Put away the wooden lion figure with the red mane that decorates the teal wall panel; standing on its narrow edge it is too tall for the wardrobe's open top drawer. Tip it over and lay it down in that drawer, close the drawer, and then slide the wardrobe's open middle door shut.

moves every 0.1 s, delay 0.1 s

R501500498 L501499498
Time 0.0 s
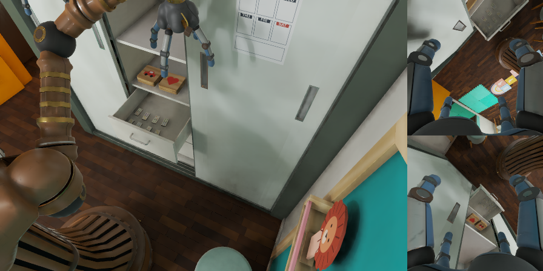C555 R474639425500600500411500545196t500390679i609500679m500609679r391500679e383616409 L331639519500600500589500455195t500610679i610500679m500390679r390500679e258615460

R504500493499500498500
R509501485497501496500
R514503474495502493500 L500499498
R519505464494502490500
R522505459492503488500
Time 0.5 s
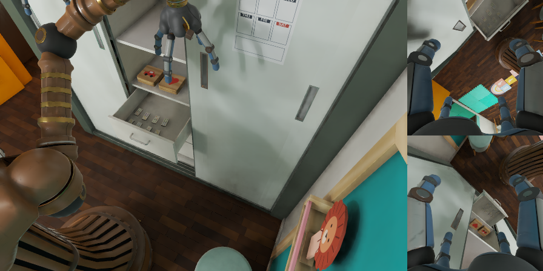C555 R480640415510599493412512547196t500390679i609500679m500609679r391500679e382620411 L331639519500600500589500455195t500610679i610500679m500390679r390500679e258615460

R524504457491503487500
R524504458491503487500
R523504457491503488500
R523504457491503488500
R524504457491503487500
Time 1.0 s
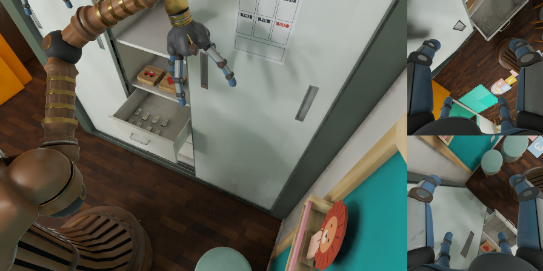C555 R493642391531592477421538547196t500390679i609500679m500609679r391500679e382629416 L331639519500600500589500455195t500610679i610500679m500390679r390500679e258615460

R524505458491503487500
R524505458491503487500
R524506457491503487500
R524506456491503487500
R523506457491503487500
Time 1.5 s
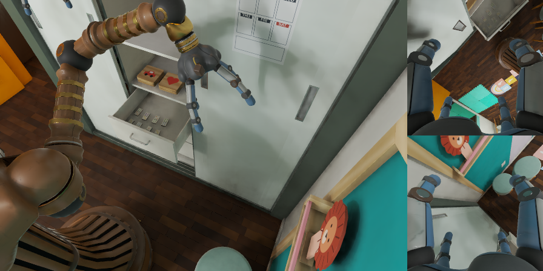C555 R507645368549578462435562543196t500390679i609500679m500610679r391500679e386641421 L331639519500600500589500455195t500610679i610500679m500390679r390500679e258615460

R523506457491503487500
R524506458491503487500
R525506458491503487500
R525507458491503487500
R524508459491503487500
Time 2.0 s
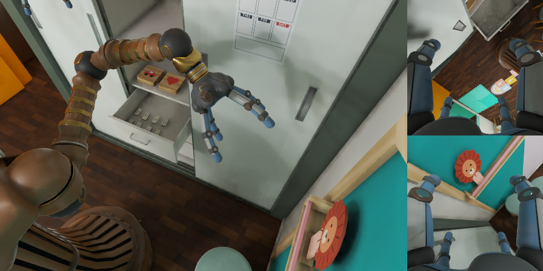C555 R520648345562558447454582535196t500390679i609500679m500610679r391500679e395655424 L331639519500600500589500455195t500610679i610500679m500390679r390500679e258615460

R523508459491503487500
R524508458491502487500
R521506463492502488500
R515504471494502491500
R509503482496501494500
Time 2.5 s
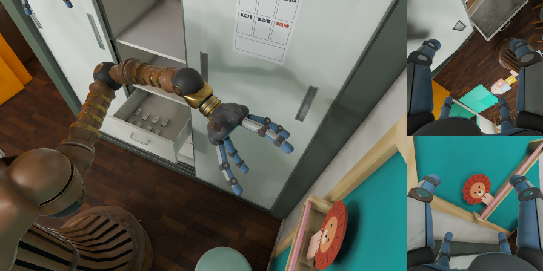C555 R531650325569536437473593524196t500390679i609500679m500610679r391500679e406666425 L331639519500600500589500455195t500610679i610500679m500390679r390500679e258615460

R503501492
hold
hold
hold
R501500498
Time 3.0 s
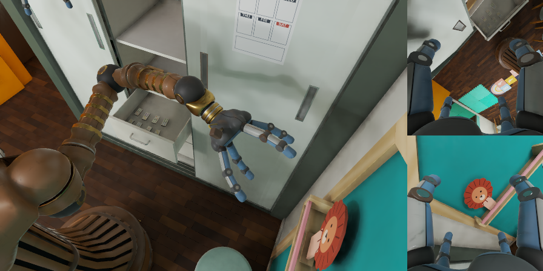C555 R532650324570533437476595522196t500390679i609500679m500610679r391500679e406668425 L331639519500600500589500455195t500610679i610500679m500390679r390500679e258615460

hold
R502500496
hold
hold
hold
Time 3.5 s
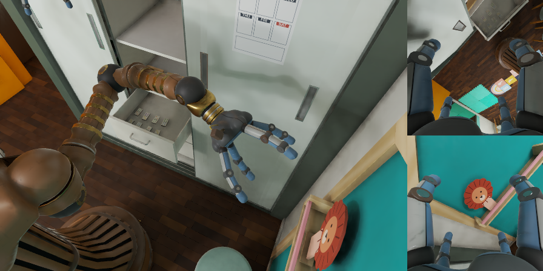C555 R532650323570533437476594522196t500390679i609500679m500610679r391500679e407667425 L331639519500600500589500455195t500610679i610500679m500390679r390500679e258615460

Rt500499499i502500499m500501499r498500499
Rt500492496i508500496m500508496r492500496
Rt500481489i518500490m500518490r482500490
Rt500476483i524500485m500525485r476500485
Rt500480484i522500486m500522486r478500486
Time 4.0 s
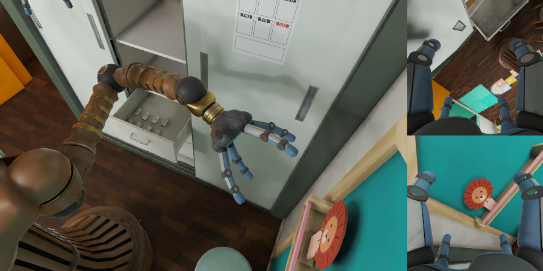C555 R532650323570533437476594522196t500373669i625500671m500624671r375500671e407667425 L331639519500600500589500455195t500610679i610500679m500390679r390500679e258615460

hold
Rt500497496
hold
hold
R502502497503500498500t500508507i494500503m500494503r506500503
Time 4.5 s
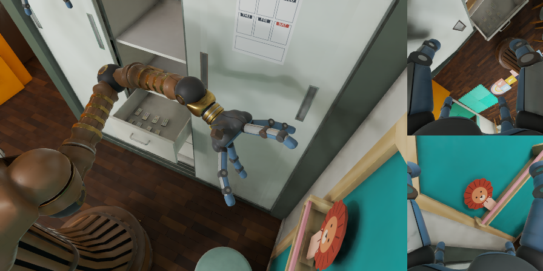C555 R532650323570533437476594522196t500363659i638500662m500638662r362500662e407667425 L331639519500600500589500455195t500610679i610500679m500390679r390500679e258615460

R503504495507501495500t500513511i488500507m500488507r512500507
R504505492510502492500i487500507m500487508r513500507
R505506491513502490500t500509507i489500507m500489507r511500507
R506508491514502489500t500502501
R507509492514502489500t500501501i496500503r504500503
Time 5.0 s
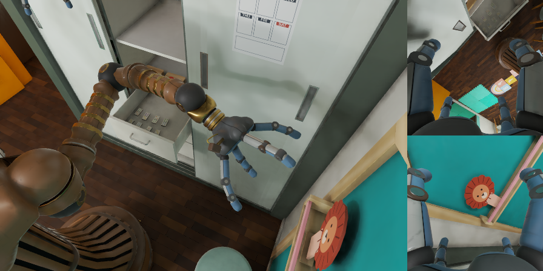C555 R535653320573534441492591541196t500378671i624500670m500623671r376500670e409664424 L331639519500600500589500455195t500610679i610500679m500390679r390500679e258615460

R506508492514501490500t500499499i496500502m500495502r504500502
R505508492514501490500t500507503i484500506m500484507r516500506
R505508492513502489500t500499500i498500501m500499501r502500501
R506508491513502489500t500506503i490500504m500491504r510500504
R506508491514502490500t500498500i508500497m500508497r492500497
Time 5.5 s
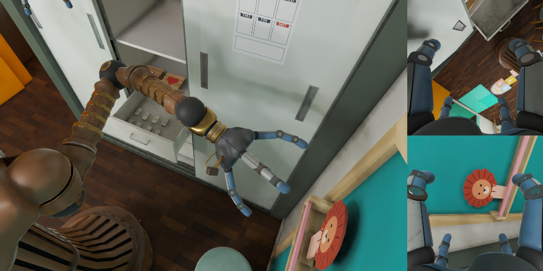C555 R538658317578532447512577563196t500379672i615500674m500615675r385500674e412662423 L331639519500600500589500455195t500610679i610500679m500390679r390500679e258616460

R506508491514502490500m500506497
R506509491514501489500
R505509492514501489500
R505508492513502489500
R506508491513502490500
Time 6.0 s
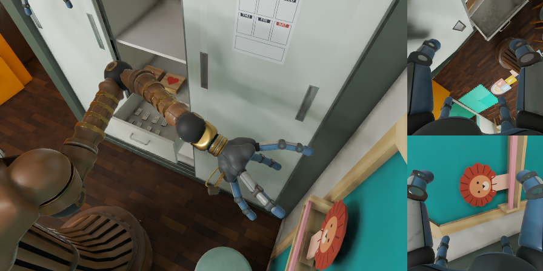C555 R542663313583528452528553580196t500379672i621500672m500621672r379500672e416663422 L331639519500600500589500455195t500610679i610500679m500390679r390500679e258615460

R506508492514502490500
R505508492514502489500
R505509492514502489500
R506509492513501489500e508507498
R506509492513501490500e508506498 L500499498
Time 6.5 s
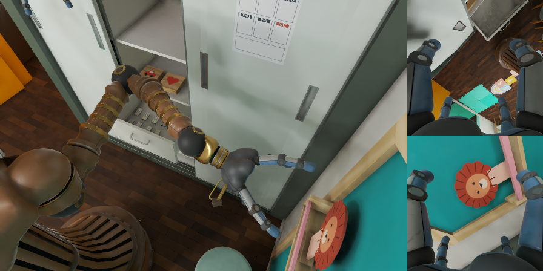C555 R545667309587522456539523589196t500379672i621500672m500621672r379500672e422666421 L331639519500600500589500455195t500610679i610500679m500390679r390500679e258616460

R505508491514502490500
R505508491514502489500
R506509492513502489500
R506509492513502490500e509521498
R506509492514502490500e510528497 Le503500502
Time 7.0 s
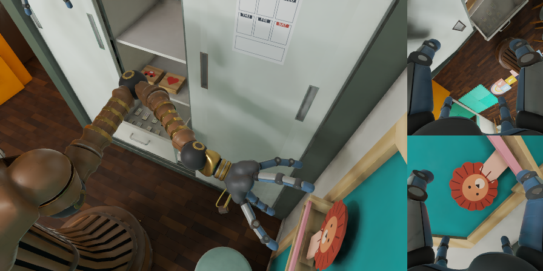C555 R549672305589516457545490589196t500379672i621500672m500621672r379500672e428673420 L331639519500600500589500455195t500610679i610500679m500390679r390500679e258615460

R506509492514502489500e508531497
R506509492513502489500e506532497
R506509492513501489500e506532496
R505509492514501489500e505531495
R505509492514502490500e504532494
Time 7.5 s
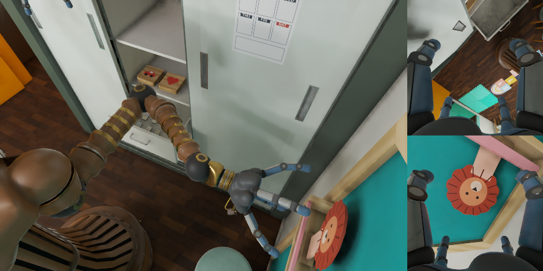C555 R552677302590508457542457580196t500379672i621500672m500621672r379500672e433689417 L331639519500600500589500455195t500610679i610500679m500390679r390500679e258615460

R506509493513502490500e503535492
R506509493513502489500e502543489
R505509492513502489500e501548486
R504507493510501492500e500539488
R503504495507501494500e499526491
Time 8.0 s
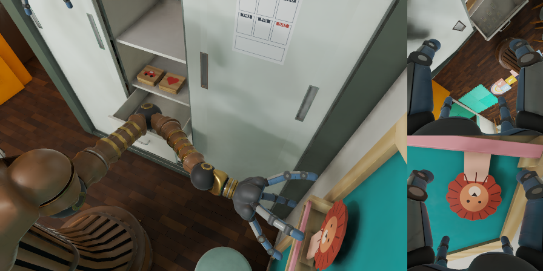C555 R555681298589501455534432565196t500379672i621500672m500621672r379500672e435710410 L331639519500600500589500455195t500610679i610500679m500390679r390500679e258615460

Re498514495
R500500499501500499500
R499499499
hold
hold
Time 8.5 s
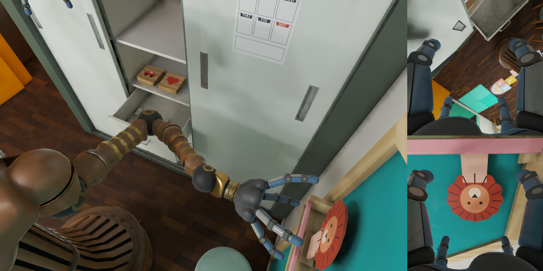C555 R555681298589500455532429562196t500379672i621500672m500621672r379500672e435714409 L331639519500600500589500455195t500610679i610500679m500390679r390500679e258615460

hold
R499499499
R498499499
hold
hold
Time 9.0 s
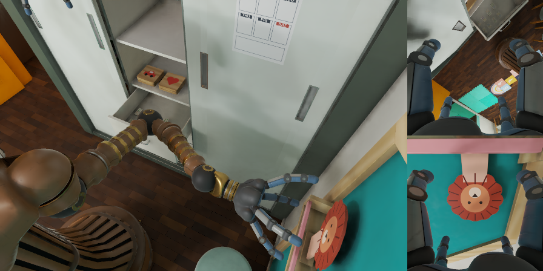C555 R555681298589500455532429563196t500379672i621500672m500621672r379500672e435714409 L331639519500600500589500455195t500610679i610500679m500390679r390500679e258615460

hold
R501499499
R503499498e501504498
R504499496e502507497
R504500496e503507495
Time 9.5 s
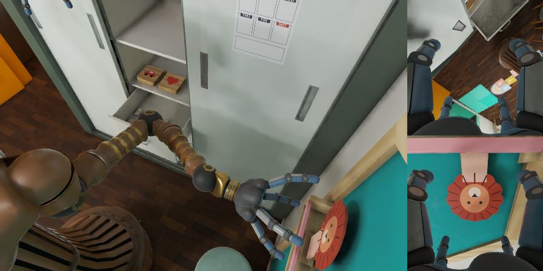C555 R556681298589500455532429563196t500379672i621500672m500621672r379500672e436715408 L331639519500600500589500455195t500610679i610500679m500390679r390500679e258615460

R504500496e503507495
R505500496e503508495
R505500496e503507495
R505500496e503507495
R505499496e503507495
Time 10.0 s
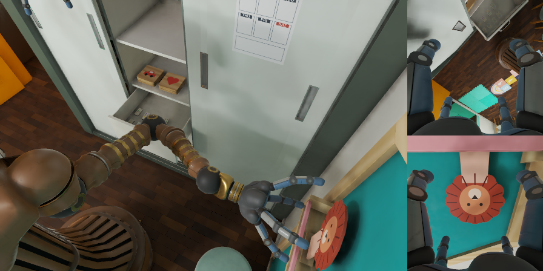C555 R559681296589500455532429562196t500379672i621500672m500621672r379500672e439719405 L331639519500600500589500455195t500610679i610500679m500390679r390500679e258615460

R505499496e503507495
R504500496e502507496
R504500497e502507495
R505500497e502507495
R505500496e503507495
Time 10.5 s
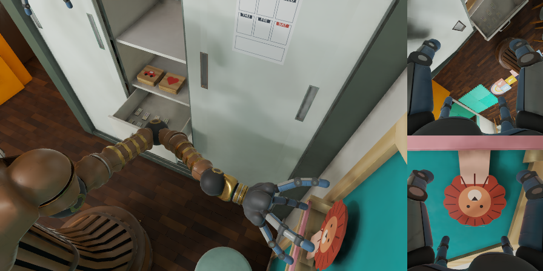C555 R562681295589500455532429562196t500379672i621500672m500621672r379500672e442722402 L331639519500600500589500455195t500610679i610500679m500390679r390500679e258615460

R504500496e503507495
R504499496e503507495
R504499496e503507494
R504500496e502507494
R504500497e502506495
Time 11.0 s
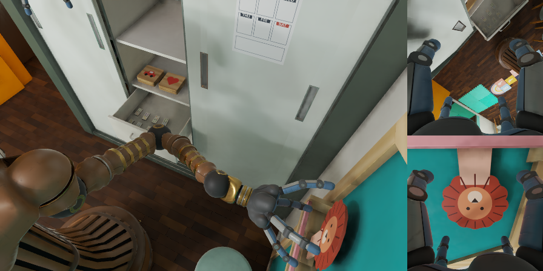C555 R565681293589500454532429562196t500379672i621500672m500621672r379500672e444726398 L331639518500600500589500455195t500610679i610500679m500390679r390500679e258615460

R505499496e503506495
R504499496e503506494
R504499496e502506494
R504500497e502506494
R504500497e502504496
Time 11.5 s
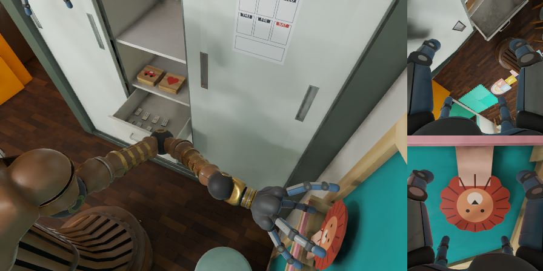C555 R568681292589500455532429562196t500379672i621500672m500621672r379500672e447729394 L331639518500600500589500455195t500610679i610500679m500390679r390500679e258615460

R504500497
R504499496
R504499496
R504499497
R504499497
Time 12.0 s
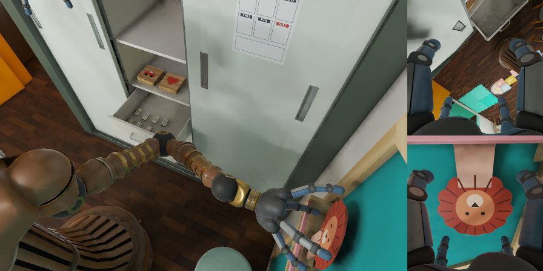C555 R570681290589500455532429563196t500379672i621500672m500621672r379500672e449729393 L331639518500600500589500455195t500610679i610500679m500390679r390500679e258615460

R504499496
R504499496
R504499497
R504499497
R504500497
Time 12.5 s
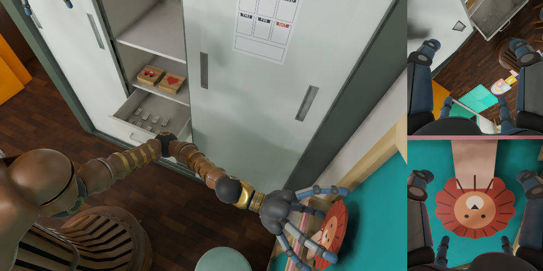C555 R573681289589500455532429563196t500379672i621500672m500621672r379500672e452728391 L331639518500600500589500455195t500610679i610500679m500390679r390500679e258615460

R503500497
hold
hold
hold
hold
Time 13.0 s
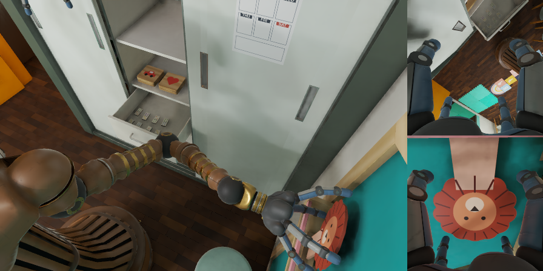C555 R574681288589500455532429563196t500379672i621500672m500621672r379500672e452728391 L331639518500600500589500455195t500610679i610500679m500390679r390500679e258615460

hold
hold
R498499499
hold
hold
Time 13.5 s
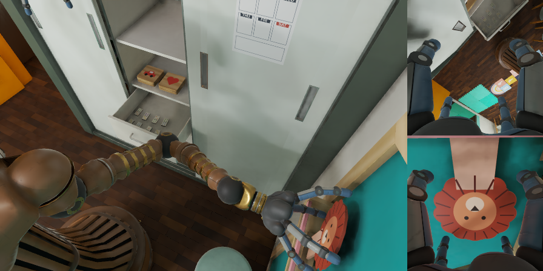C555 R574681288589500455532429563196t500379672i621500672m500621672r379500672e452728391 L331639518500600500589500455195t500610679i610500679m500390679r390500679e258615460

hold
R501499498t500507504i495500503m500495503r505500503
R503499498
R502500498t500506504i495500503m500495503r505500503
Ri496500503m500496503r504500503
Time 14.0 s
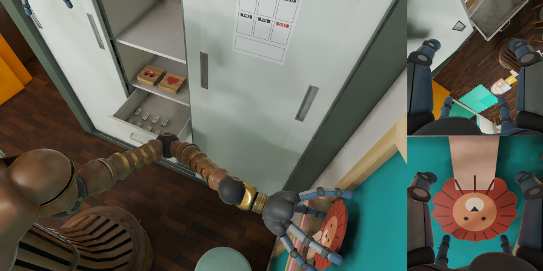C555 R575681288589500455532429563196t500385676i617500675m500617674r383500675e453728390 L331639518500600500589500455195t500610679i610500679m500390679r390500679e258615460

Ri496500503m500496503r504500503
Rt500502501i496500503m500496503r504500503
Rt500503502i494500503m500494503r506500503
Ri493500502m500493502r507500502
R499499499t500503501i493500501m500493501r507500501
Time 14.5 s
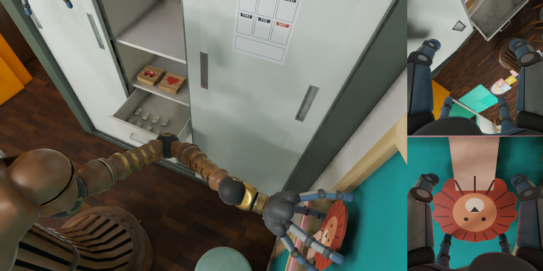C555 R575682288589500455532429563196t500388678i610500679m500610678r390500679e453728390 L331639518500600500589500455195t500610679i610500679m500390679r390500679e258615460

Rt500504500i495500500r505500500
Rt500504500i496500500m500495500r504500500
Rt500503500i496500500m500495500r504500500
Rt500505500i496500500m500495500r504500500
Rt500505500i496500500m500495500r504500500
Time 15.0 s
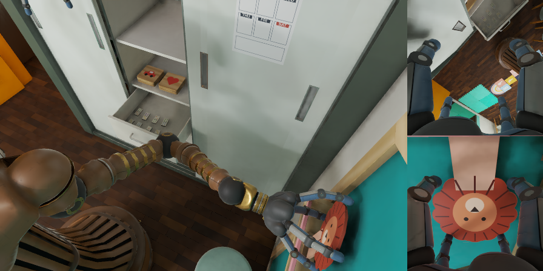C555 R575681288589500455532429563187t500394679i601500679m500601679r399500679e453728390 L331639518500600500589500455195t500610679i610500679m500390679r390500679e258615460

Rt500505500i496500500m500496500r504500500
Rt500504500i496500500m500496500r504500500
Rt500504500i496500500m500501500r499500500
Rt500504500i501500500m500501500
Rt500500501i499500500m500498500r502500500
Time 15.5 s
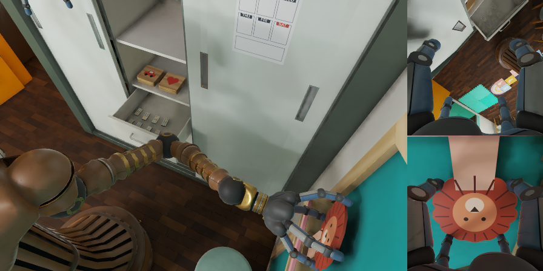C555 R575682288589500455532429563179t500401679i598500679m500600679r399500679e453728390 L331639518500600500589500455195t500610679i610500679m500390679r390500679e258615460

Rt500506502i489500502m500486502r513500502
Rt500513503i477500503m500476503r524500503
Rt500519502i471500503m500470503r529500503
R499499499
R499494499
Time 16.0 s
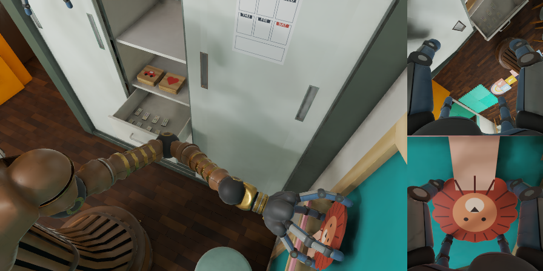C555 R575681288589500455532429563174t500403680i596500679m500596679r403499679e453728390 L331639519500600500589500455195t500610679i610500679m500390679r390500679e258615460

R499488499
R498481499
R498476499499500500500
R497474499
R497474499
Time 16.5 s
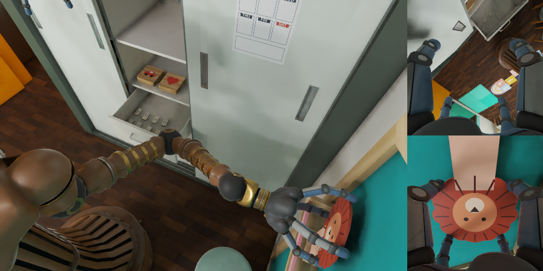C555 R575672288589500455532430563174t500403679i596500679m500596679r403499679e457721392 L331639518500600500589500455195t500610679i610500679m500390679r390500679e258615460

R497472499
R497473500
R496479502
R494485503
R491489506i473499502m499472502r528501502
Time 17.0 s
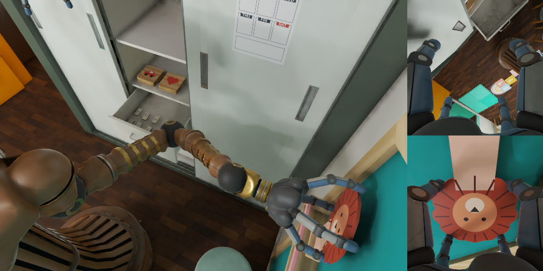C555 R573660289589500455532430563174t500403679i596500679m500596679r403499679e460711394 L331639518500600500589500455195t500610679i610500679m500390679r390500679e258615460

R488492510
R485493514
R482494517
R480495520
R479496521
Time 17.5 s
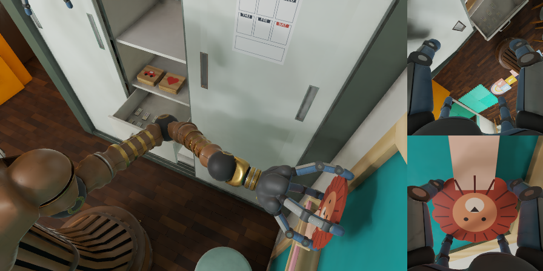C555 R565657298589500455532430563174t500402679i596500679m501596679r403499679e451710402 L331639518500600500589500455195t500610679i610500679m500390679r390500679e258615460

R482498519
R486499514
R492499507
hold
hold
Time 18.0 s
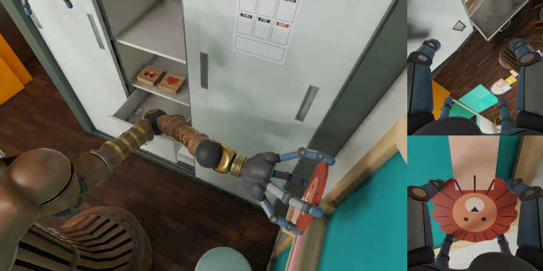C555 R558656305589500455532430563174t500402679i596500679m501596679r403499679e443710407 L331639519500600500589500455195t500610679i610500679m500390679r390500679e258615460

hold
hold
hold
R495503508500498502500
R490508518501495505500
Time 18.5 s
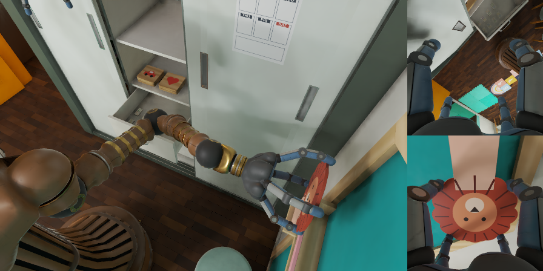C555 R558657306590501456532430564174t500402679i596500679m501596679r403499679e442710407 L331639518500600500589500455195t500610679i610500679m500390679r390500679e258615460

R485511529501493508500
R481514536501491510500
R479516538501490510500
R479517537501490511500
R480517537501490512500
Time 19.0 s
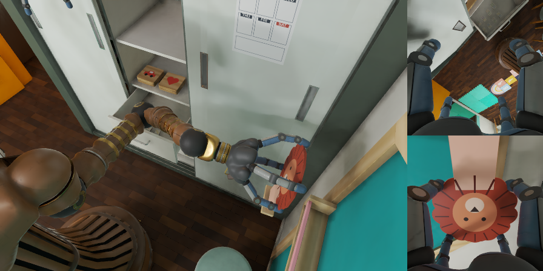C555 R548666326594518471533435568174t500402679i596500679m501596679r403499679e427706416 L331639519500600500589500455195t500610679i610500679m500390679r390500679e258615460

R480517537501490511500i472498502m498473502
R480517536501491511500
R480516536501490512500
R480515535501490512500
R480515533501490512500
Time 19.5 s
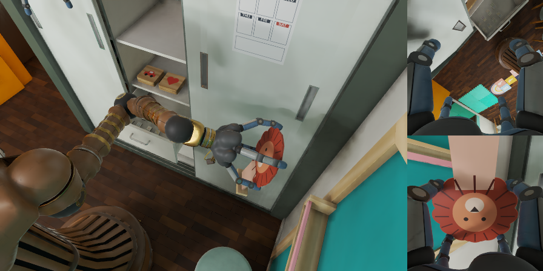C555 R537676348592537489533440573174t500402679i596499679m501596679r403499679e410699422 L331639519500600500589500455195t500610679i610500679m500390679r390500679e258615460

R481515532501490511500
R481516531501490511500
R480516531501490512500
R480516530501490512500e482488504
R480516529501490512500
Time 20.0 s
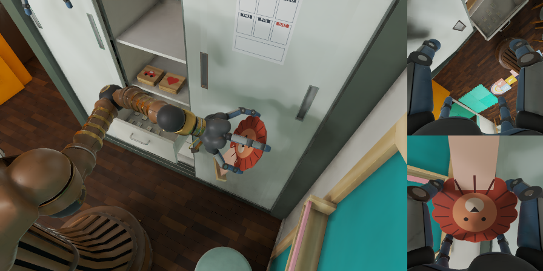C555 R526686367583555506530446578174t500402679i596499679m501596679r403499679e398691425 L331639519500600500589500455195t500610679i610500679m500390679r390500679e258615460

R480516528501490512500
R480515526502490511500
R480515525501489511500
R480516524499488509500
R479516523497487506500t501517502m497473502e484507500
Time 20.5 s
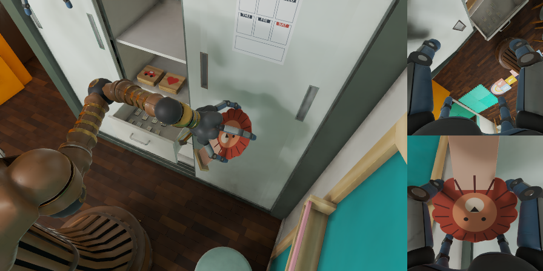C555 R514695383568570522524451584174t500402679i596499679m501596679r403499679e390685426 L331639519500600500589500455195t500610679i610500679m500390679r390500679e258615460

R479515522495487503500e482514498
R479515521494486501500
R479514521494486501500
R478513520494486501500
R478514520494486501500
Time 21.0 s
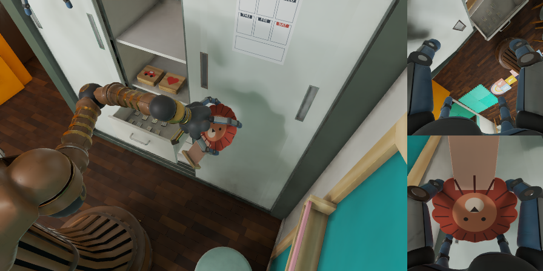C555 R501704397560574530502461592174t500402679i596499679m500596679r403499679e378692424 L331639519500600500589500455195t500610679i610500679m500390679r390500679e258615460

R478515519494485501500
R479515518494485501500e484514495
R480515518494486502500e486514495
R479514519494486502500
R478513518494486501500
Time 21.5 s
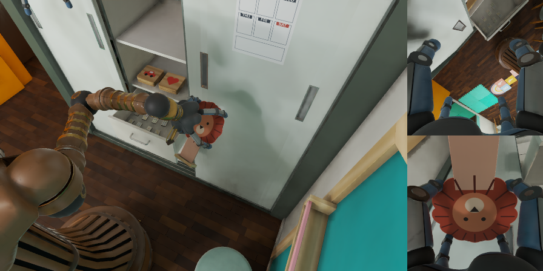C555 R489713408549579536477473593174t500402679i596499679m500596679r403499679e368699422 L331639519500600500589500455195t500610679i610500679m500390679r390500679e258615460

R478513517494486501500
R479514517494486501500
R479515517494486501500e479497495
R478516517494486501500e476492495
R477514519494486501500
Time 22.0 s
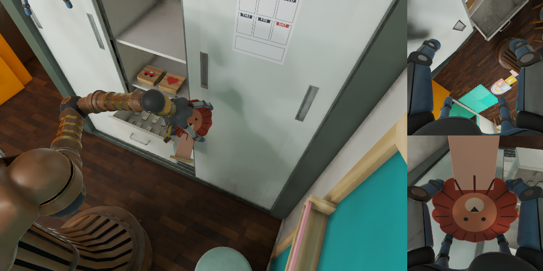C555 R476721419539584538452483586174t500402679i596499679m500596679r403499679e357701418 L331639519500600500589500455195t500610679i610500679m500390679r390500679e258615460

R477514519494486501500r528500503
R479514519494486501500
R480514519494486501500e485499494
R479515519494486501500e481489495
R478515520494486501500e483495494
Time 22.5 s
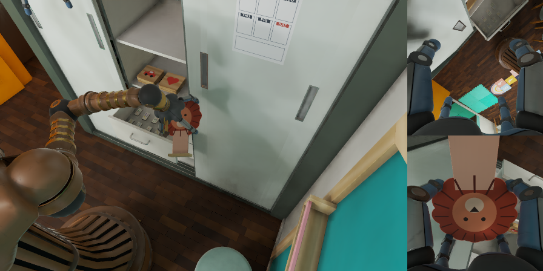C555 R464730431528589537431492572174t500402679i596499679m500595679r403498679e347701414 L331639519500600500589500455195t500610679i610500679m500390679r390500679e258615460

R478516520493486500500
R479517520493486500500
R479518520494486501500t501518503i473497503r528501503
R479518521494486501500
R480517521494486501500
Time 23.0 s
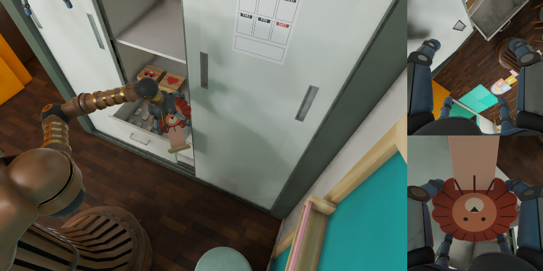C555 R451740443518593531414500551174t500402679i596499679m500595679r403498679e340706410 L331639519500600500589500455195t500610679i610500679m500390679r390500679e258615460

R479516522494486501500
R479517524494486501500e499510496
R480518525495486501500
R480520524495486501500
R480521524494486500500
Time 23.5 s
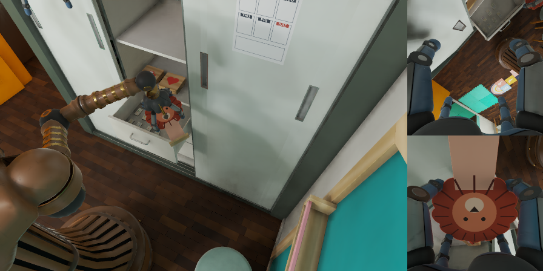C555 R439751457509597523403503525174t500402679i596499680m500595679r403498679e339710408 L331639519500600500589500455195t500610679i610500679m500390679r390500679e258615460

R481522525494486500500
R482522526495486501500
R482522526495486501500
R481521525494486500500e508508501
R480520525494486500500e510508502
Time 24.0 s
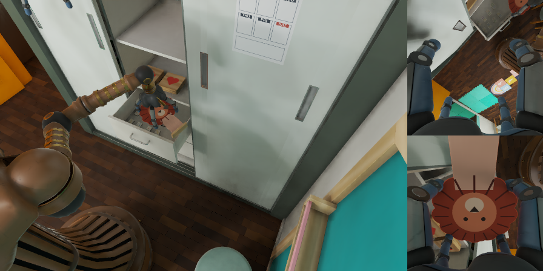C555 R429764472503599512400504498174t500402679i596499680m500595679r403498679e340714407 L331639519500600500589500455195t500610679i610500679m500390679r390500679e258615460

R480520525495486501500
R480520525495486501500
R481519525495486501500
R484515521496489500500
R489511515498493500500t501518502i473497502m499474503r528502503
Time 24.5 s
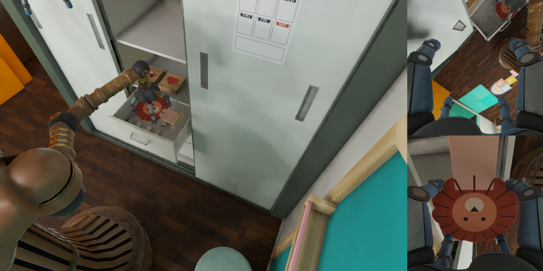C555 R418776485501600501404501472174t500402679i596499680m500595679r403498679e346715409 L331639519500600500589500455195t500610679i610500679m500390679r390500679e258615460

R495505507500496500500
hold
R501498498
hold
hold
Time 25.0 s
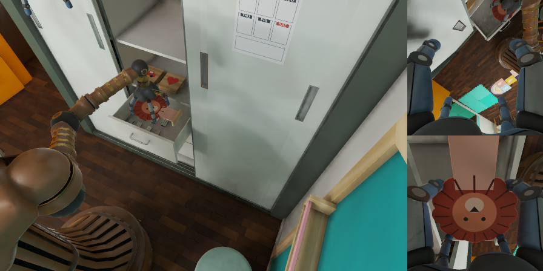C555 R416777487500600500405501469174t500402679i596499679m500596679r403499679e346715410 L331639519500600500589500455195t500610679i610500679m500390679r390500679e258615460

hold
R501499499
R502498499
hold
hold
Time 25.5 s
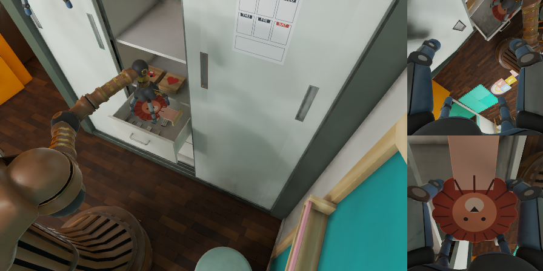C555 R417777488500600501405501469174t500402679i596499679m500596679r403499679e347715410 L331639519500600500589500455195t500610679i610500679m500390679r390500679e258615460

hold
R500501499
R500503499
R499504499
R499504499
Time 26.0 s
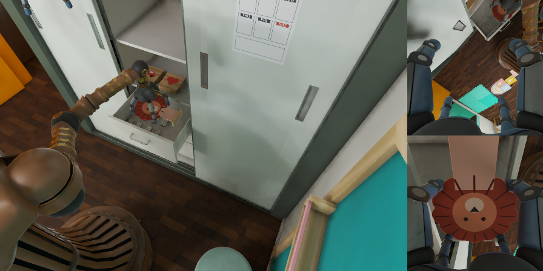C555 R417779488500600500405501469174t500402679i596499679m500596679r403499679e347716409 L331639519500600500589500455195t500610679i610500679m500390679r390500679e258615460

R499504499
R500504499
R500504499
R500504500
R499504500499500499500t501517502m498473502r529500503
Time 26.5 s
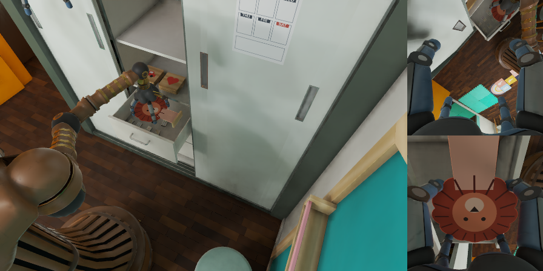C555 R416782488500600500405501469174t500402679i596499679m500596679r403499679e347717409 L331639519500600500589500455195t500610679i610500679m500390679r390500679e258615460

R499504500
R500504500
R500504499
R500505499
R500505500
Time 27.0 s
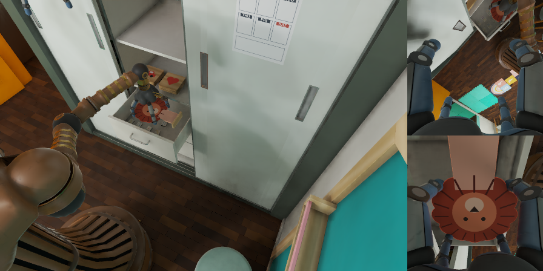C555 R416785489501600499405501469174t500401679i596498679m500595679r403498679e348718409 L331639519500600500589500455195t500610679i610500679m500390679r390500679e258615460

R500504500
R500504499
R500505499
R499505500
R500504501
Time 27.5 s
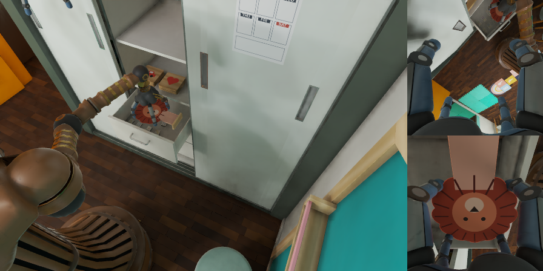C555 R416788489501600499405501469174t500401679i596498679m500595679r403498679e348719409 L331639519500600500589500455195t500610679i610500679m500390679r390500679e258615460

R500504500
R500504500
R500504501
R500503501500500499500
R500503501e507505501
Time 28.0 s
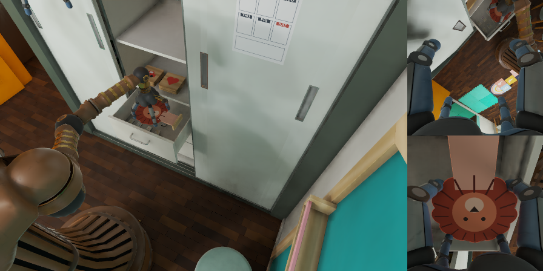C555 R416791490502600499405501469174t500401679i596498679m500595679r403498679e349720409 L331639519500600500589500455195t500610679i610500679m500390679r390500679e258615460

R500503501
R501504501
R501504502
R501504501
R501504501
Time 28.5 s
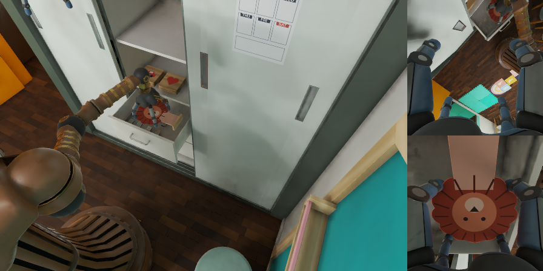C555 R416794492502600499405502469174t500401679i596498679m500595679r403498679e351721409 L331639519500600500589500455195t500610679i610500679m500390679r390500679e258615460

R501503501
R501503501
R501504500
R501505500
R500504501
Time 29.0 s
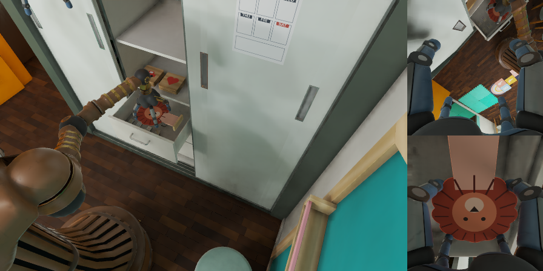C555 R416797493502600499405501469174t500401679i596498679m500595679r403498679e353722409 L331639519500600500589500455195t500610679i610500679m500390679r390500679e258615460

R500504501
R500504500
R501504499
R501504500
R501505500
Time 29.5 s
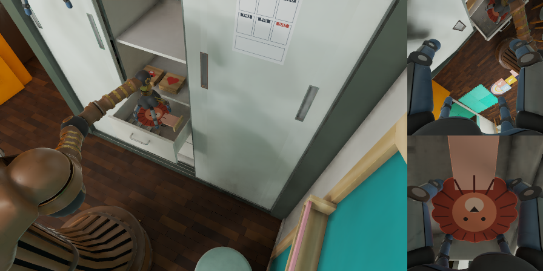C555 R416800494502600499405502469174t500401679i596498679m500595679r403498679e354723409 L331639519500600500589500455195t500610679i610500679m500390679r390500679e258615460

R501504500
R501504499
R501504499t501518502i474496502m498474502
R501504499
R501504499
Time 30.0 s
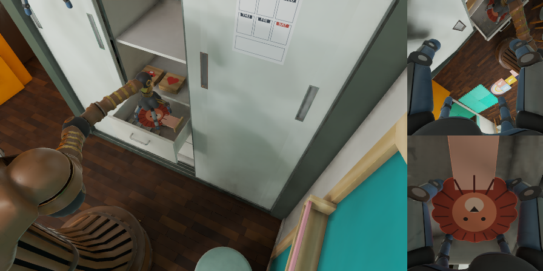C555 R416803494502600499405502469174t500401679i596498679m500595679r403498679e355724409 L331639519500600500589500455195t500610679i610500679m500390679r390500679e258615460

R501505499t501518502
R501505499t501518502
R500504499t501518502
R500504499t501518502
R501504499t501518502
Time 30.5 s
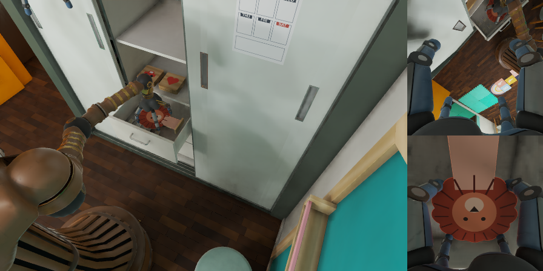C555 R417806494502600499405501469174t500401679i596498679m500595679r403498679e356725409 L331639519500600500589500455195t500610679i610500679m500390679r390500679e258615460

R501504499t501518502
R500504498t501518502
R500504498t501518502
R500504499t501518502
R500504499t501518502
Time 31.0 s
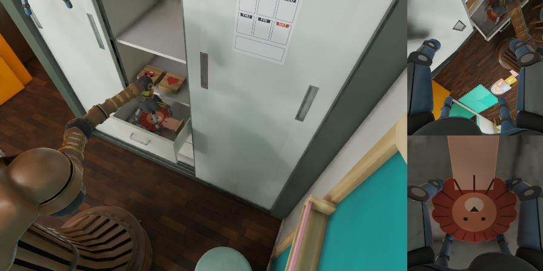C555 R417809494502600499405502469174t500401679i596498679m500595679r403498679e357726409 L331639519500600500589500455195t500610679i610500679m500390679r390500679e258615460

R500504498t501518502i474497502
R500504498t501518502
R500504499t501518502
R500504499t501518502
R500504499t501518503
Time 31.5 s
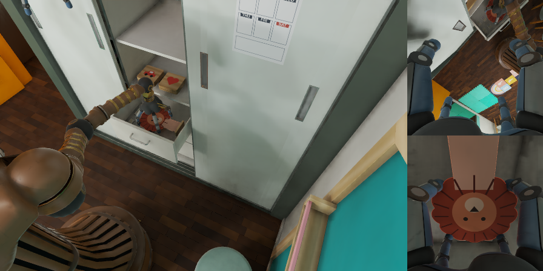C555 R417812494502600499405502469174t500401679i596498679m500595679r403498679e358727408 L331639519500600500589500455195t500610679i610500679m500390679r390500679e258615460

R500504498t501518503
R501504498t501518502
R500504499t501518502
R500504499t501518502
R500504499t501518502
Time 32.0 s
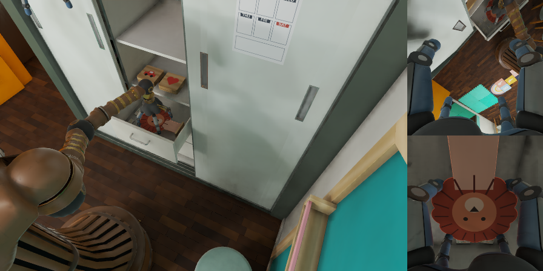C555 R416815494502600499405501469174t500401679i596498679m500595679r403498679e358728408 L331639519500600500589500455195t500610679i610500679m500390679r390500679e258615460

R501504499t501518502
R501504499t501518502
R500504498t501518502
R500504498t501518502
R500504499t501518502
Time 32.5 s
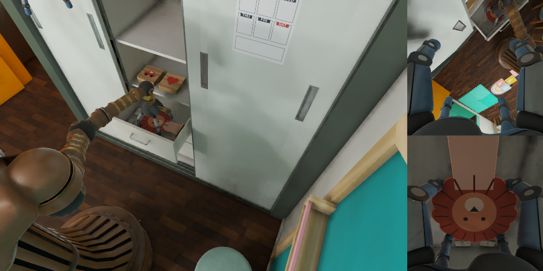C555 R417818494502600499405502469174t500401679i596498679m500595679r403498679e359729408 L331639519500600500589500455195t500610679i610500679m500390679r390500679e258615460

R500504499t501518503
R500504498t501518503
R500504498t501518502r529500503
R500503499t501518502
R501503499t501518502
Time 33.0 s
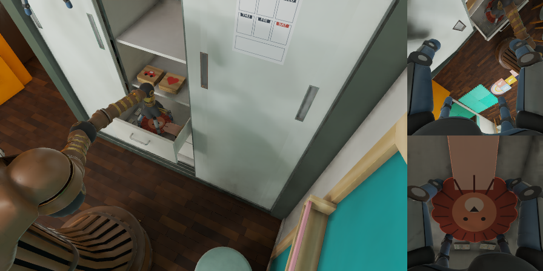C555 R417821494502600499405502469174t500401679i596498679m500595679r403498679e360730408 L331639519500600500589500455195t500610679i610500679m500390679r390500679e258615460

R501502499t501518502
R500501499t501518502
R500501499t502518502
R500501499t502518502
R500501499t502518503
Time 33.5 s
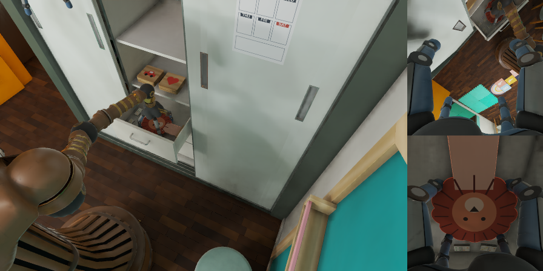C555 R417823494502600499405502469174t500401679i596498679m500595679r403498679e361730408 L331639519500600500589500455195t500610679i610500679m500390679r390500679e258615460

R500501498t502518503
R500501498t502518502
R500501499t502518502m498475502
R501501499t502518502
R501501498t502518502
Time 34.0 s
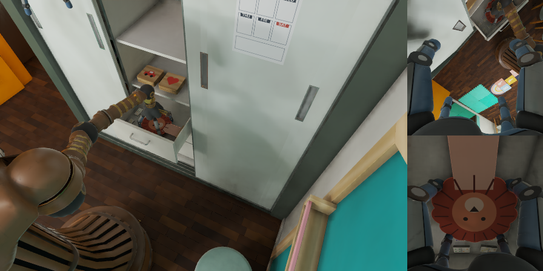C555 R417824494502600499405502469174t500401679i596498679m500595679r403498679e362731408 L331639519500600500589500455195t500610679i610500679m500390679r390500679e258615460

R500501498t502518502
R500501499t502518503
R500501499t502518503
Rt502518503
R501501499t502518502
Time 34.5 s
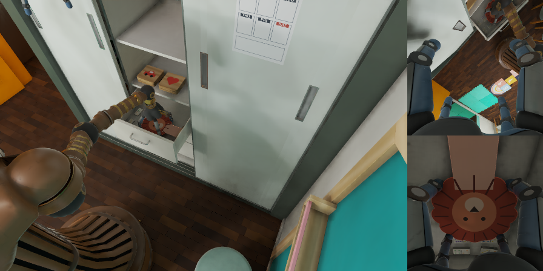C555 R417825494502600499405502469174t500401679i596498679m500595679r403498679e362731407 L331639519500600500589500455195t500610679i610500679m500390679r390500679e258615460

R501501499t502518502
R500501498t502518502
R500500498t502518502
R500501499t502518502
R500501499t502518502
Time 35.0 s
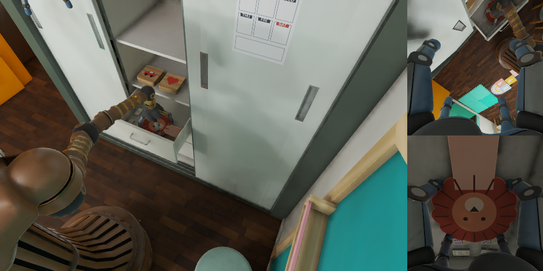C555 R417827494502600499405502469174t500401679i596498679m500595679r403498679e363731407 L331639519500600500589500455195t500610679i610500679m500390679r390500679e258615460

R501501499t502518502
R501501499t502518503
Rt502518503
Rt502518503
R500498499t502518502
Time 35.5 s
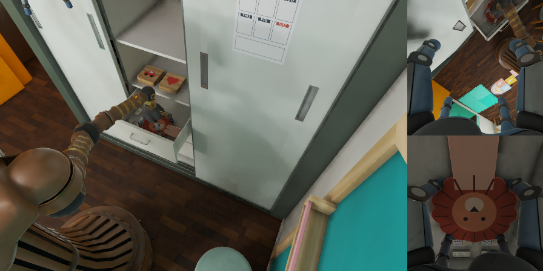C555 R417828494502600499405501469174t500401679i596498679m500595679r403498679e363732407 L331639519500600500589500455195t500610679i610500679m500390679r390500679e258615460

Rt502519502
Rt502519502
R500499498t502518502
Rt502518502
Rt501514502i479497502m498480502r524501503
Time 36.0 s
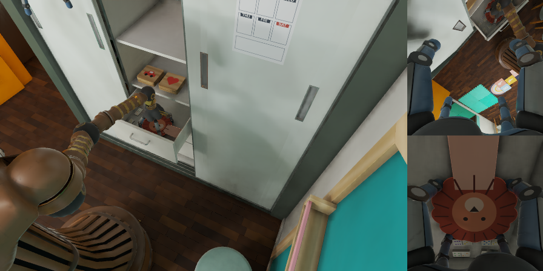C555 R417827494502600499405502469174t500401679i596498679m500595679r403498679e363732407 L331639519500600500589500455195t500610679i610500679m500390679r390500679e258615460

Rt501505501i492499501m499492501r509500502
Rt500499500i501500500m500501500r499500500
Rt500499500i501500500m500501500r499500500
Rt500499500i501500500m500502500r498500500
Rt500498500i502500500m500502500r498500500
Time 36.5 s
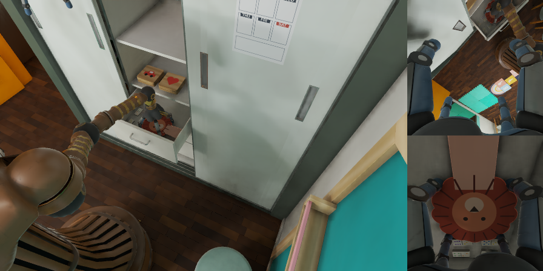C555 R417828494502600499405502469179t500399679i598498679m500597679r401498679e363732407 L331639519500600500589500455195t500610679i610500679m500390679r390500679e258615460

Rt500495500i505500500m500506500r495500500
Rt500494500i509501500m500509500r493501500
Rt500496500i506501500m500507500r495502500
Rt500499500r498502500
Rt500501500
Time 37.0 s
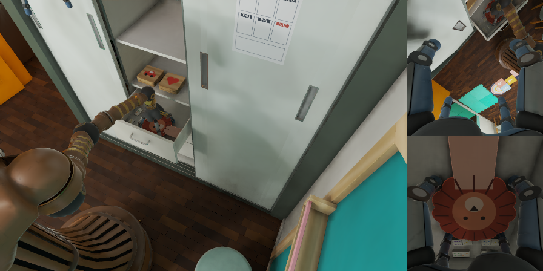C555 R417827494502600499405502469194t500393679i607499679m500606679r393499679e363732407 L331639519500600500589500455195t500610679i610500679m500390679r390500679e258615460

Ri499501500
hold
Ri500501500
hold
hold
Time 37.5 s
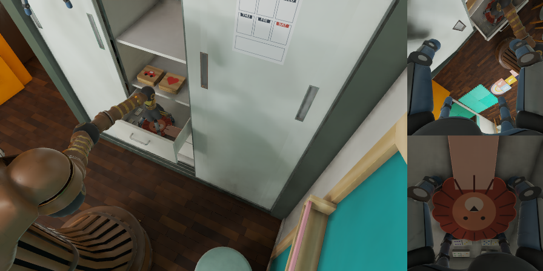C555 R417827494502600499405502469193t500393678i606500679m500606679r394500679e363732407 L331639519500600500589500455195t500610679i610500679m500390679r390500679e258615460

R500494498500500501500
R500488498
R500481498501500501500
R500477498501500501500
R500476499
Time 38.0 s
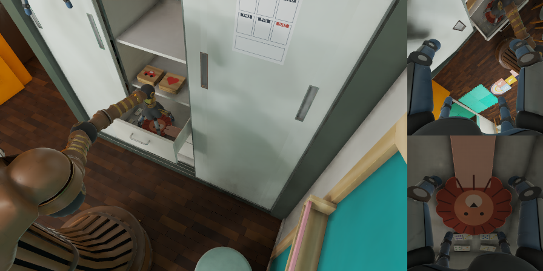C555 R417820494500600500405500469193t500393678i607500679m500606679r394500679e359729408 L331639519500600500589500455195t500610679i610500679m500390679r390500679e258615460

R501477499
R502477498
R500476498
R499474498
R499474497
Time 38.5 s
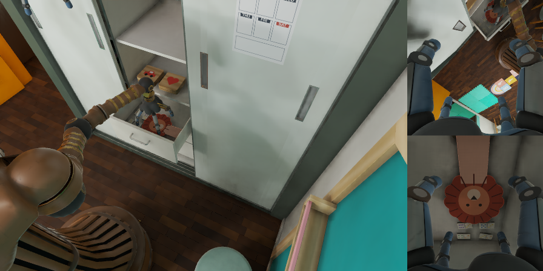C555 R417807493500600501405500469193t500393678i607500679m500606679r394500679e355724409 L331639519500600500589500455195t500610679i610500679m500390679r390500679e258615460

R500476496
R500476497
R500476497
R499478496e499495502
R499479495
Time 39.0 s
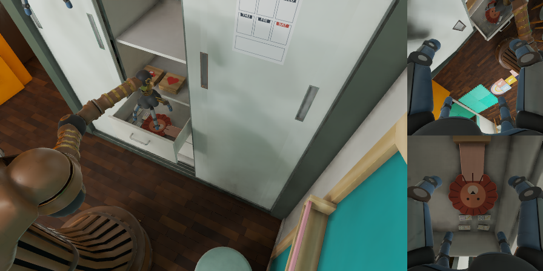C555 R416794492500600500405501469193t500393678i607500679m500606679r394500679e351720409 L331639519500600500589500455195t500610679i610500679m500390679r390500679e258615460

R498479494
R497478493
R495478491
R494478489
R495479488
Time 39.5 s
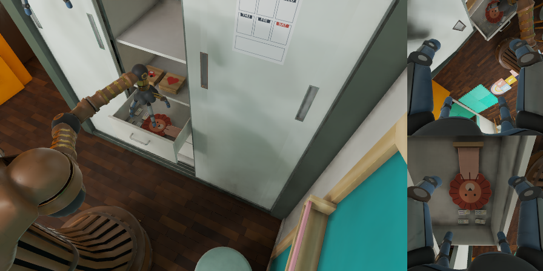C555 R414783488500600501405501469193t500393678i607500679m500606679r394500679e345716408 L331639519500600500589500455195t500610679i610500679m500390679r390500679e258615460

R495483489
R497488491
R498493495
hold
hold
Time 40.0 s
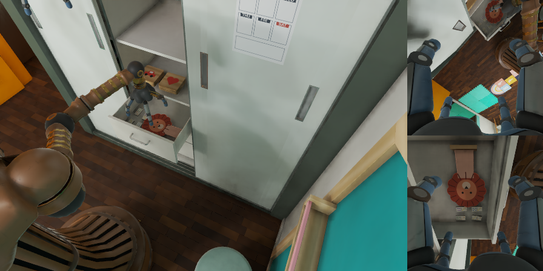C555 R412777485500600500405501469193t500393678i607500679m500606679r394500679e342715407 L331639519500600500589500455195t500610679i610500679m500390679r390500679e258615460

R501500498500500501500
hold
Rt500501501i499500500r501500500
R500499499t500520508i491501504m500491504r509501504
Rt500558512i466502511m499464511r534502511
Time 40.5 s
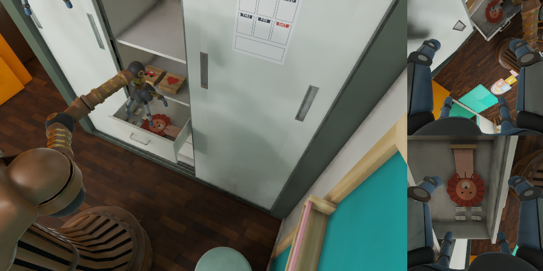C555 R412777485500600500405500469188t500397681i605500680m500605679r395500679e342715408 L331639519500600500589500455195t500610679i610500679m500390679r390500679e258615460

Rt500591503i442504511m499442511r558503511
Rt500608478i440504507m499441507r559503507
Rt500580471m499454501r541502502
Rt500542478i481502500m500473498r519501500
Rt500512492i492501499m500493500r509500499
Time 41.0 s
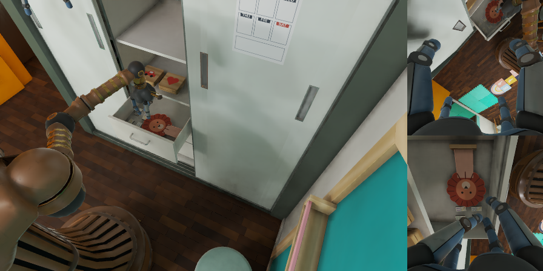C555 R412777485500600500405500469000t500523665i541505691m499537690r458503691e342715408 L331639519500600500589500455195t500610679i610500679m500390679r390500679e258615460

Rt500501499i490499496m500497497r511500495
Rt500496503i487497482m500494482r513498481
Rt500481513i492496460m501495459r507497459
Rt500477514i504496449m501502451r499497450
Rt500476515i511497460m501502457r491498461
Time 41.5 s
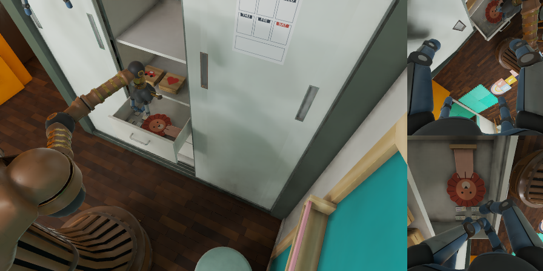C555 R412777485500600500405500469000t500516670i524501653m500534660r476501652e342715408 L331639519500600500589500455195t500610679i610500679m500390679r390500679e258615460

Rt500486508m500498476r490499481
Rt500497502m500505496
Rt500499500i502500498m500502497r496500498
R500499498500501500500m500502496
R498500494502503500500t500499500
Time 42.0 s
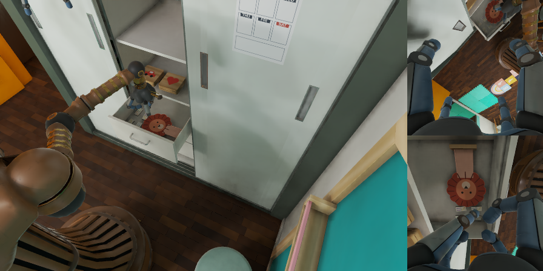C555 R412777485500600500405500469014t500501679i534500632m500534633r466500632e342715408 L331639519500600500589500455195t500610679i610500679m500390679r390500679e258615460

R496500489504506501500
R493500483505511501500e485507488
R491501479506514502500e480508484
R491502478507515502500
R492501479507515502500
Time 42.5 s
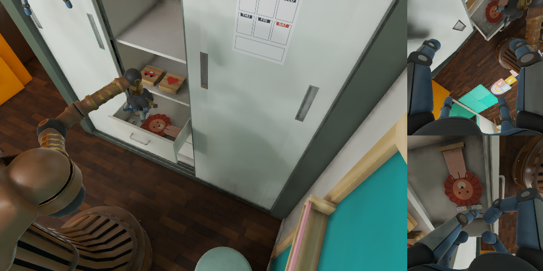C555 R408778476498599511401499490015t500500679i534500632m500534632r466500632e331718400 L331639519500600500589500455195t500610679i610500679m500390679r390500679e258615460

R492502480507515502500
R493504481507515502500
R493504481507514502500
R493504482507514502500
R493504484507515502500
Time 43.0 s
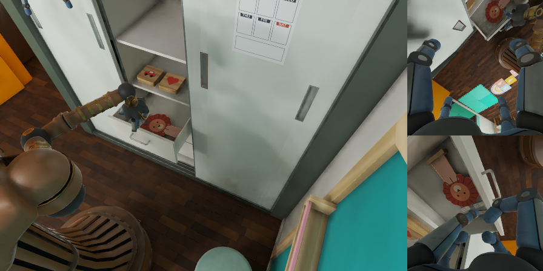C555 R404780467500597526402495518015t500500679i534500632m500534632r466500632e319719389 L331639519500600499589500455195t500610679i610500679m500390679r390500679e258615460

R494504485507515502500e484504481
R494504486507515502500
R494505487507514502500
R495506488507514502500
R496506489507515501500
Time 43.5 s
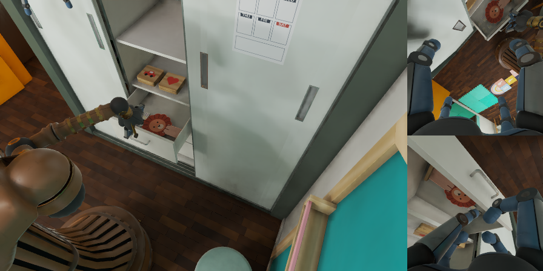C555 R401783460505592539411487544015t500500679i534500632m500534632r466500632e309720378 L331639519500600500589500455195t500610679i610500679m500390679r390500679e258615460

R496506491507515501500
R496507492507515502500
R497508493507515502500e489500482
R498508494507515502500
R498510496508514502500
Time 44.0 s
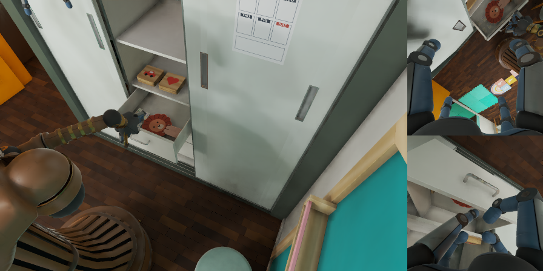C555 R399787457515587548428476565015t500500679i534500632m500534632r466500632e301719367 L331639519500600500589500455195t500610679i610500679m500390679r390500679e258615461

R498513496508514501500
R498515496507515501500
R497517496507515502500
R498520497508515502500
R499520498507514502500
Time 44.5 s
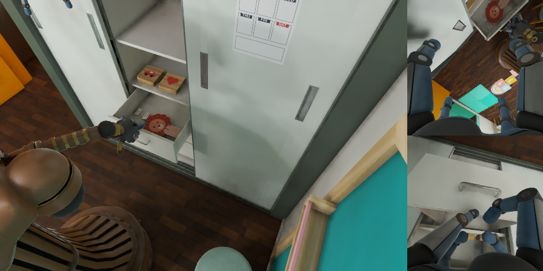C555 R398796456526580554450463578015t500500679i534500632m500534632r465500632e296718359 L331639519500600500589500455195t500610679i610500679m500390679r390500679e258615461

R500516498506512501500
R499512498504508501500
R499506498502504500500
hold
hold
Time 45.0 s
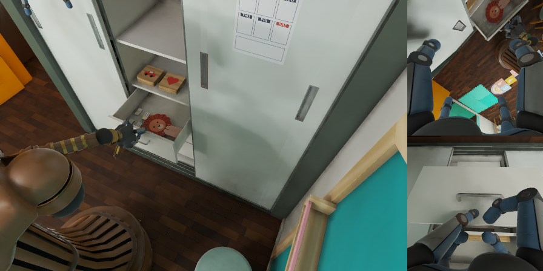C555 R398802456533577555461457582015t500500679i534500632m500534632r465500632e295717357 L331639519500600500589500455195t500610679i610500679m500390679r390500679e259615461

hold
R501499501
R502499503501500500500
R502499503
R503499503501500500500
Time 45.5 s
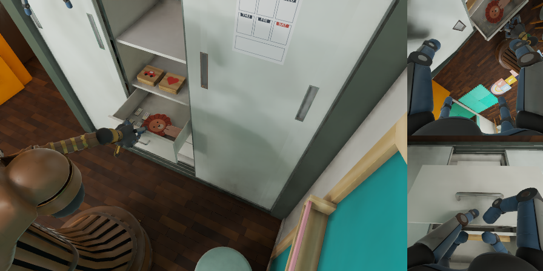C555 R398802457533576556461457581015t500500679i534500632m500534632r465500632e296717358 L331639519500600500589500455195t500610679i610500679m500390679r390500679e258615461

R503499504501500499500
R503500504501500499500
R503500503
R503499504501500500500
R503499505502500499500
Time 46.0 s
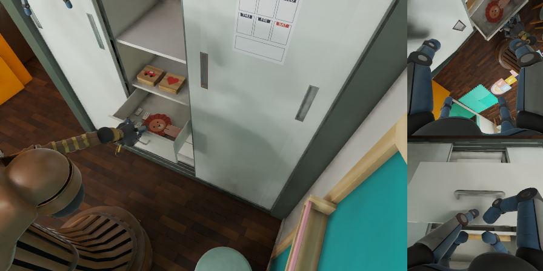C555 R400802460533575557461456581015t500500679i534500632m500534632r466500632e297718359 L331639519500600500589500455195t500610679i610500679m500390679r390500679e258615461

R504499505
R503499504
R503499504502500500500
R503499505
R504499505501500499500
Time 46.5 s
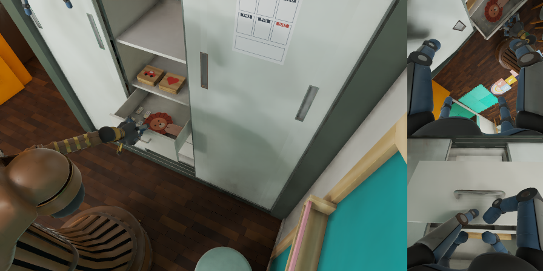C555 R401802462534573559460455580015t500499679i534500632m500534632r465500632e298720360 L331639519500600500589500455195t500610679i610500679m500390679r390500679e259615461

R504500505501500499500
R503500505
R503499505501500499500
R503499505502500499500
R503499504
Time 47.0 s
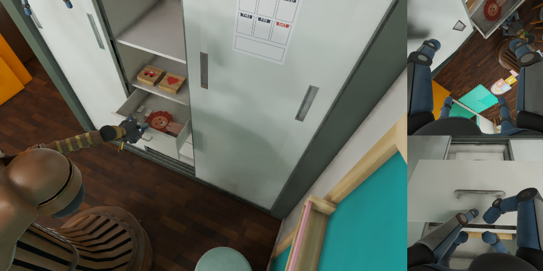C555 R403802466535572560460454579016t500499679i534500632m500534632r465500632e299722361 L331639519500600500589500455195t500610679i610500679m500390679r390500679e259615461

R503499504t500502499
R503499504501500500500e504507502
R503500504502500499500e504507501
R503500504e504505502
R503499505t500502499e504504504
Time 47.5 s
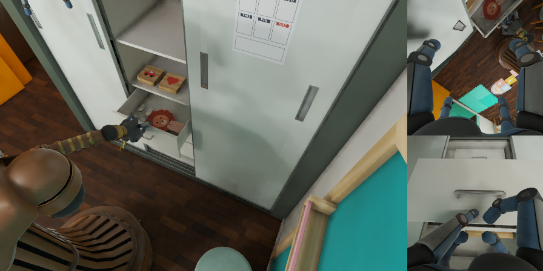C555 R404802468536571561459453578015t500500679i534500632m500534632r465500632e301724362 L331639519500600500589500455195t500610679i610500679m500390679r390500679e259615460

R503499505501500500500e504504504
R503499504502500500500e504503503
R503500504
R503500504501499499500
R503499505501499499500
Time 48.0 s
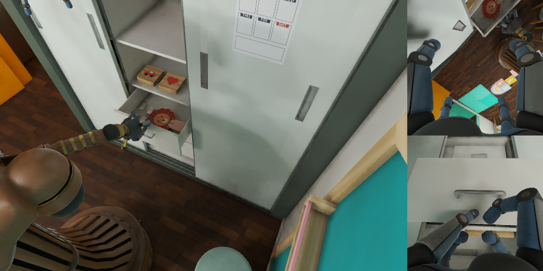C555 R406802471536569562459452577015t500500679i534500632m500534632r465500632e302726363 L331639519500600500589500455195t500610679i610500679m500390679r390500679e258615461

R503499505
R503500505502500499500
R503500504
R503499504
R504499505501500500500t500501499
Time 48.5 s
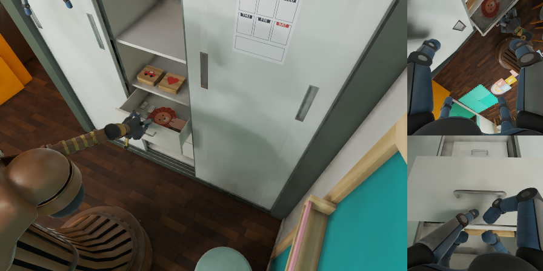C555 R407802474537568564458451577015t500500679i534500632m500534632r465500632e304727364 L331639519500600500589500455195t500610679i610500679m500390679r390500679e258615461

R504499505
R503499505502500499500
R503499505
R503499505
R503499505501500500500
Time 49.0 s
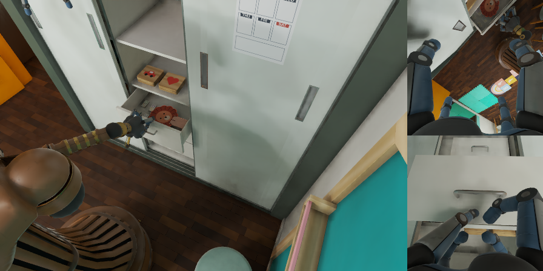C555 R408802477538566565458450576015t500500679i534500632m500534632r465500632e306729365 L331639519500600500589500455195t500610679i610500679m500390679r390500679e258615461

R503499505502500499500
R503499504
R503499504
R503499504501500500500
R503500505t500502499
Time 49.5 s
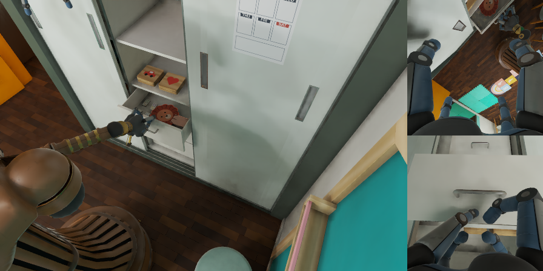C555 R410802480538565566457449575015t500500679i534500632m500534632r465500632e307730366 L331639519500600500589500455195t500610679i610500679m500390679r390500679e258615461

R503500504502500499500
R503499504
R502499505
R503499505501500500500
R503499505
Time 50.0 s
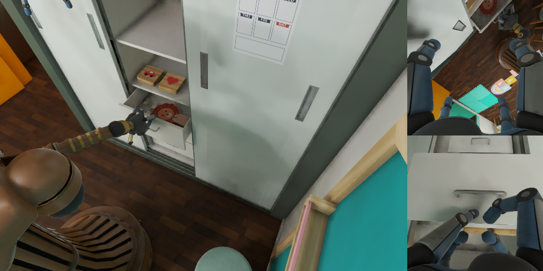C555 R411802482539563567457448574014t500500678i534500632m500534632r465500632e309731367 L331639519500600500589500455195t500610679i610500679m500390679r390500679e258615461

R503499505502500499500t500501500
R503499504
R503499504
R503499504501500500500
R504500504t500500499
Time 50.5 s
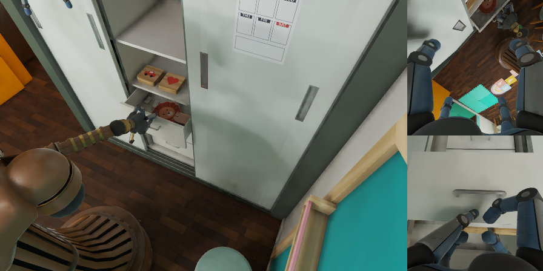C555 R412802485540562568457447573014t500500679i534500632m500534632r465500632e310732369 L331639519500600500589500455195t500610679i610500679m500390679r390500679e258615460

R504500504501499499500t500500499
R503499504502499499500
R503499504
R503499505501500499500t500502500
R503499505501500499500
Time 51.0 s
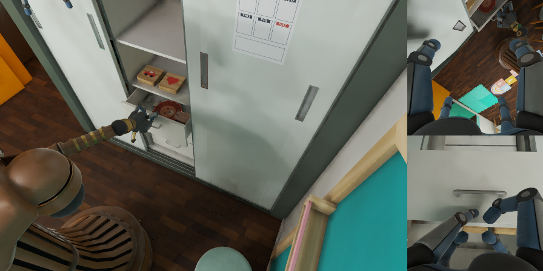C555 R414802488540560569455447572015t500500679i534500632m500534632r465500632e312734369 L331639519500600500589500455195t500610679i610500679m500390679r390500679e258615460

R504499504t500501500
R504500504502500500500
R504500504e506507501
R503499504501500499500e506507501
R503499504501500499500e506507501
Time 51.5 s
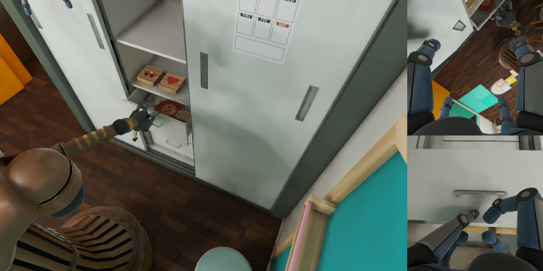C555 R416802491541558570455446571014t500501679i534500632m500534632r465500632e314737369 L331639519500600500589500455195t500610679i610500679m500390679r390500679e258615460

R503499504t500499500e506506502
R503499504501500500500
R503499504502500499500
R503500505e507507501
R503500505e507507501
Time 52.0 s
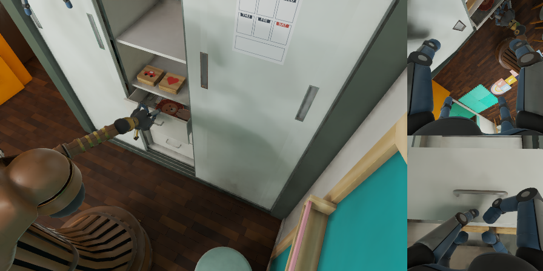C555 R417802493542556571454445570015t500500678i534500632m500534632r465500632e317740369 L331639519500600500589500455195t500610679i610500679m500390679r390500679e259615460

R503499505501500500500
R503500504
R503500505502500499500
R503500505e508509500
R503499505e509508501
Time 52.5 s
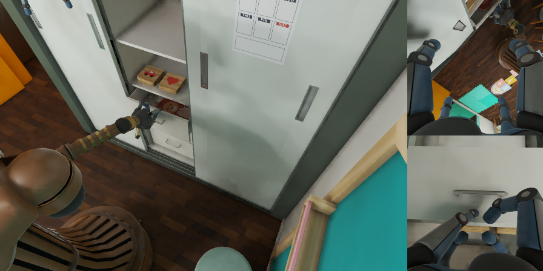C555 R418802496542554572454444569015t500500678i534500632m500534632r465500632e320743369 L331639519500600500589500455195t500610679i610500679m500390679r390500679e258615460

R503499504501499500500e508506502
R503499504e507505502
R503499504501500499500e507505502
R503499505502500499500
R503500505t500501500
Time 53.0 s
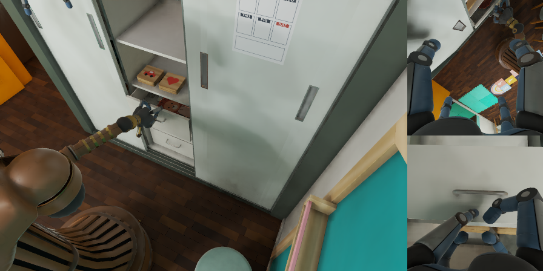C555 R420802499543553573453443568015t500499679i534500632m500534632r465500632e323746369 L331639519500600500589500455195t500610679i610500679m500390679r390500679e258615460

R503500504e507505503
R503499504501500499500
R503499505
R503499505502500500500e508505502
R503499504e509507501
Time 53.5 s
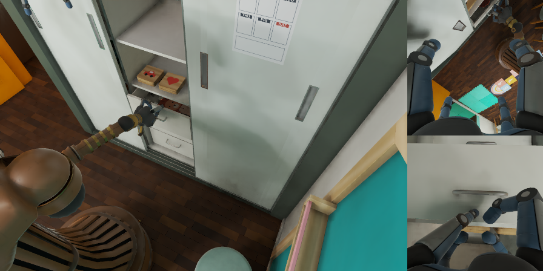C555 R421802502543551574453442567015t500500679i534500632m500534632r465500632e326748370 L331639519500600500589500455195t500610679i610500679m500390679r390500679e258615460

R503500504501500499500e508506502
R503499504e507504503
R503499504501499499500e507504503
R504499505e508504503
R504498505502500500500e508504503
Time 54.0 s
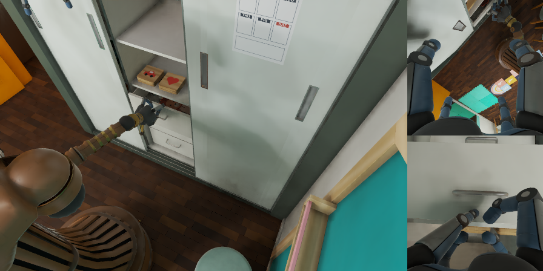C555 R422802505543550575452443566015t500500679i534500632m500534632r465500632e329751370 L331639519500600500589500455195t500610679i610500679m500390679r390500679e258615460

R503498504e507504502
R502499503e507504501
R502499502e506503502
R502499502
R502500502
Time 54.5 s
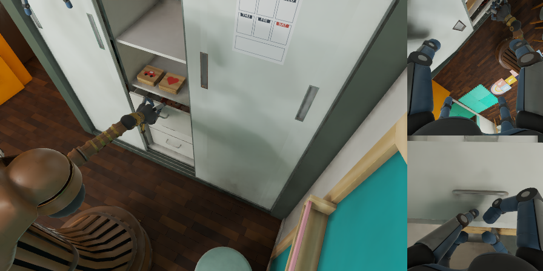C555 R424802507544549576452441565015t500500679i534500632m500534632r465500632e331753370 L331639519500600500589500455195t500610679i610500679m500390679r390500679e258615460

R502499502
R502499503
R502499503
R502499503
R502499502t500500499
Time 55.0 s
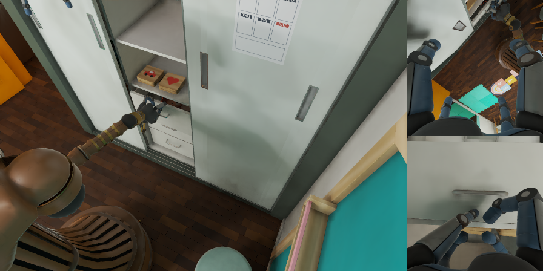C555 R424802509544549576452442566015t500500679i534500632m500534632r465500632e332752372 L331639519500600500589500455195t500610679i610500679m500390679r390500679e258615460

R502499502
R502499503
R502499503t500501499
R502499502t500502499
R502499502
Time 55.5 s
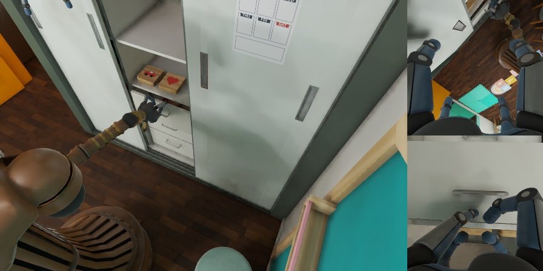C555 R425802510544549576452442566015t500499678i534500632m500534632r465500632e333752373 L331639519500600500589500455195t500610679i610500679m500390679r390500679e258615460

R502499503t500502499
R502499503t500502499
R501499503t500503499
R501499503
R501499503
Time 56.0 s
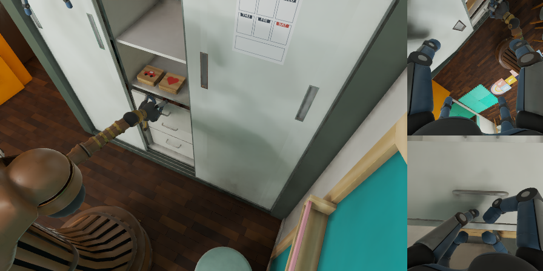C555 R426802512544549576452442566014t500501678i534500632m500534632r465500632e334751375 L331639519500600500589500455195t500610679i610500679m500390679r390500679e258615460

R502499502t500501500
R502499503
R502499503t500499500
R502498503t500499500
R502498502
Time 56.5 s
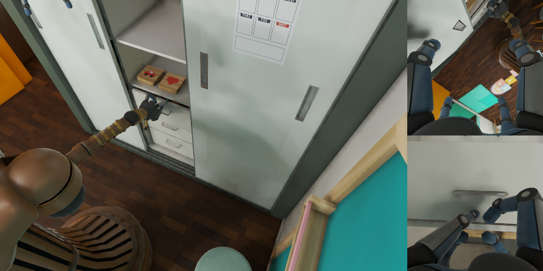C555 R427802514544549576452442565014t500501678i534500632m500534632r465500632e335750377 L331639519500600500589500455195t500610679i610500679m500390679r390500679e258615460

R502499502t500499501
R502499502
R502499503
R503500503
R503500503t500498501
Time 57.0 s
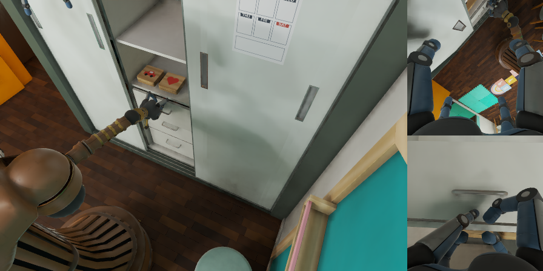C555 R428802515544549576452441565014t500501678i534500632m500534632r465500632e336750378 L331639519500600500589500455195t500610679i610500679m500390679r390500679e258615460

R503500502
R503500502
R503500502
R503499502
R502499502
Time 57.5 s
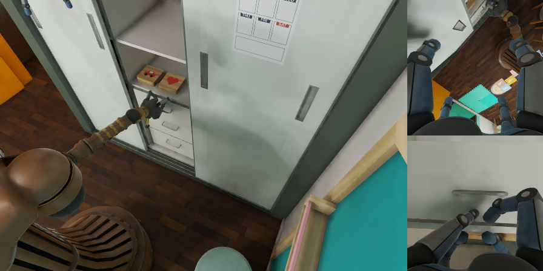C555 R429802517544549576452441565014t500500679i534500632m500534632r465500632e337749380 L331639519500600500589500455195t500610679i610500679m500390679r390500679e258615460

R502499502
R502499501t500498500
hold
hold
hold
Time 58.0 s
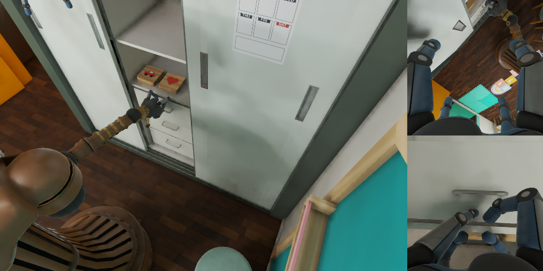C555 R429802518544549576452441565016t500499679i534500632m500534632r465500632e338749381 L331639519500600500589500455195t500610679i610500679m500390679r390500679e258615460

R500499498
R499499496
R498500494t500501500
R498500493
R498499493
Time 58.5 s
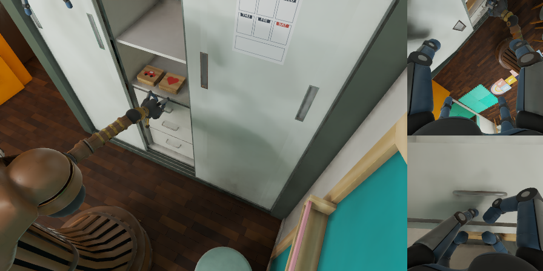C555 R428802516544549576452441565016t500499679i534500632m500534632r465500632e337750379 L331639519500600500589500455195t500610679i610500679m500390679r390500679e258615460

R498500494t500501500
R497500494
R498500494
R498500494
R498501494
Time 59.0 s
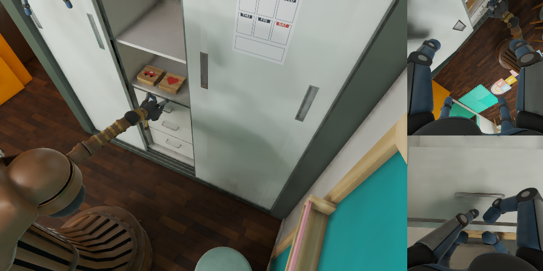C555 R427802513544549576452441565015t500500679i534500632m500534632r465500632e335751376 L331639519500600500589500455195t500610679i610500679m500390679r390500679e258615460

R497501495
R498501494
R498501494500500499500
R498501494
R498501494
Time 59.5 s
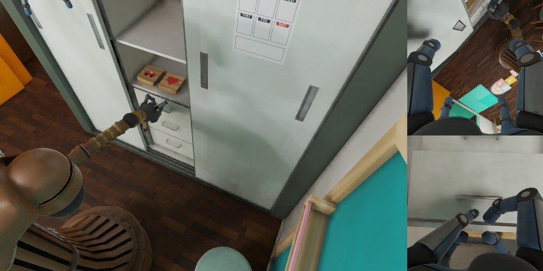C555 R425803511544548576451442565015t500500679i534500632m500534632r466500632e334752373 L331639519500600500589500455195t500610679i610500679m500390679r390500679e258615460

R498502494
R498503495e504506495
R499503496e505507495
R499503496
R499504497
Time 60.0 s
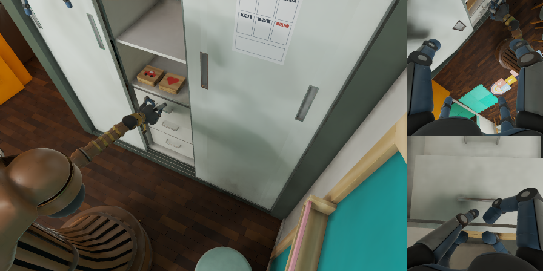C555 R424805508544548576452442565015t500500679i534500632m500534632r465500632e334755370 L331639519500600500589500455195t500610679i610500679m500390679r390500679e258615460

R499504497
R499504497
R499504497e505505497
R499504498e505505498
R500504498e503502501
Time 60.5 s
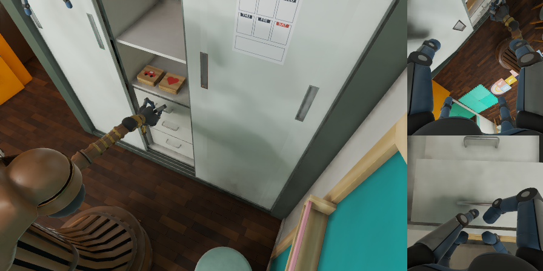C555 R423808508544548576451442565015t500500679i534500632m500534632r465500632e335757368 L331639519500600500589500455195t500610679i610500679m500390679r390500679e258615460

R500505498e503500502
R500505498e503501501
R500504499e503501501
R500504499e504502502
R501504499e505502502
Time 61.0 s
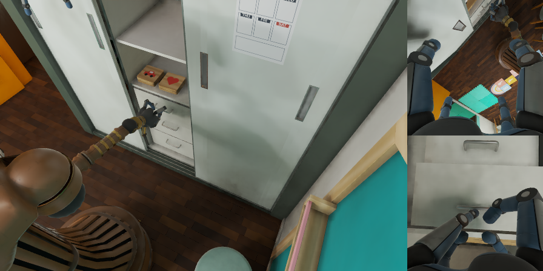C555 R423811507544548576451442565015t500500679i534500632m500534632r465500632e337758367 L331639519500600500589500455195t500610679i610500679m500390679r390500679e258615460

R500505499e505502501
R500504501
R502501502
R503500502e507503503
R502500503e507503503
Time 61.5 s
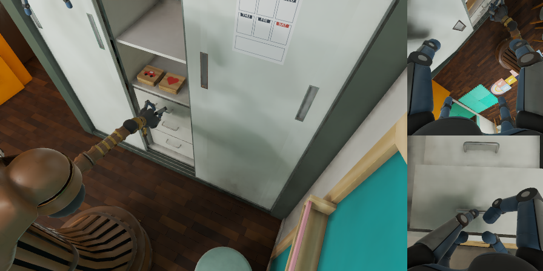C555 R424813509544548576451442565015t500500679i534500632m500534632r465500632e339759368 L331639519500600500589500455195t500610679i610500679m500390679r390500679e258615460

R502500502e505500505
R502498503e503498506
R502498503e503497507
R503499504e504497507
R503499504e504497507
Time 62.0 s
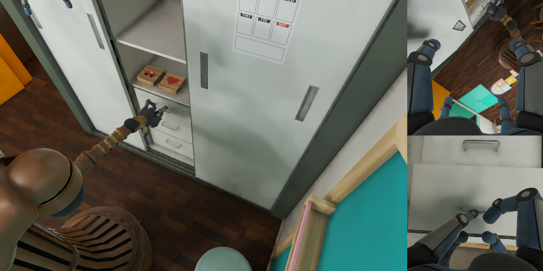C555 R425813511544549576451442565015t500500679i534500632m500534632r465500632e340759370 L331639519500600500589500455195t500610679i610500679m500390679r390500679e258615460

R503499503e504498507
R502499503e503498507
R503499504e504497507
R503499504e504497507
R503499504e504497507
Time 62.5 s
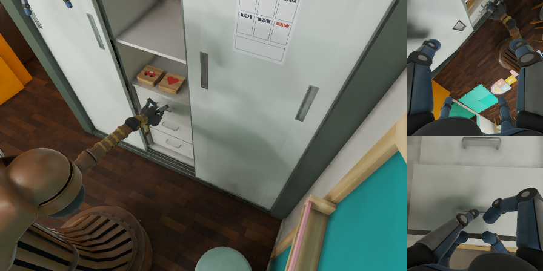C555 R426813513544549576452442565015t500500679i534500632m500534632r465500632e342758372 L331639519500600500589500455195t500610679i610500679m500390679r390500679e258615460

R503499503e504498507
R502498503e504497507
R502498503e504497507
R502499503e503497507
R502499502t500500499e503498506
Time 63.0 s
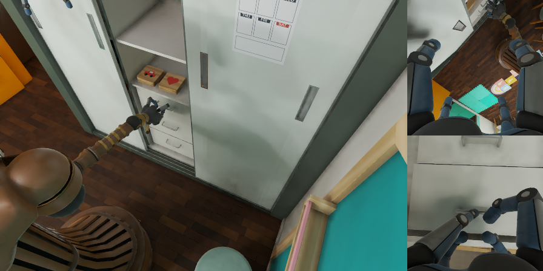C555 R427813515544549576451442565015t500500679i534500632m500534632r465500632e343758374 L331639519500600500589500455195t500610679i610500679m500390679r390500679e258615460

R501499502e503498505
R501499502e503498505
Rt500502499e503498505
R501499501t500502499
R501499501
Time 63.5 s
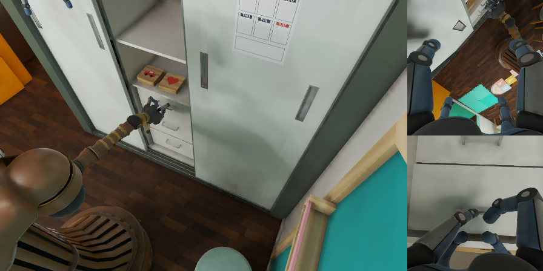C555 R428813516544549575452442566015t500499678i534500632m500534632r465500632e344757375 L331639519500600500589500455195t500610679i610500679m500390679r390500679e258615460

R501498501t500502499
R501498502t500502499
R501498502t500503499
hold
R501499501
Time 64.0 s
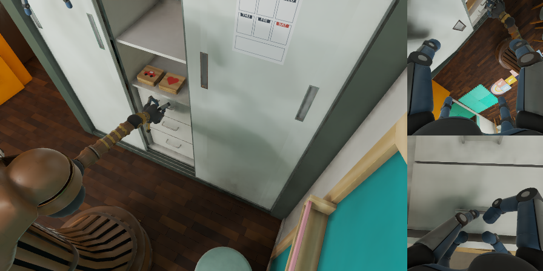C555 R428813517544548576452442565012t500502677i534500632m500534632r465500632e344757376 L331639519500600500589500455195t500610679i610500679m500390679r390500679e258615460

Rt500499501
R501500501t500498502
R502500501t500497502
Rt500498501
R502500501t500499500
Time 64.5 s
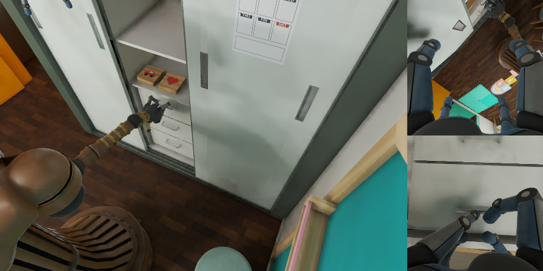C555 R428813517544548576451442565012t500503678i534500632m500534632r465500632e344757376 L330639519500600500589500455195t500610679i610500679m500390679r390500679e258615460

R502501502
R500499499t500497501
R500499499t500494503
Rt500496502
R501500499
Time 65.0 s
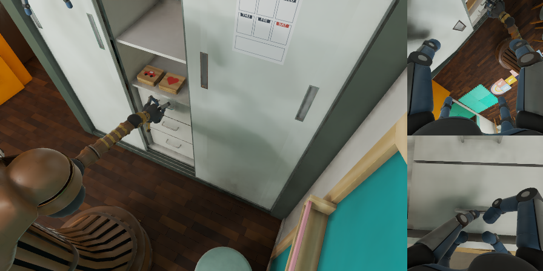C555 R428813517544548576451442565013t500502678i534500632m500534632r465500632e344757376 L331639519500600500589500455195t500610679i610500679m500390679r390500679e258615460

Rt500496502
hold
hold
R499498491t500496503
R495495480500501499500t500495503
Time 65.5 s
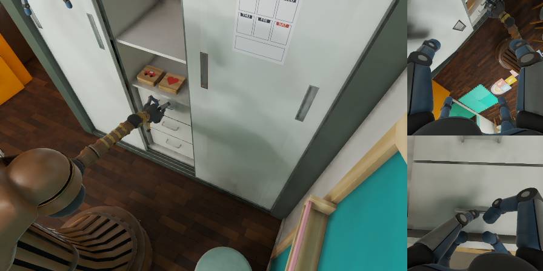C555 R428813516544549576452442565016t500499680i534500632m500534632r466500632e344757375 L331639519500600500589500455195t500610679i610500679m500390679r390500679e258615460

R491489469499501498500t500501500
R490484461498502498500t500502498
R493480461498502497500
R497479467498502497500t500501499
R503478473498502496500
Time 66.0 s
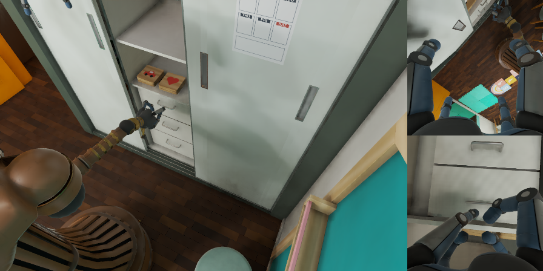C555 R423804498548548574450446568015t500499679i534500632m500534632r466500632e332760359 L330639518500600500589500455195t500610679i610500679m500390679r390500679e258615460

R507475477497502495500
R511470478497501495500
R514467478497501495500
R518465478497501494500
R519463479497501494500
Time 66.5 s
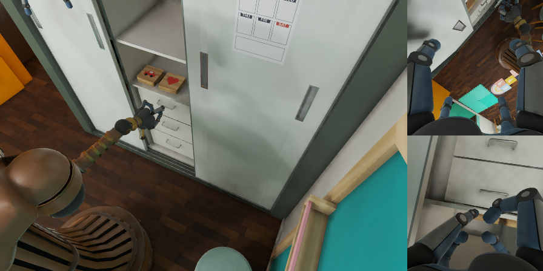C555 R430787486553547570446454571015t500500679i534500632m500534632r466500632e329760354 L331639519500600500589500455195t500610679i610500679m500390679r390500679e258615460

R519460480497501495500
R519458481497501495500e504501503
R520459482498500495500e506502505
R521461483498500495500e507501508
R522462484497501494500e508500512
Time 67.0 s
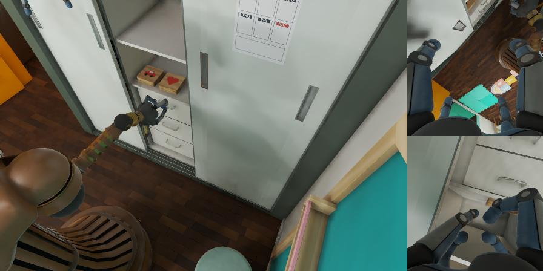C555 R440766476558546568443464573015t500500679i534500632m500534632r466500632e331761355 L331639519500600500589500455195t500610679i610500679m500390679r390500679e258615461

R523463486498501494500
R523464487499500494500
R524464487499498494500
R524464487499498493500
R524464486499498493500
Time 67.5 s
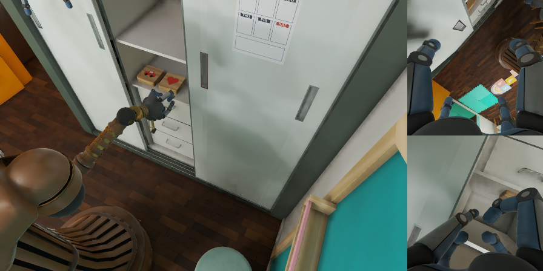C555 R453745469562541567438474574015t500500679i534500632m500534632r466500632e338763362 L331639519500600500589500455195t500610679i610500679m500390679r390500679e258615460

R523464487500498493500
R524465487500497493500
R525466487500497493500
R526466487500498493500
R526466488500498493500
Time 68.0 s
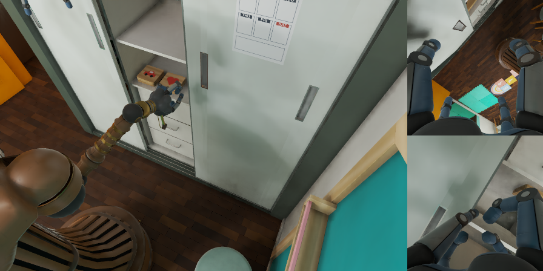C555 R467726462564535569432484571015t500500679i534500632m500534632r465500632e349763371 L331639519500600500589500455195t500610679i610500679m500390679r390500679e258615460

R526465488500498493500
R527466488499497493500
R527466488499497493500
R527467489500498493500
R526468490500498493500
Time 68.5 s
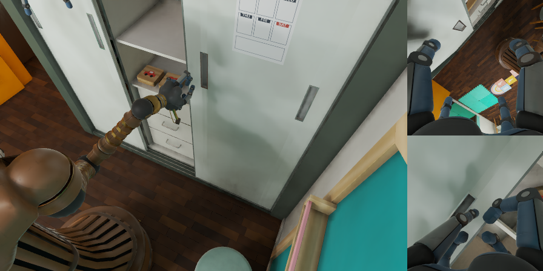C555 R481707457565528571427495568015t500500679i534500632m500534632r466500632e362757385 L331639519500600500589500455195t500610679i610500679m500390679r390500679e258615460

R519476492500498495500
R511487495e507491512
R507492497501500498500e496487512
R507490497501500498500e482472521
R506491497e469454529
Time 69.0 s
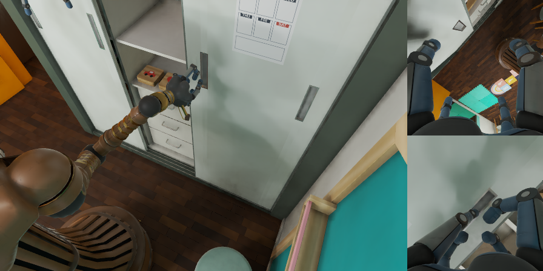C555 R488698455565524572426499567015t500500679i534500632m500534632r465500632e364748395 L331639519500600500589500455195t500610679i610500679m500390679r390500679e258615460

R503496498500500500500e469453526
Re482474513
hold
hold
R500500498500500500500
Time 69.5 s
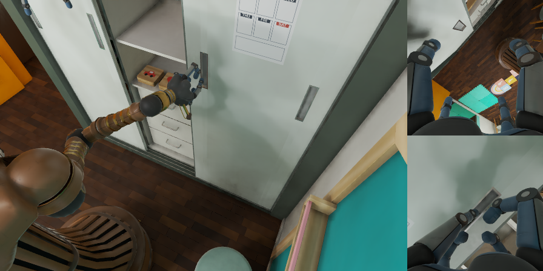C555 R489698454565524572426499567015t500500679i534500632m500534632r465500632e356736402 L331639519500600500589500455195t500610679i610500679m500390679r390500679e258615460

hold
R500499499
R501499500
R502499502
R502499503
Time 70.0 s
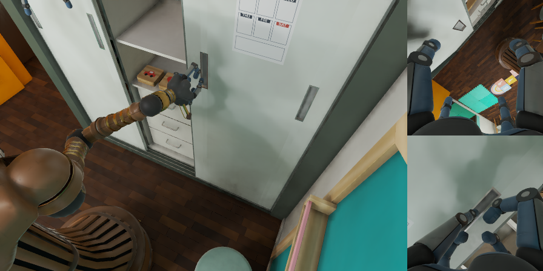C555 R489698455565524572425500567015t500500679i534500632m500534632r465500632e356736402 L331639519500600500589500455195t500610679i610500679m500390679r390500679e258615460

R501500504
R501500504
R501499504
R502499504
R502500504
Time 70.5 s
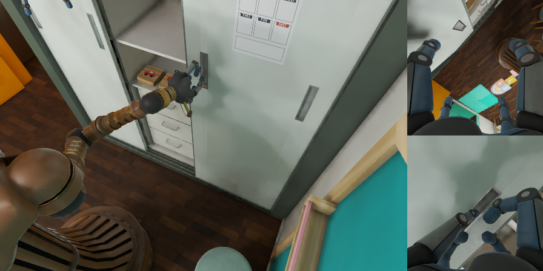C555 R489697458565524572425500567015t500500679i534500632m500534632r465500632e356735403 L331639519500600500589500455195t500610679i610500679m500390679r390500679e258615460

R501500503
R501499502
R501499502
R502499501
R502500500
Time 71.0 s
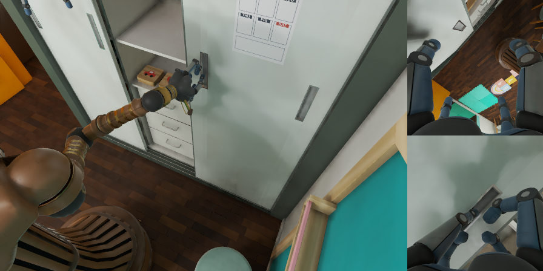C555 R490697461565524572425500567015t500500679i534500632m500534632r465500632e356734403 L331639519500600500589500455195t500610679i610500679m500390679r390500679e258615460

R501500500
R501500500
R501499501
R502499501
R502499500
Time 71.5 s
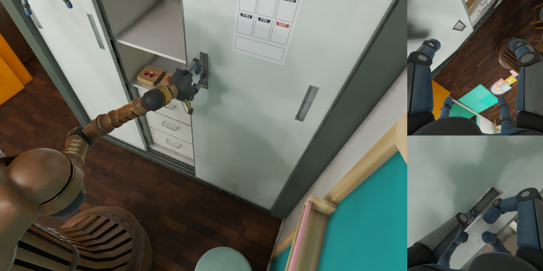C555 R490698462565524572425500567015t500500679i534500632m500534632r465500632e357734404 L331639519500600500589500455195t500610679i610500679m500390679r390500679e258615460

R502499500
R501499500
R501499500
R501499501
R502500501
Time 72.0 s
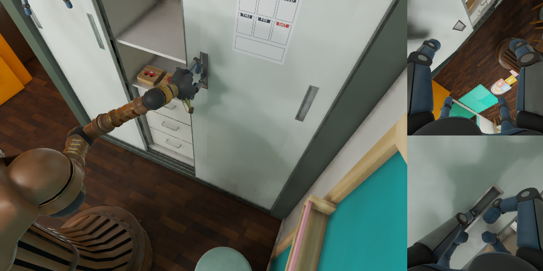C555 R491697463565524572425500567015t500500679i534500632m500534632r465500632e357734404 L331639519500600500589500455195t500610679i610500679m500390679r390500679e258615460

R502500501
R502499500
R502499500
R501499500
R501499500
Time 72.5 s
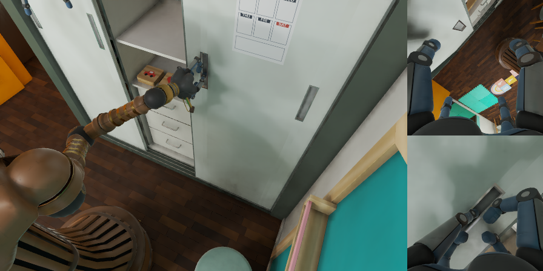C555 R492698464565524572425500567015t500500679i534500632m500534632r465500632e357733404 L331639519500600500589500455195t500610679i610500679m500390679r390500679e258615460

R502499500
R502500501
R501500501
R501499500
R500499499
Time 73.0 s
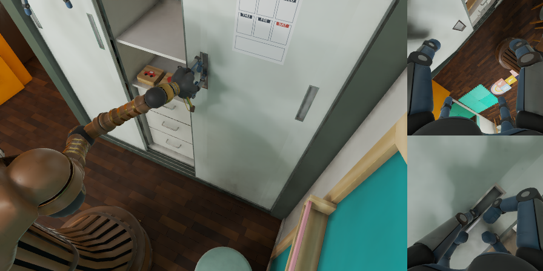C555 R492697465565524572426500567015t500500678i534500632m500534632r465500632e358733405 L331639519500600500589500455195t500610679i610500679m500390679r390500679e258615460

hold
hold
R501500498
hold
hold
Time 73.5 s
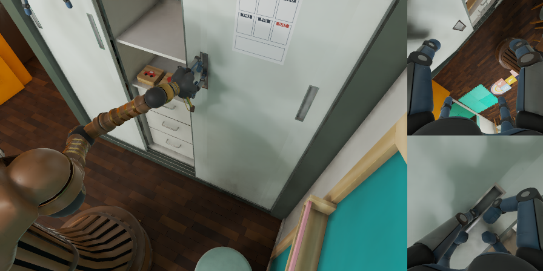C555 R492698465565524572425500567015t500500679i534500632m500534632r465500632e358733405 L331639519500600500589500455195t500610679i610500679m500390679r390500679e258615460

R499499499
R497499501
R496499501
R495499501
R496499501
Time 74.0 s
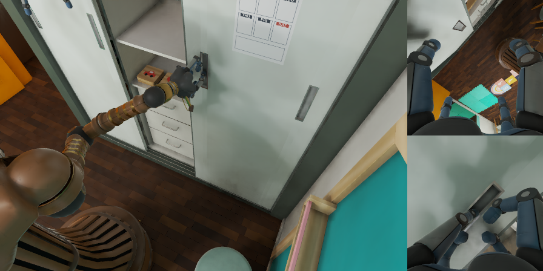C555 R490697466565524572426500567016t500499679i534500632m500534632r465500632e356733404 L331639519500600500589500455195t500610679i610500679m500390679r390500679e258615460

R496500501
R495500502t500503499
R494499503t500504498
R494499503t500506497
R493500503
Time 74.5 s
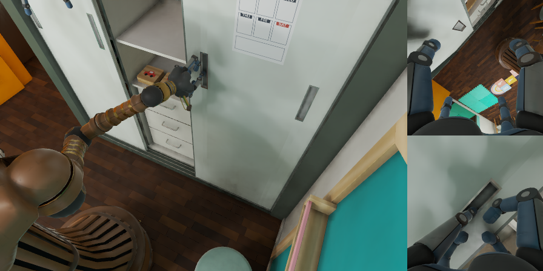C555 R488697466565524572426500567022t500493682i534500632m500534632r465500632e354733403 L331639519500600500589500455195t500610679i610500679m500390679r390500679e258615460

R493500504t500510495
R492500504t500511494
R492500503t500512494 L501499498
R493500503t500513493 L501499498
R493500503t500513493
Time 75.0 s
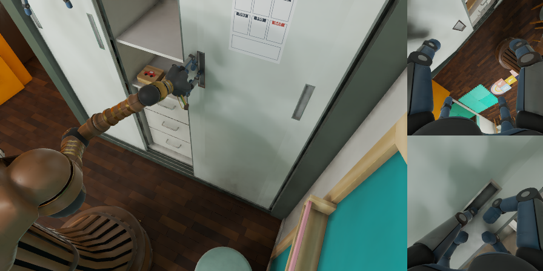C555 R485698468565524572426500567018t500497680i534500632m500534632r465500632e351733402 L331639519500600500589500455195t500610679i610500679m500390679r390500679e258615460

R493499503t500511493
R493499502t500511493
R493499502 L500499498
R493499502
R493499501
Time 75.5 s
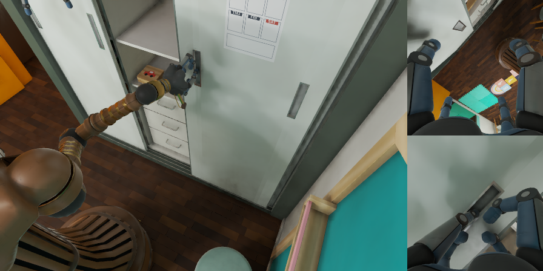C555 R482698470565524572426500567013t500501678i534500632m500534632r465500632e349733401 L331639519500600500589500455195t500610679i610500679m500390679r390500679e258615460

R493499501t500507496
R493499501
R493499501
R493499502
R493499502
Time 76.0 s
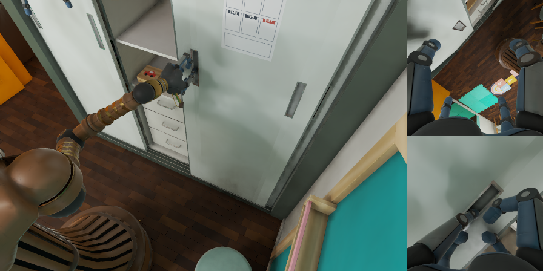C555 R480698471565524572426500567015t500500679i534500632m500534632r465500632e347733400 L331639519500600500589500455195t500610679i610500679m500390679r390500679e258615460

R492499502t500508495
R492499503
R492499503
R492499502
R493499502
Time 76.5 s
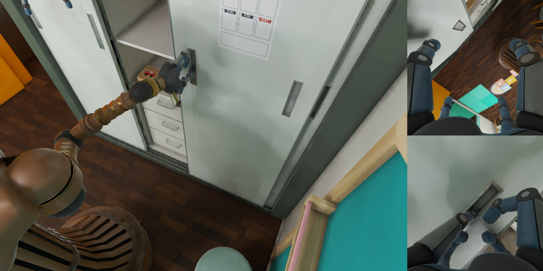C555 R477698472565524572426500567015t500500679i534500632m500534632r465500632e344733399 L331639519500600500589500455195t500610679i610500679m500390679r390500679e258615460

R493499502
R492499502
R492499502
R493500502
R493500502
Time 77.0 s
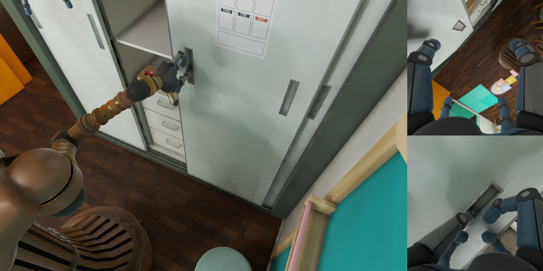C555 R474698474565524572426499567015t500500679i534500632m500534632r465500632e342733398 L331639519500600500589500455195t500610679i610500679m500390679r390500679e258615460

R493499502
R493499502
R493499503
R492499503
R492499502
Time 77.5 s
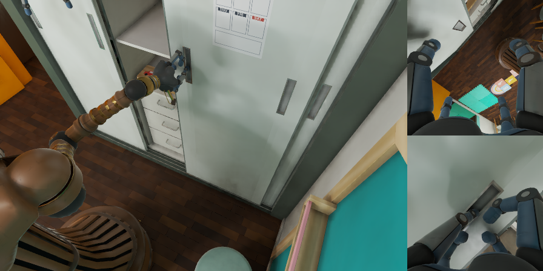C555 R471698475565524572426500567015t500500679i534500632m500534632r465500632e340733397 L331639519500600500589500455195t500610679i610500679m500390679r390500679e258615460

R493499502
R493499502
R493499502
R493499502
R492499502
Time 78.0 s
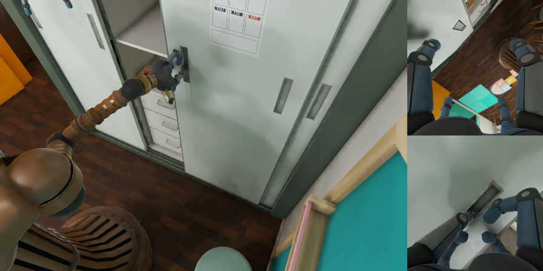C555 R469698476565524572426500567015t500500679i534500632m500534632r465500632e338732395 L331639519500600500589500455195t500610679i610500679m500390679r390500679e258615460

R492499503
R492499503
R492499502
R493499502
R493499502t500508496
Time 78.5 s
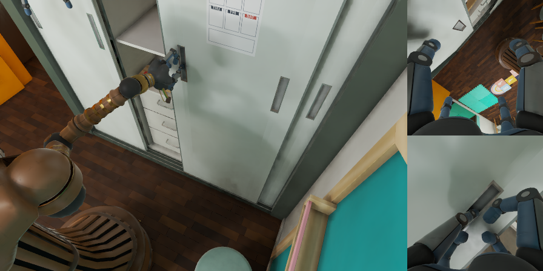C555 R466698478565524572426500567015t500500679i534500632m500534632r465500632e336732394 L331639519500600500589500455195t500610679i610500679m500390679r390500679e258615460

R492499502
R492499502
R493499502
R493499502t500507496
R493499502
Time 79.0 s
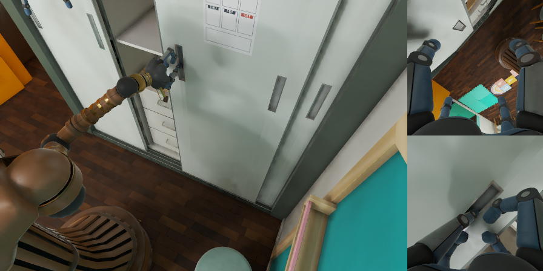C555 R463698479565524572426500567015t500500679i534500632m500534632r465500632e333731393 L331639519500600500589500455195t500610679i610500679m500390679r390500679e258615460

R493499502
R494499502
hold
hold
hold
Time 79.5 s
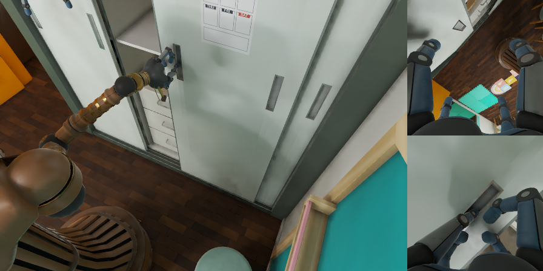C555 R461697480565524572426500567015t500499679i534500632m500534632r465500632e332731392 L331639519500600500589500455195t500610679i610500679m500390679r390500679e258615460

Rt500507495
R496499501 L498499495
R491500503 L496498493
R486499505e490495496 L494498492
R483499508t500510494 L493499492
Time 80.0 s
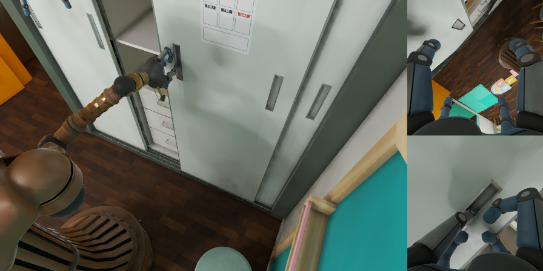C555 R459698481565524572426500567019t500496681i534500632m500534632r465500632e330730391 L329639517500600500589500455195t500610679i610500679m500390679r390500679e256615460

R480500509t500511494 L494500492
R480500510t500511494 L495499492
R481500509t500512493 L495499493
R482500508t500512493 L495499493
R482499508t500511493 L495499492
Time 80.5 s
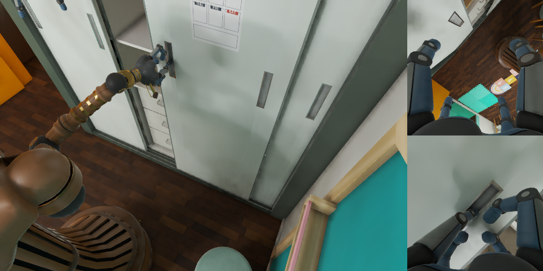C555 R450698486565524572426500567015t500500678i534500632m500534632r465500632e324728388 L326639514500600500589500455195t500610679i610500679m500390679r390500679e251616458

R482499507t500510494 L495499491
R482500507 L495499492
R481500507t500509494 L495499492
R481499507t500509495 L495498492
R481499507 L494498492e495499497
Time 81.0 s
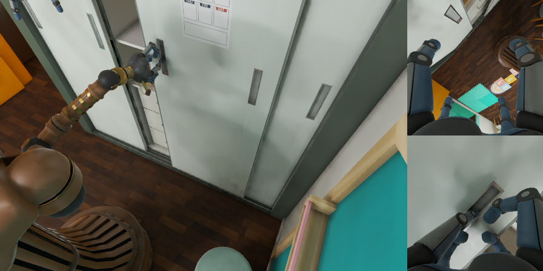C555 R441698490565524572426500567014t500501678i534500632m500534632r465500632e319726385 L323639510500600500589500455195t500610679i610500679m500390679r390500679e247616457

R481499506 L495499492e495499497
R481500506t500508495 L495500491
R481499508 L495500492
R481499508 L495500492
R482499508 L495499492
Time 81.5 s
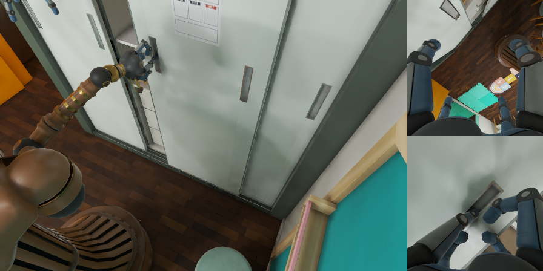C555 R432698495565524572426500567014t500501678i534500632m500534632r465500632e314723382 L320639507500600500589500455195t500610679i610500679m500390679r390500679e243615455

R482500508 L495499493
R482500508t500507496 L498499495
R481499508 L500499497
R481499508
R482500509
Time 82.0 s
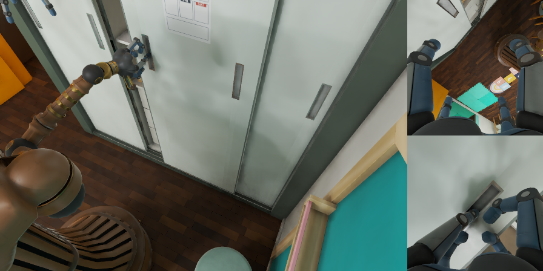C555 R423698499565524572426500567015t500500679i534500632m500534632r465500632e310719379 L318639505500600500589500455195t500610679i610500679m500390679r390500679e241615454

R482500509
R482500509
R482500509e493489498
R482500509
R482500509
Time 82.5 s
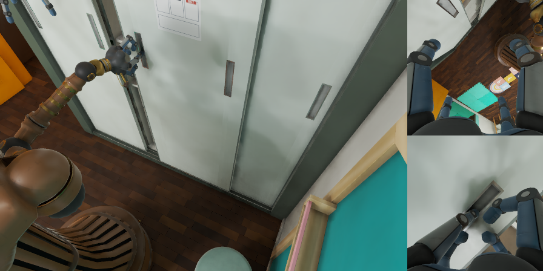C555 R415698504565524572426499567014t500501678i534500632m500534632r465500632e306715377 L318639505500600500589500455195t500610679i610500679m500390679r390500679e241615454

R482500509t500507496
R482500508
R482500508t500506496
R482499508
R482499508
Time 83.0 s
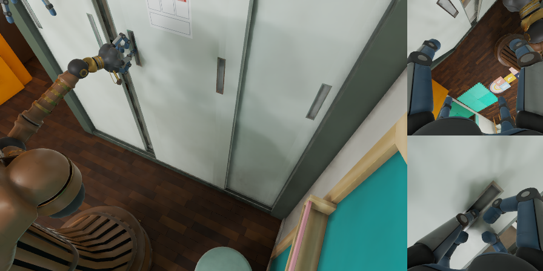C555 R406698508565524572426500567014t500500678i534500632m500534632r465500632e303712375 L318639505500600500589500455195t500610679i610500679m500390679r390500679e241615454

R482500508t500506496
R482500508
R481500508
R482500508
R482499508t500508496
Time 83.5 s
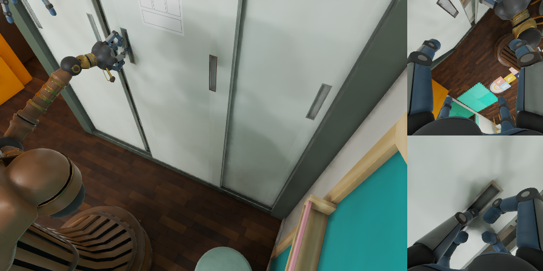C555 R397698513565524572426499567016t500499679i534500632m500534632r465500632e302711375 L318639505500600500589500455195t500610679i610500679m500390679r390500679e241615454

R481499507
R481499507
R482500508
R482500508t500509495
R481500508
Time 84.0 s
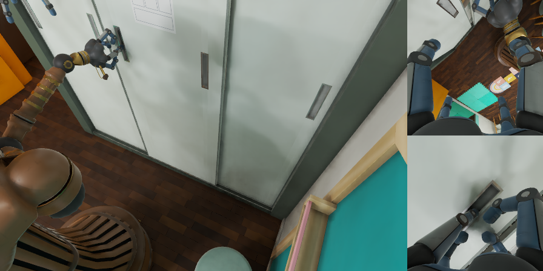C555 R389698517565524572426500567016t500499679i534500632m500534632r465500632e302711374 L318639505500600500589500455195t500610679i610500679m500390679r390500679e241615454

R481499508t500509494
R481499509
R482499508
R483499507
R485499505
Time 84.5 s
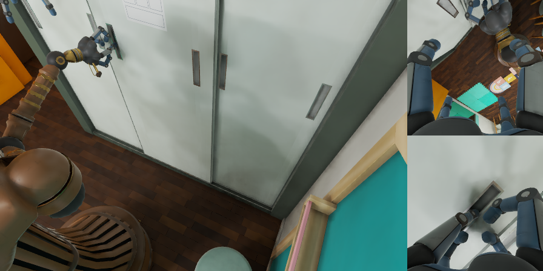C555 R380698521565524572426500567014t500501678i534500632m500534632r465500632e303712375 L318639505500600500589500455195t500610679i610500679m500390679r390500679e241615454

R489499504
hold
hold
R498499499
Rt500506497
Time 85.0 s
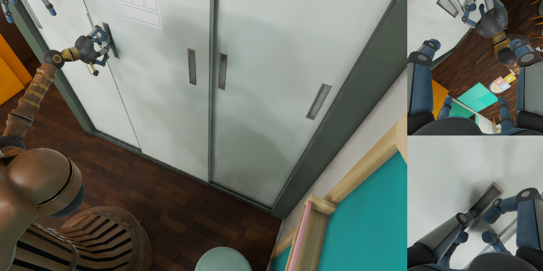C555 R377698523565524572426500567013t500502677i534500632m500534632r465500632e304712376 L318639505500600500589500455195t500610679i610500679m500390679r390500679e241615454

hold
Rt500505498
Rt500504498 L500499497
Rt500503498
R499499499t500504497
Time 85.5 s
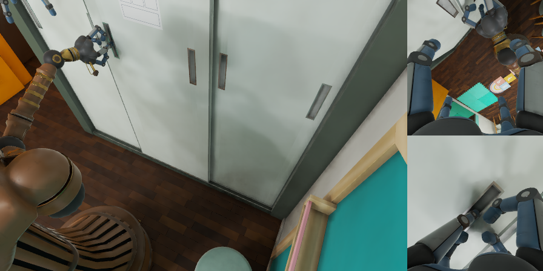C555 R377698523565524572426500567013t500502678i534500632m500534632r465500632e303712376 L318639505500600500589500455195t500610679i610500679m500390679r390500679e241615454

Rt500504497 L501498498
Rt500503498
hold
L500499498
R498499499
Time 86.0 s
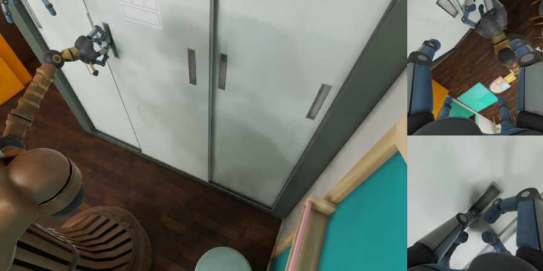C555 R377698523565524572426500567014t500501678i534500632m500534632r465500632e303712376 L318639505500600500589500455195t500610679i610500679m500390679r390500679e241615454

Rt500502499
R498499500
R497499500
hold
hold
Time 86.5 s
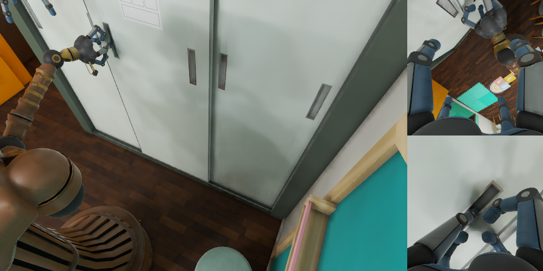C555 R376698523565524572426500567016t500499679i534500632m500534632r465500632e304712376 L318639505500600500589500455195t500610679i610500679m500390679r390500679e241615454

R497500499
R496500500t500505497
hold
R497500500
R496500500t500507496
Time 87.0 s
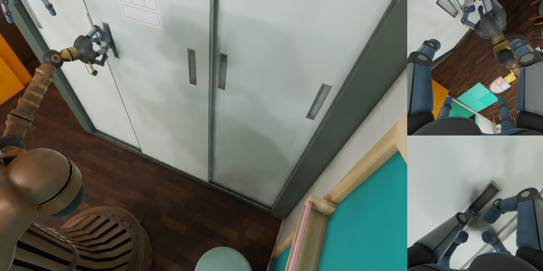C555 R376698523565524572426500567017t500497680i534500632m500534632r465500632e304712376 L318639505500600500589500455195t500610679i610500679m500390679r390500679e241615454

R496500501t500508496
R496499501t500509495
R495499501
R495500501t500511494
R500499499500500500500t500512493
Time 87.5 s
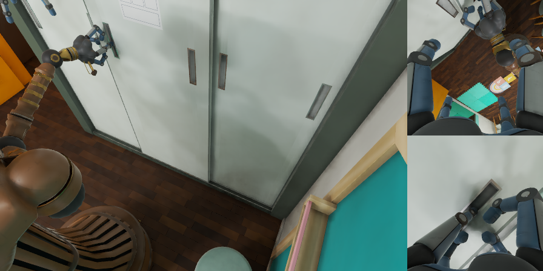C555 R375698523565524572426499567019t500495681i534500632m500534632r465500632e304712376 L318639505500600500589500455195t500610679i610500679m500390679r390500679e241615454

Rt500513492
Rt500512493
Rt500511493
Rt500512493
hold
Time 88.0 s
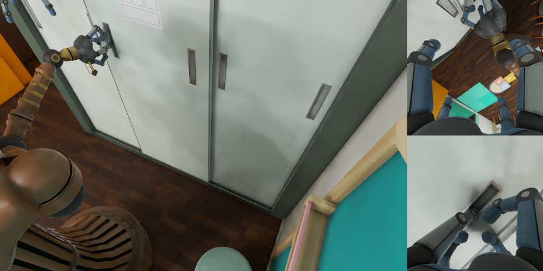C555 R376698523566524571426500568016t500499679i534500632m500534632r465500632e304712376 L318639505500600500589500455195t500610679i610500679m500390679r390500679e241615454

hold
R498500498t500512493
R501500496
R500499493
R497499489500499500500
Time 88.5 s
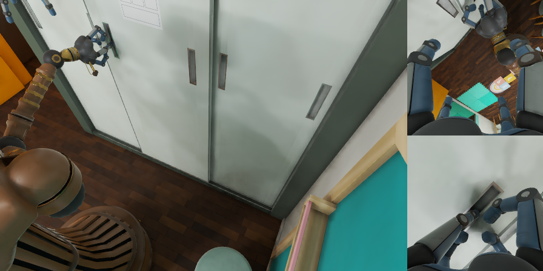C555 R377698522565524572426500567011t500503677i534500632m500534632r465500632e303712375 L318639505500600500589500455195t500610679i610500679m500390679r390500679e241615454

R494499485t500507496
R494499481t500498501
R497500480t500492505 L501499498
R503501482t500491505
R506502481t500493504
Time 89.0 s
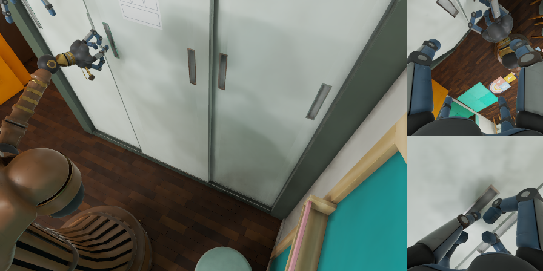C555 R375698513565524572426500567011t500503677i534500632m500534632r465500632e299714368 L318639505500600500589500455195t500610679i610500679m500390679r390500679e241615454

R508503475
R509504471
R508504470
R508504470
R509505470 L501499498
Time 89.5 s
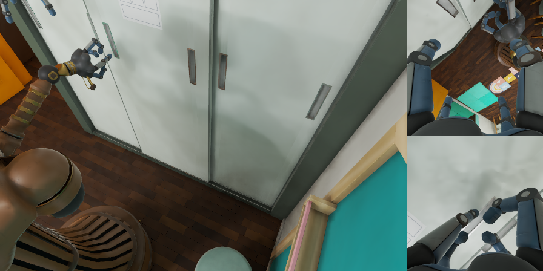C555 R379701499564524573425500566015t500500679i534500632m500534632r466500632e295718356 L318639505500600500589500455195t500610679i610500679m500390679r390500679e241615454

R509504470
R508503470
R506502473
R505502479
R504502487
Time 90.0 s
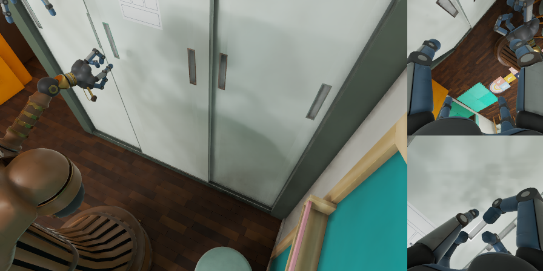C555 R382703484564524573425500566015t500500679i534500632m500534632r465500632e293722346 L318639505500600500589500455195t500610679i610500679m500390679r390500679e241615454

hold
hold
hold
hold
Rt500493503i502500506m500502506r499500506
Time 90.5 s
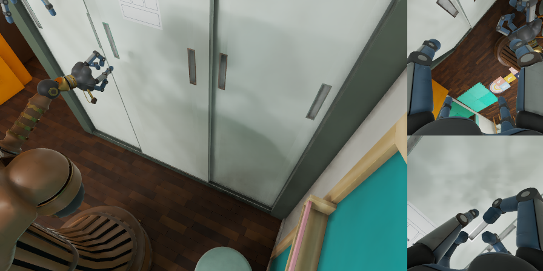C555 R382703483565524572426500567015t500500679i534500632m500534632r465500632e293722345 L318639505500600500589500455195t500610679i610500679m500390679r390500679e241615454

Rt500464511i514500528m500514528r487500528
Rt500425510i543500545m500543545r457500545
Rt500411501i563500540m500563540r437500540 L501499498
Rt500429492i561500520m500561520r439500520
Rt500463490i537500503m500537503
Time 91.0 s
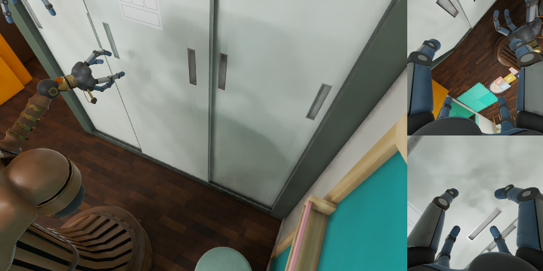C555 R382703483565524572426500567166t500408686i593500681m500594681r406500681e293722345 L318639505500600500589500455195t500610679i610500679m500390679r390500679e241615454

Rt500482493i516500498m500516498r484500498
Rt500492496
hold
hold
hold
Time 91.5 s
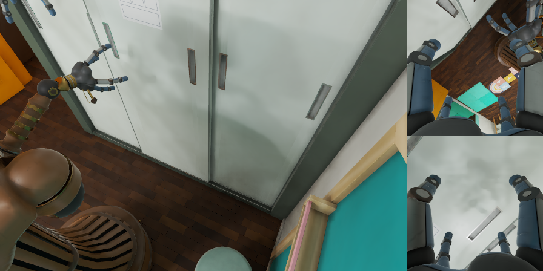C555 R382703483565524572426500567196t500390679i609500679m500609679r391500679e293722345 L318639505500600500589500455195t500610679i610500679m500390679r390500679e241615454

hold
hold
hold
hold
hold
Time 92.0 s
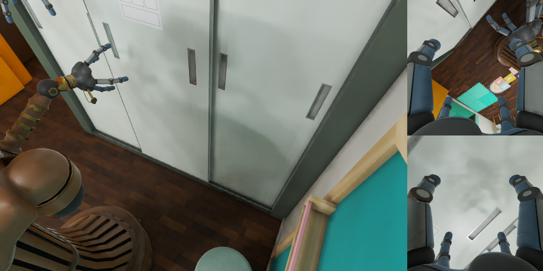C555 R382703483565524572426500567196t500390679i609500679m500609679r391500679e293722345 L318639505500600500589500455195t500610679i610500679m500390679r390500679e241615454

hold
hold
hold
hold
hold
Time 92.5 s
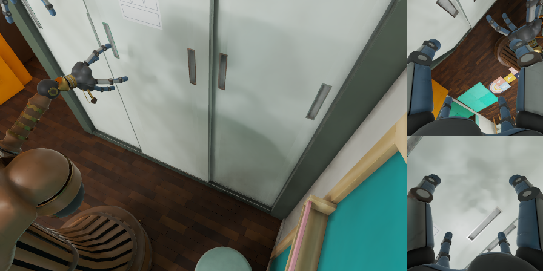C555 R382703483565524572426500567196t500390679i609500679m500609679r391500679e293722345 L318639505500600500589500455195t500610679i610500679m500390679r390500679e241615454

hold
hold
hold
hold
hold
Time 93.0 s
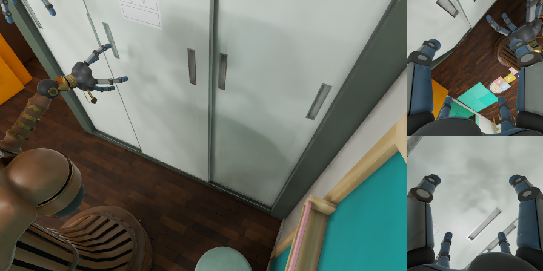C555 R382703483565524572426500567196t500390679i609500679m500609679r391500679e293722345 L318639505500600500589500455195t500610679i610500679m500390679r390500679e241615454

done
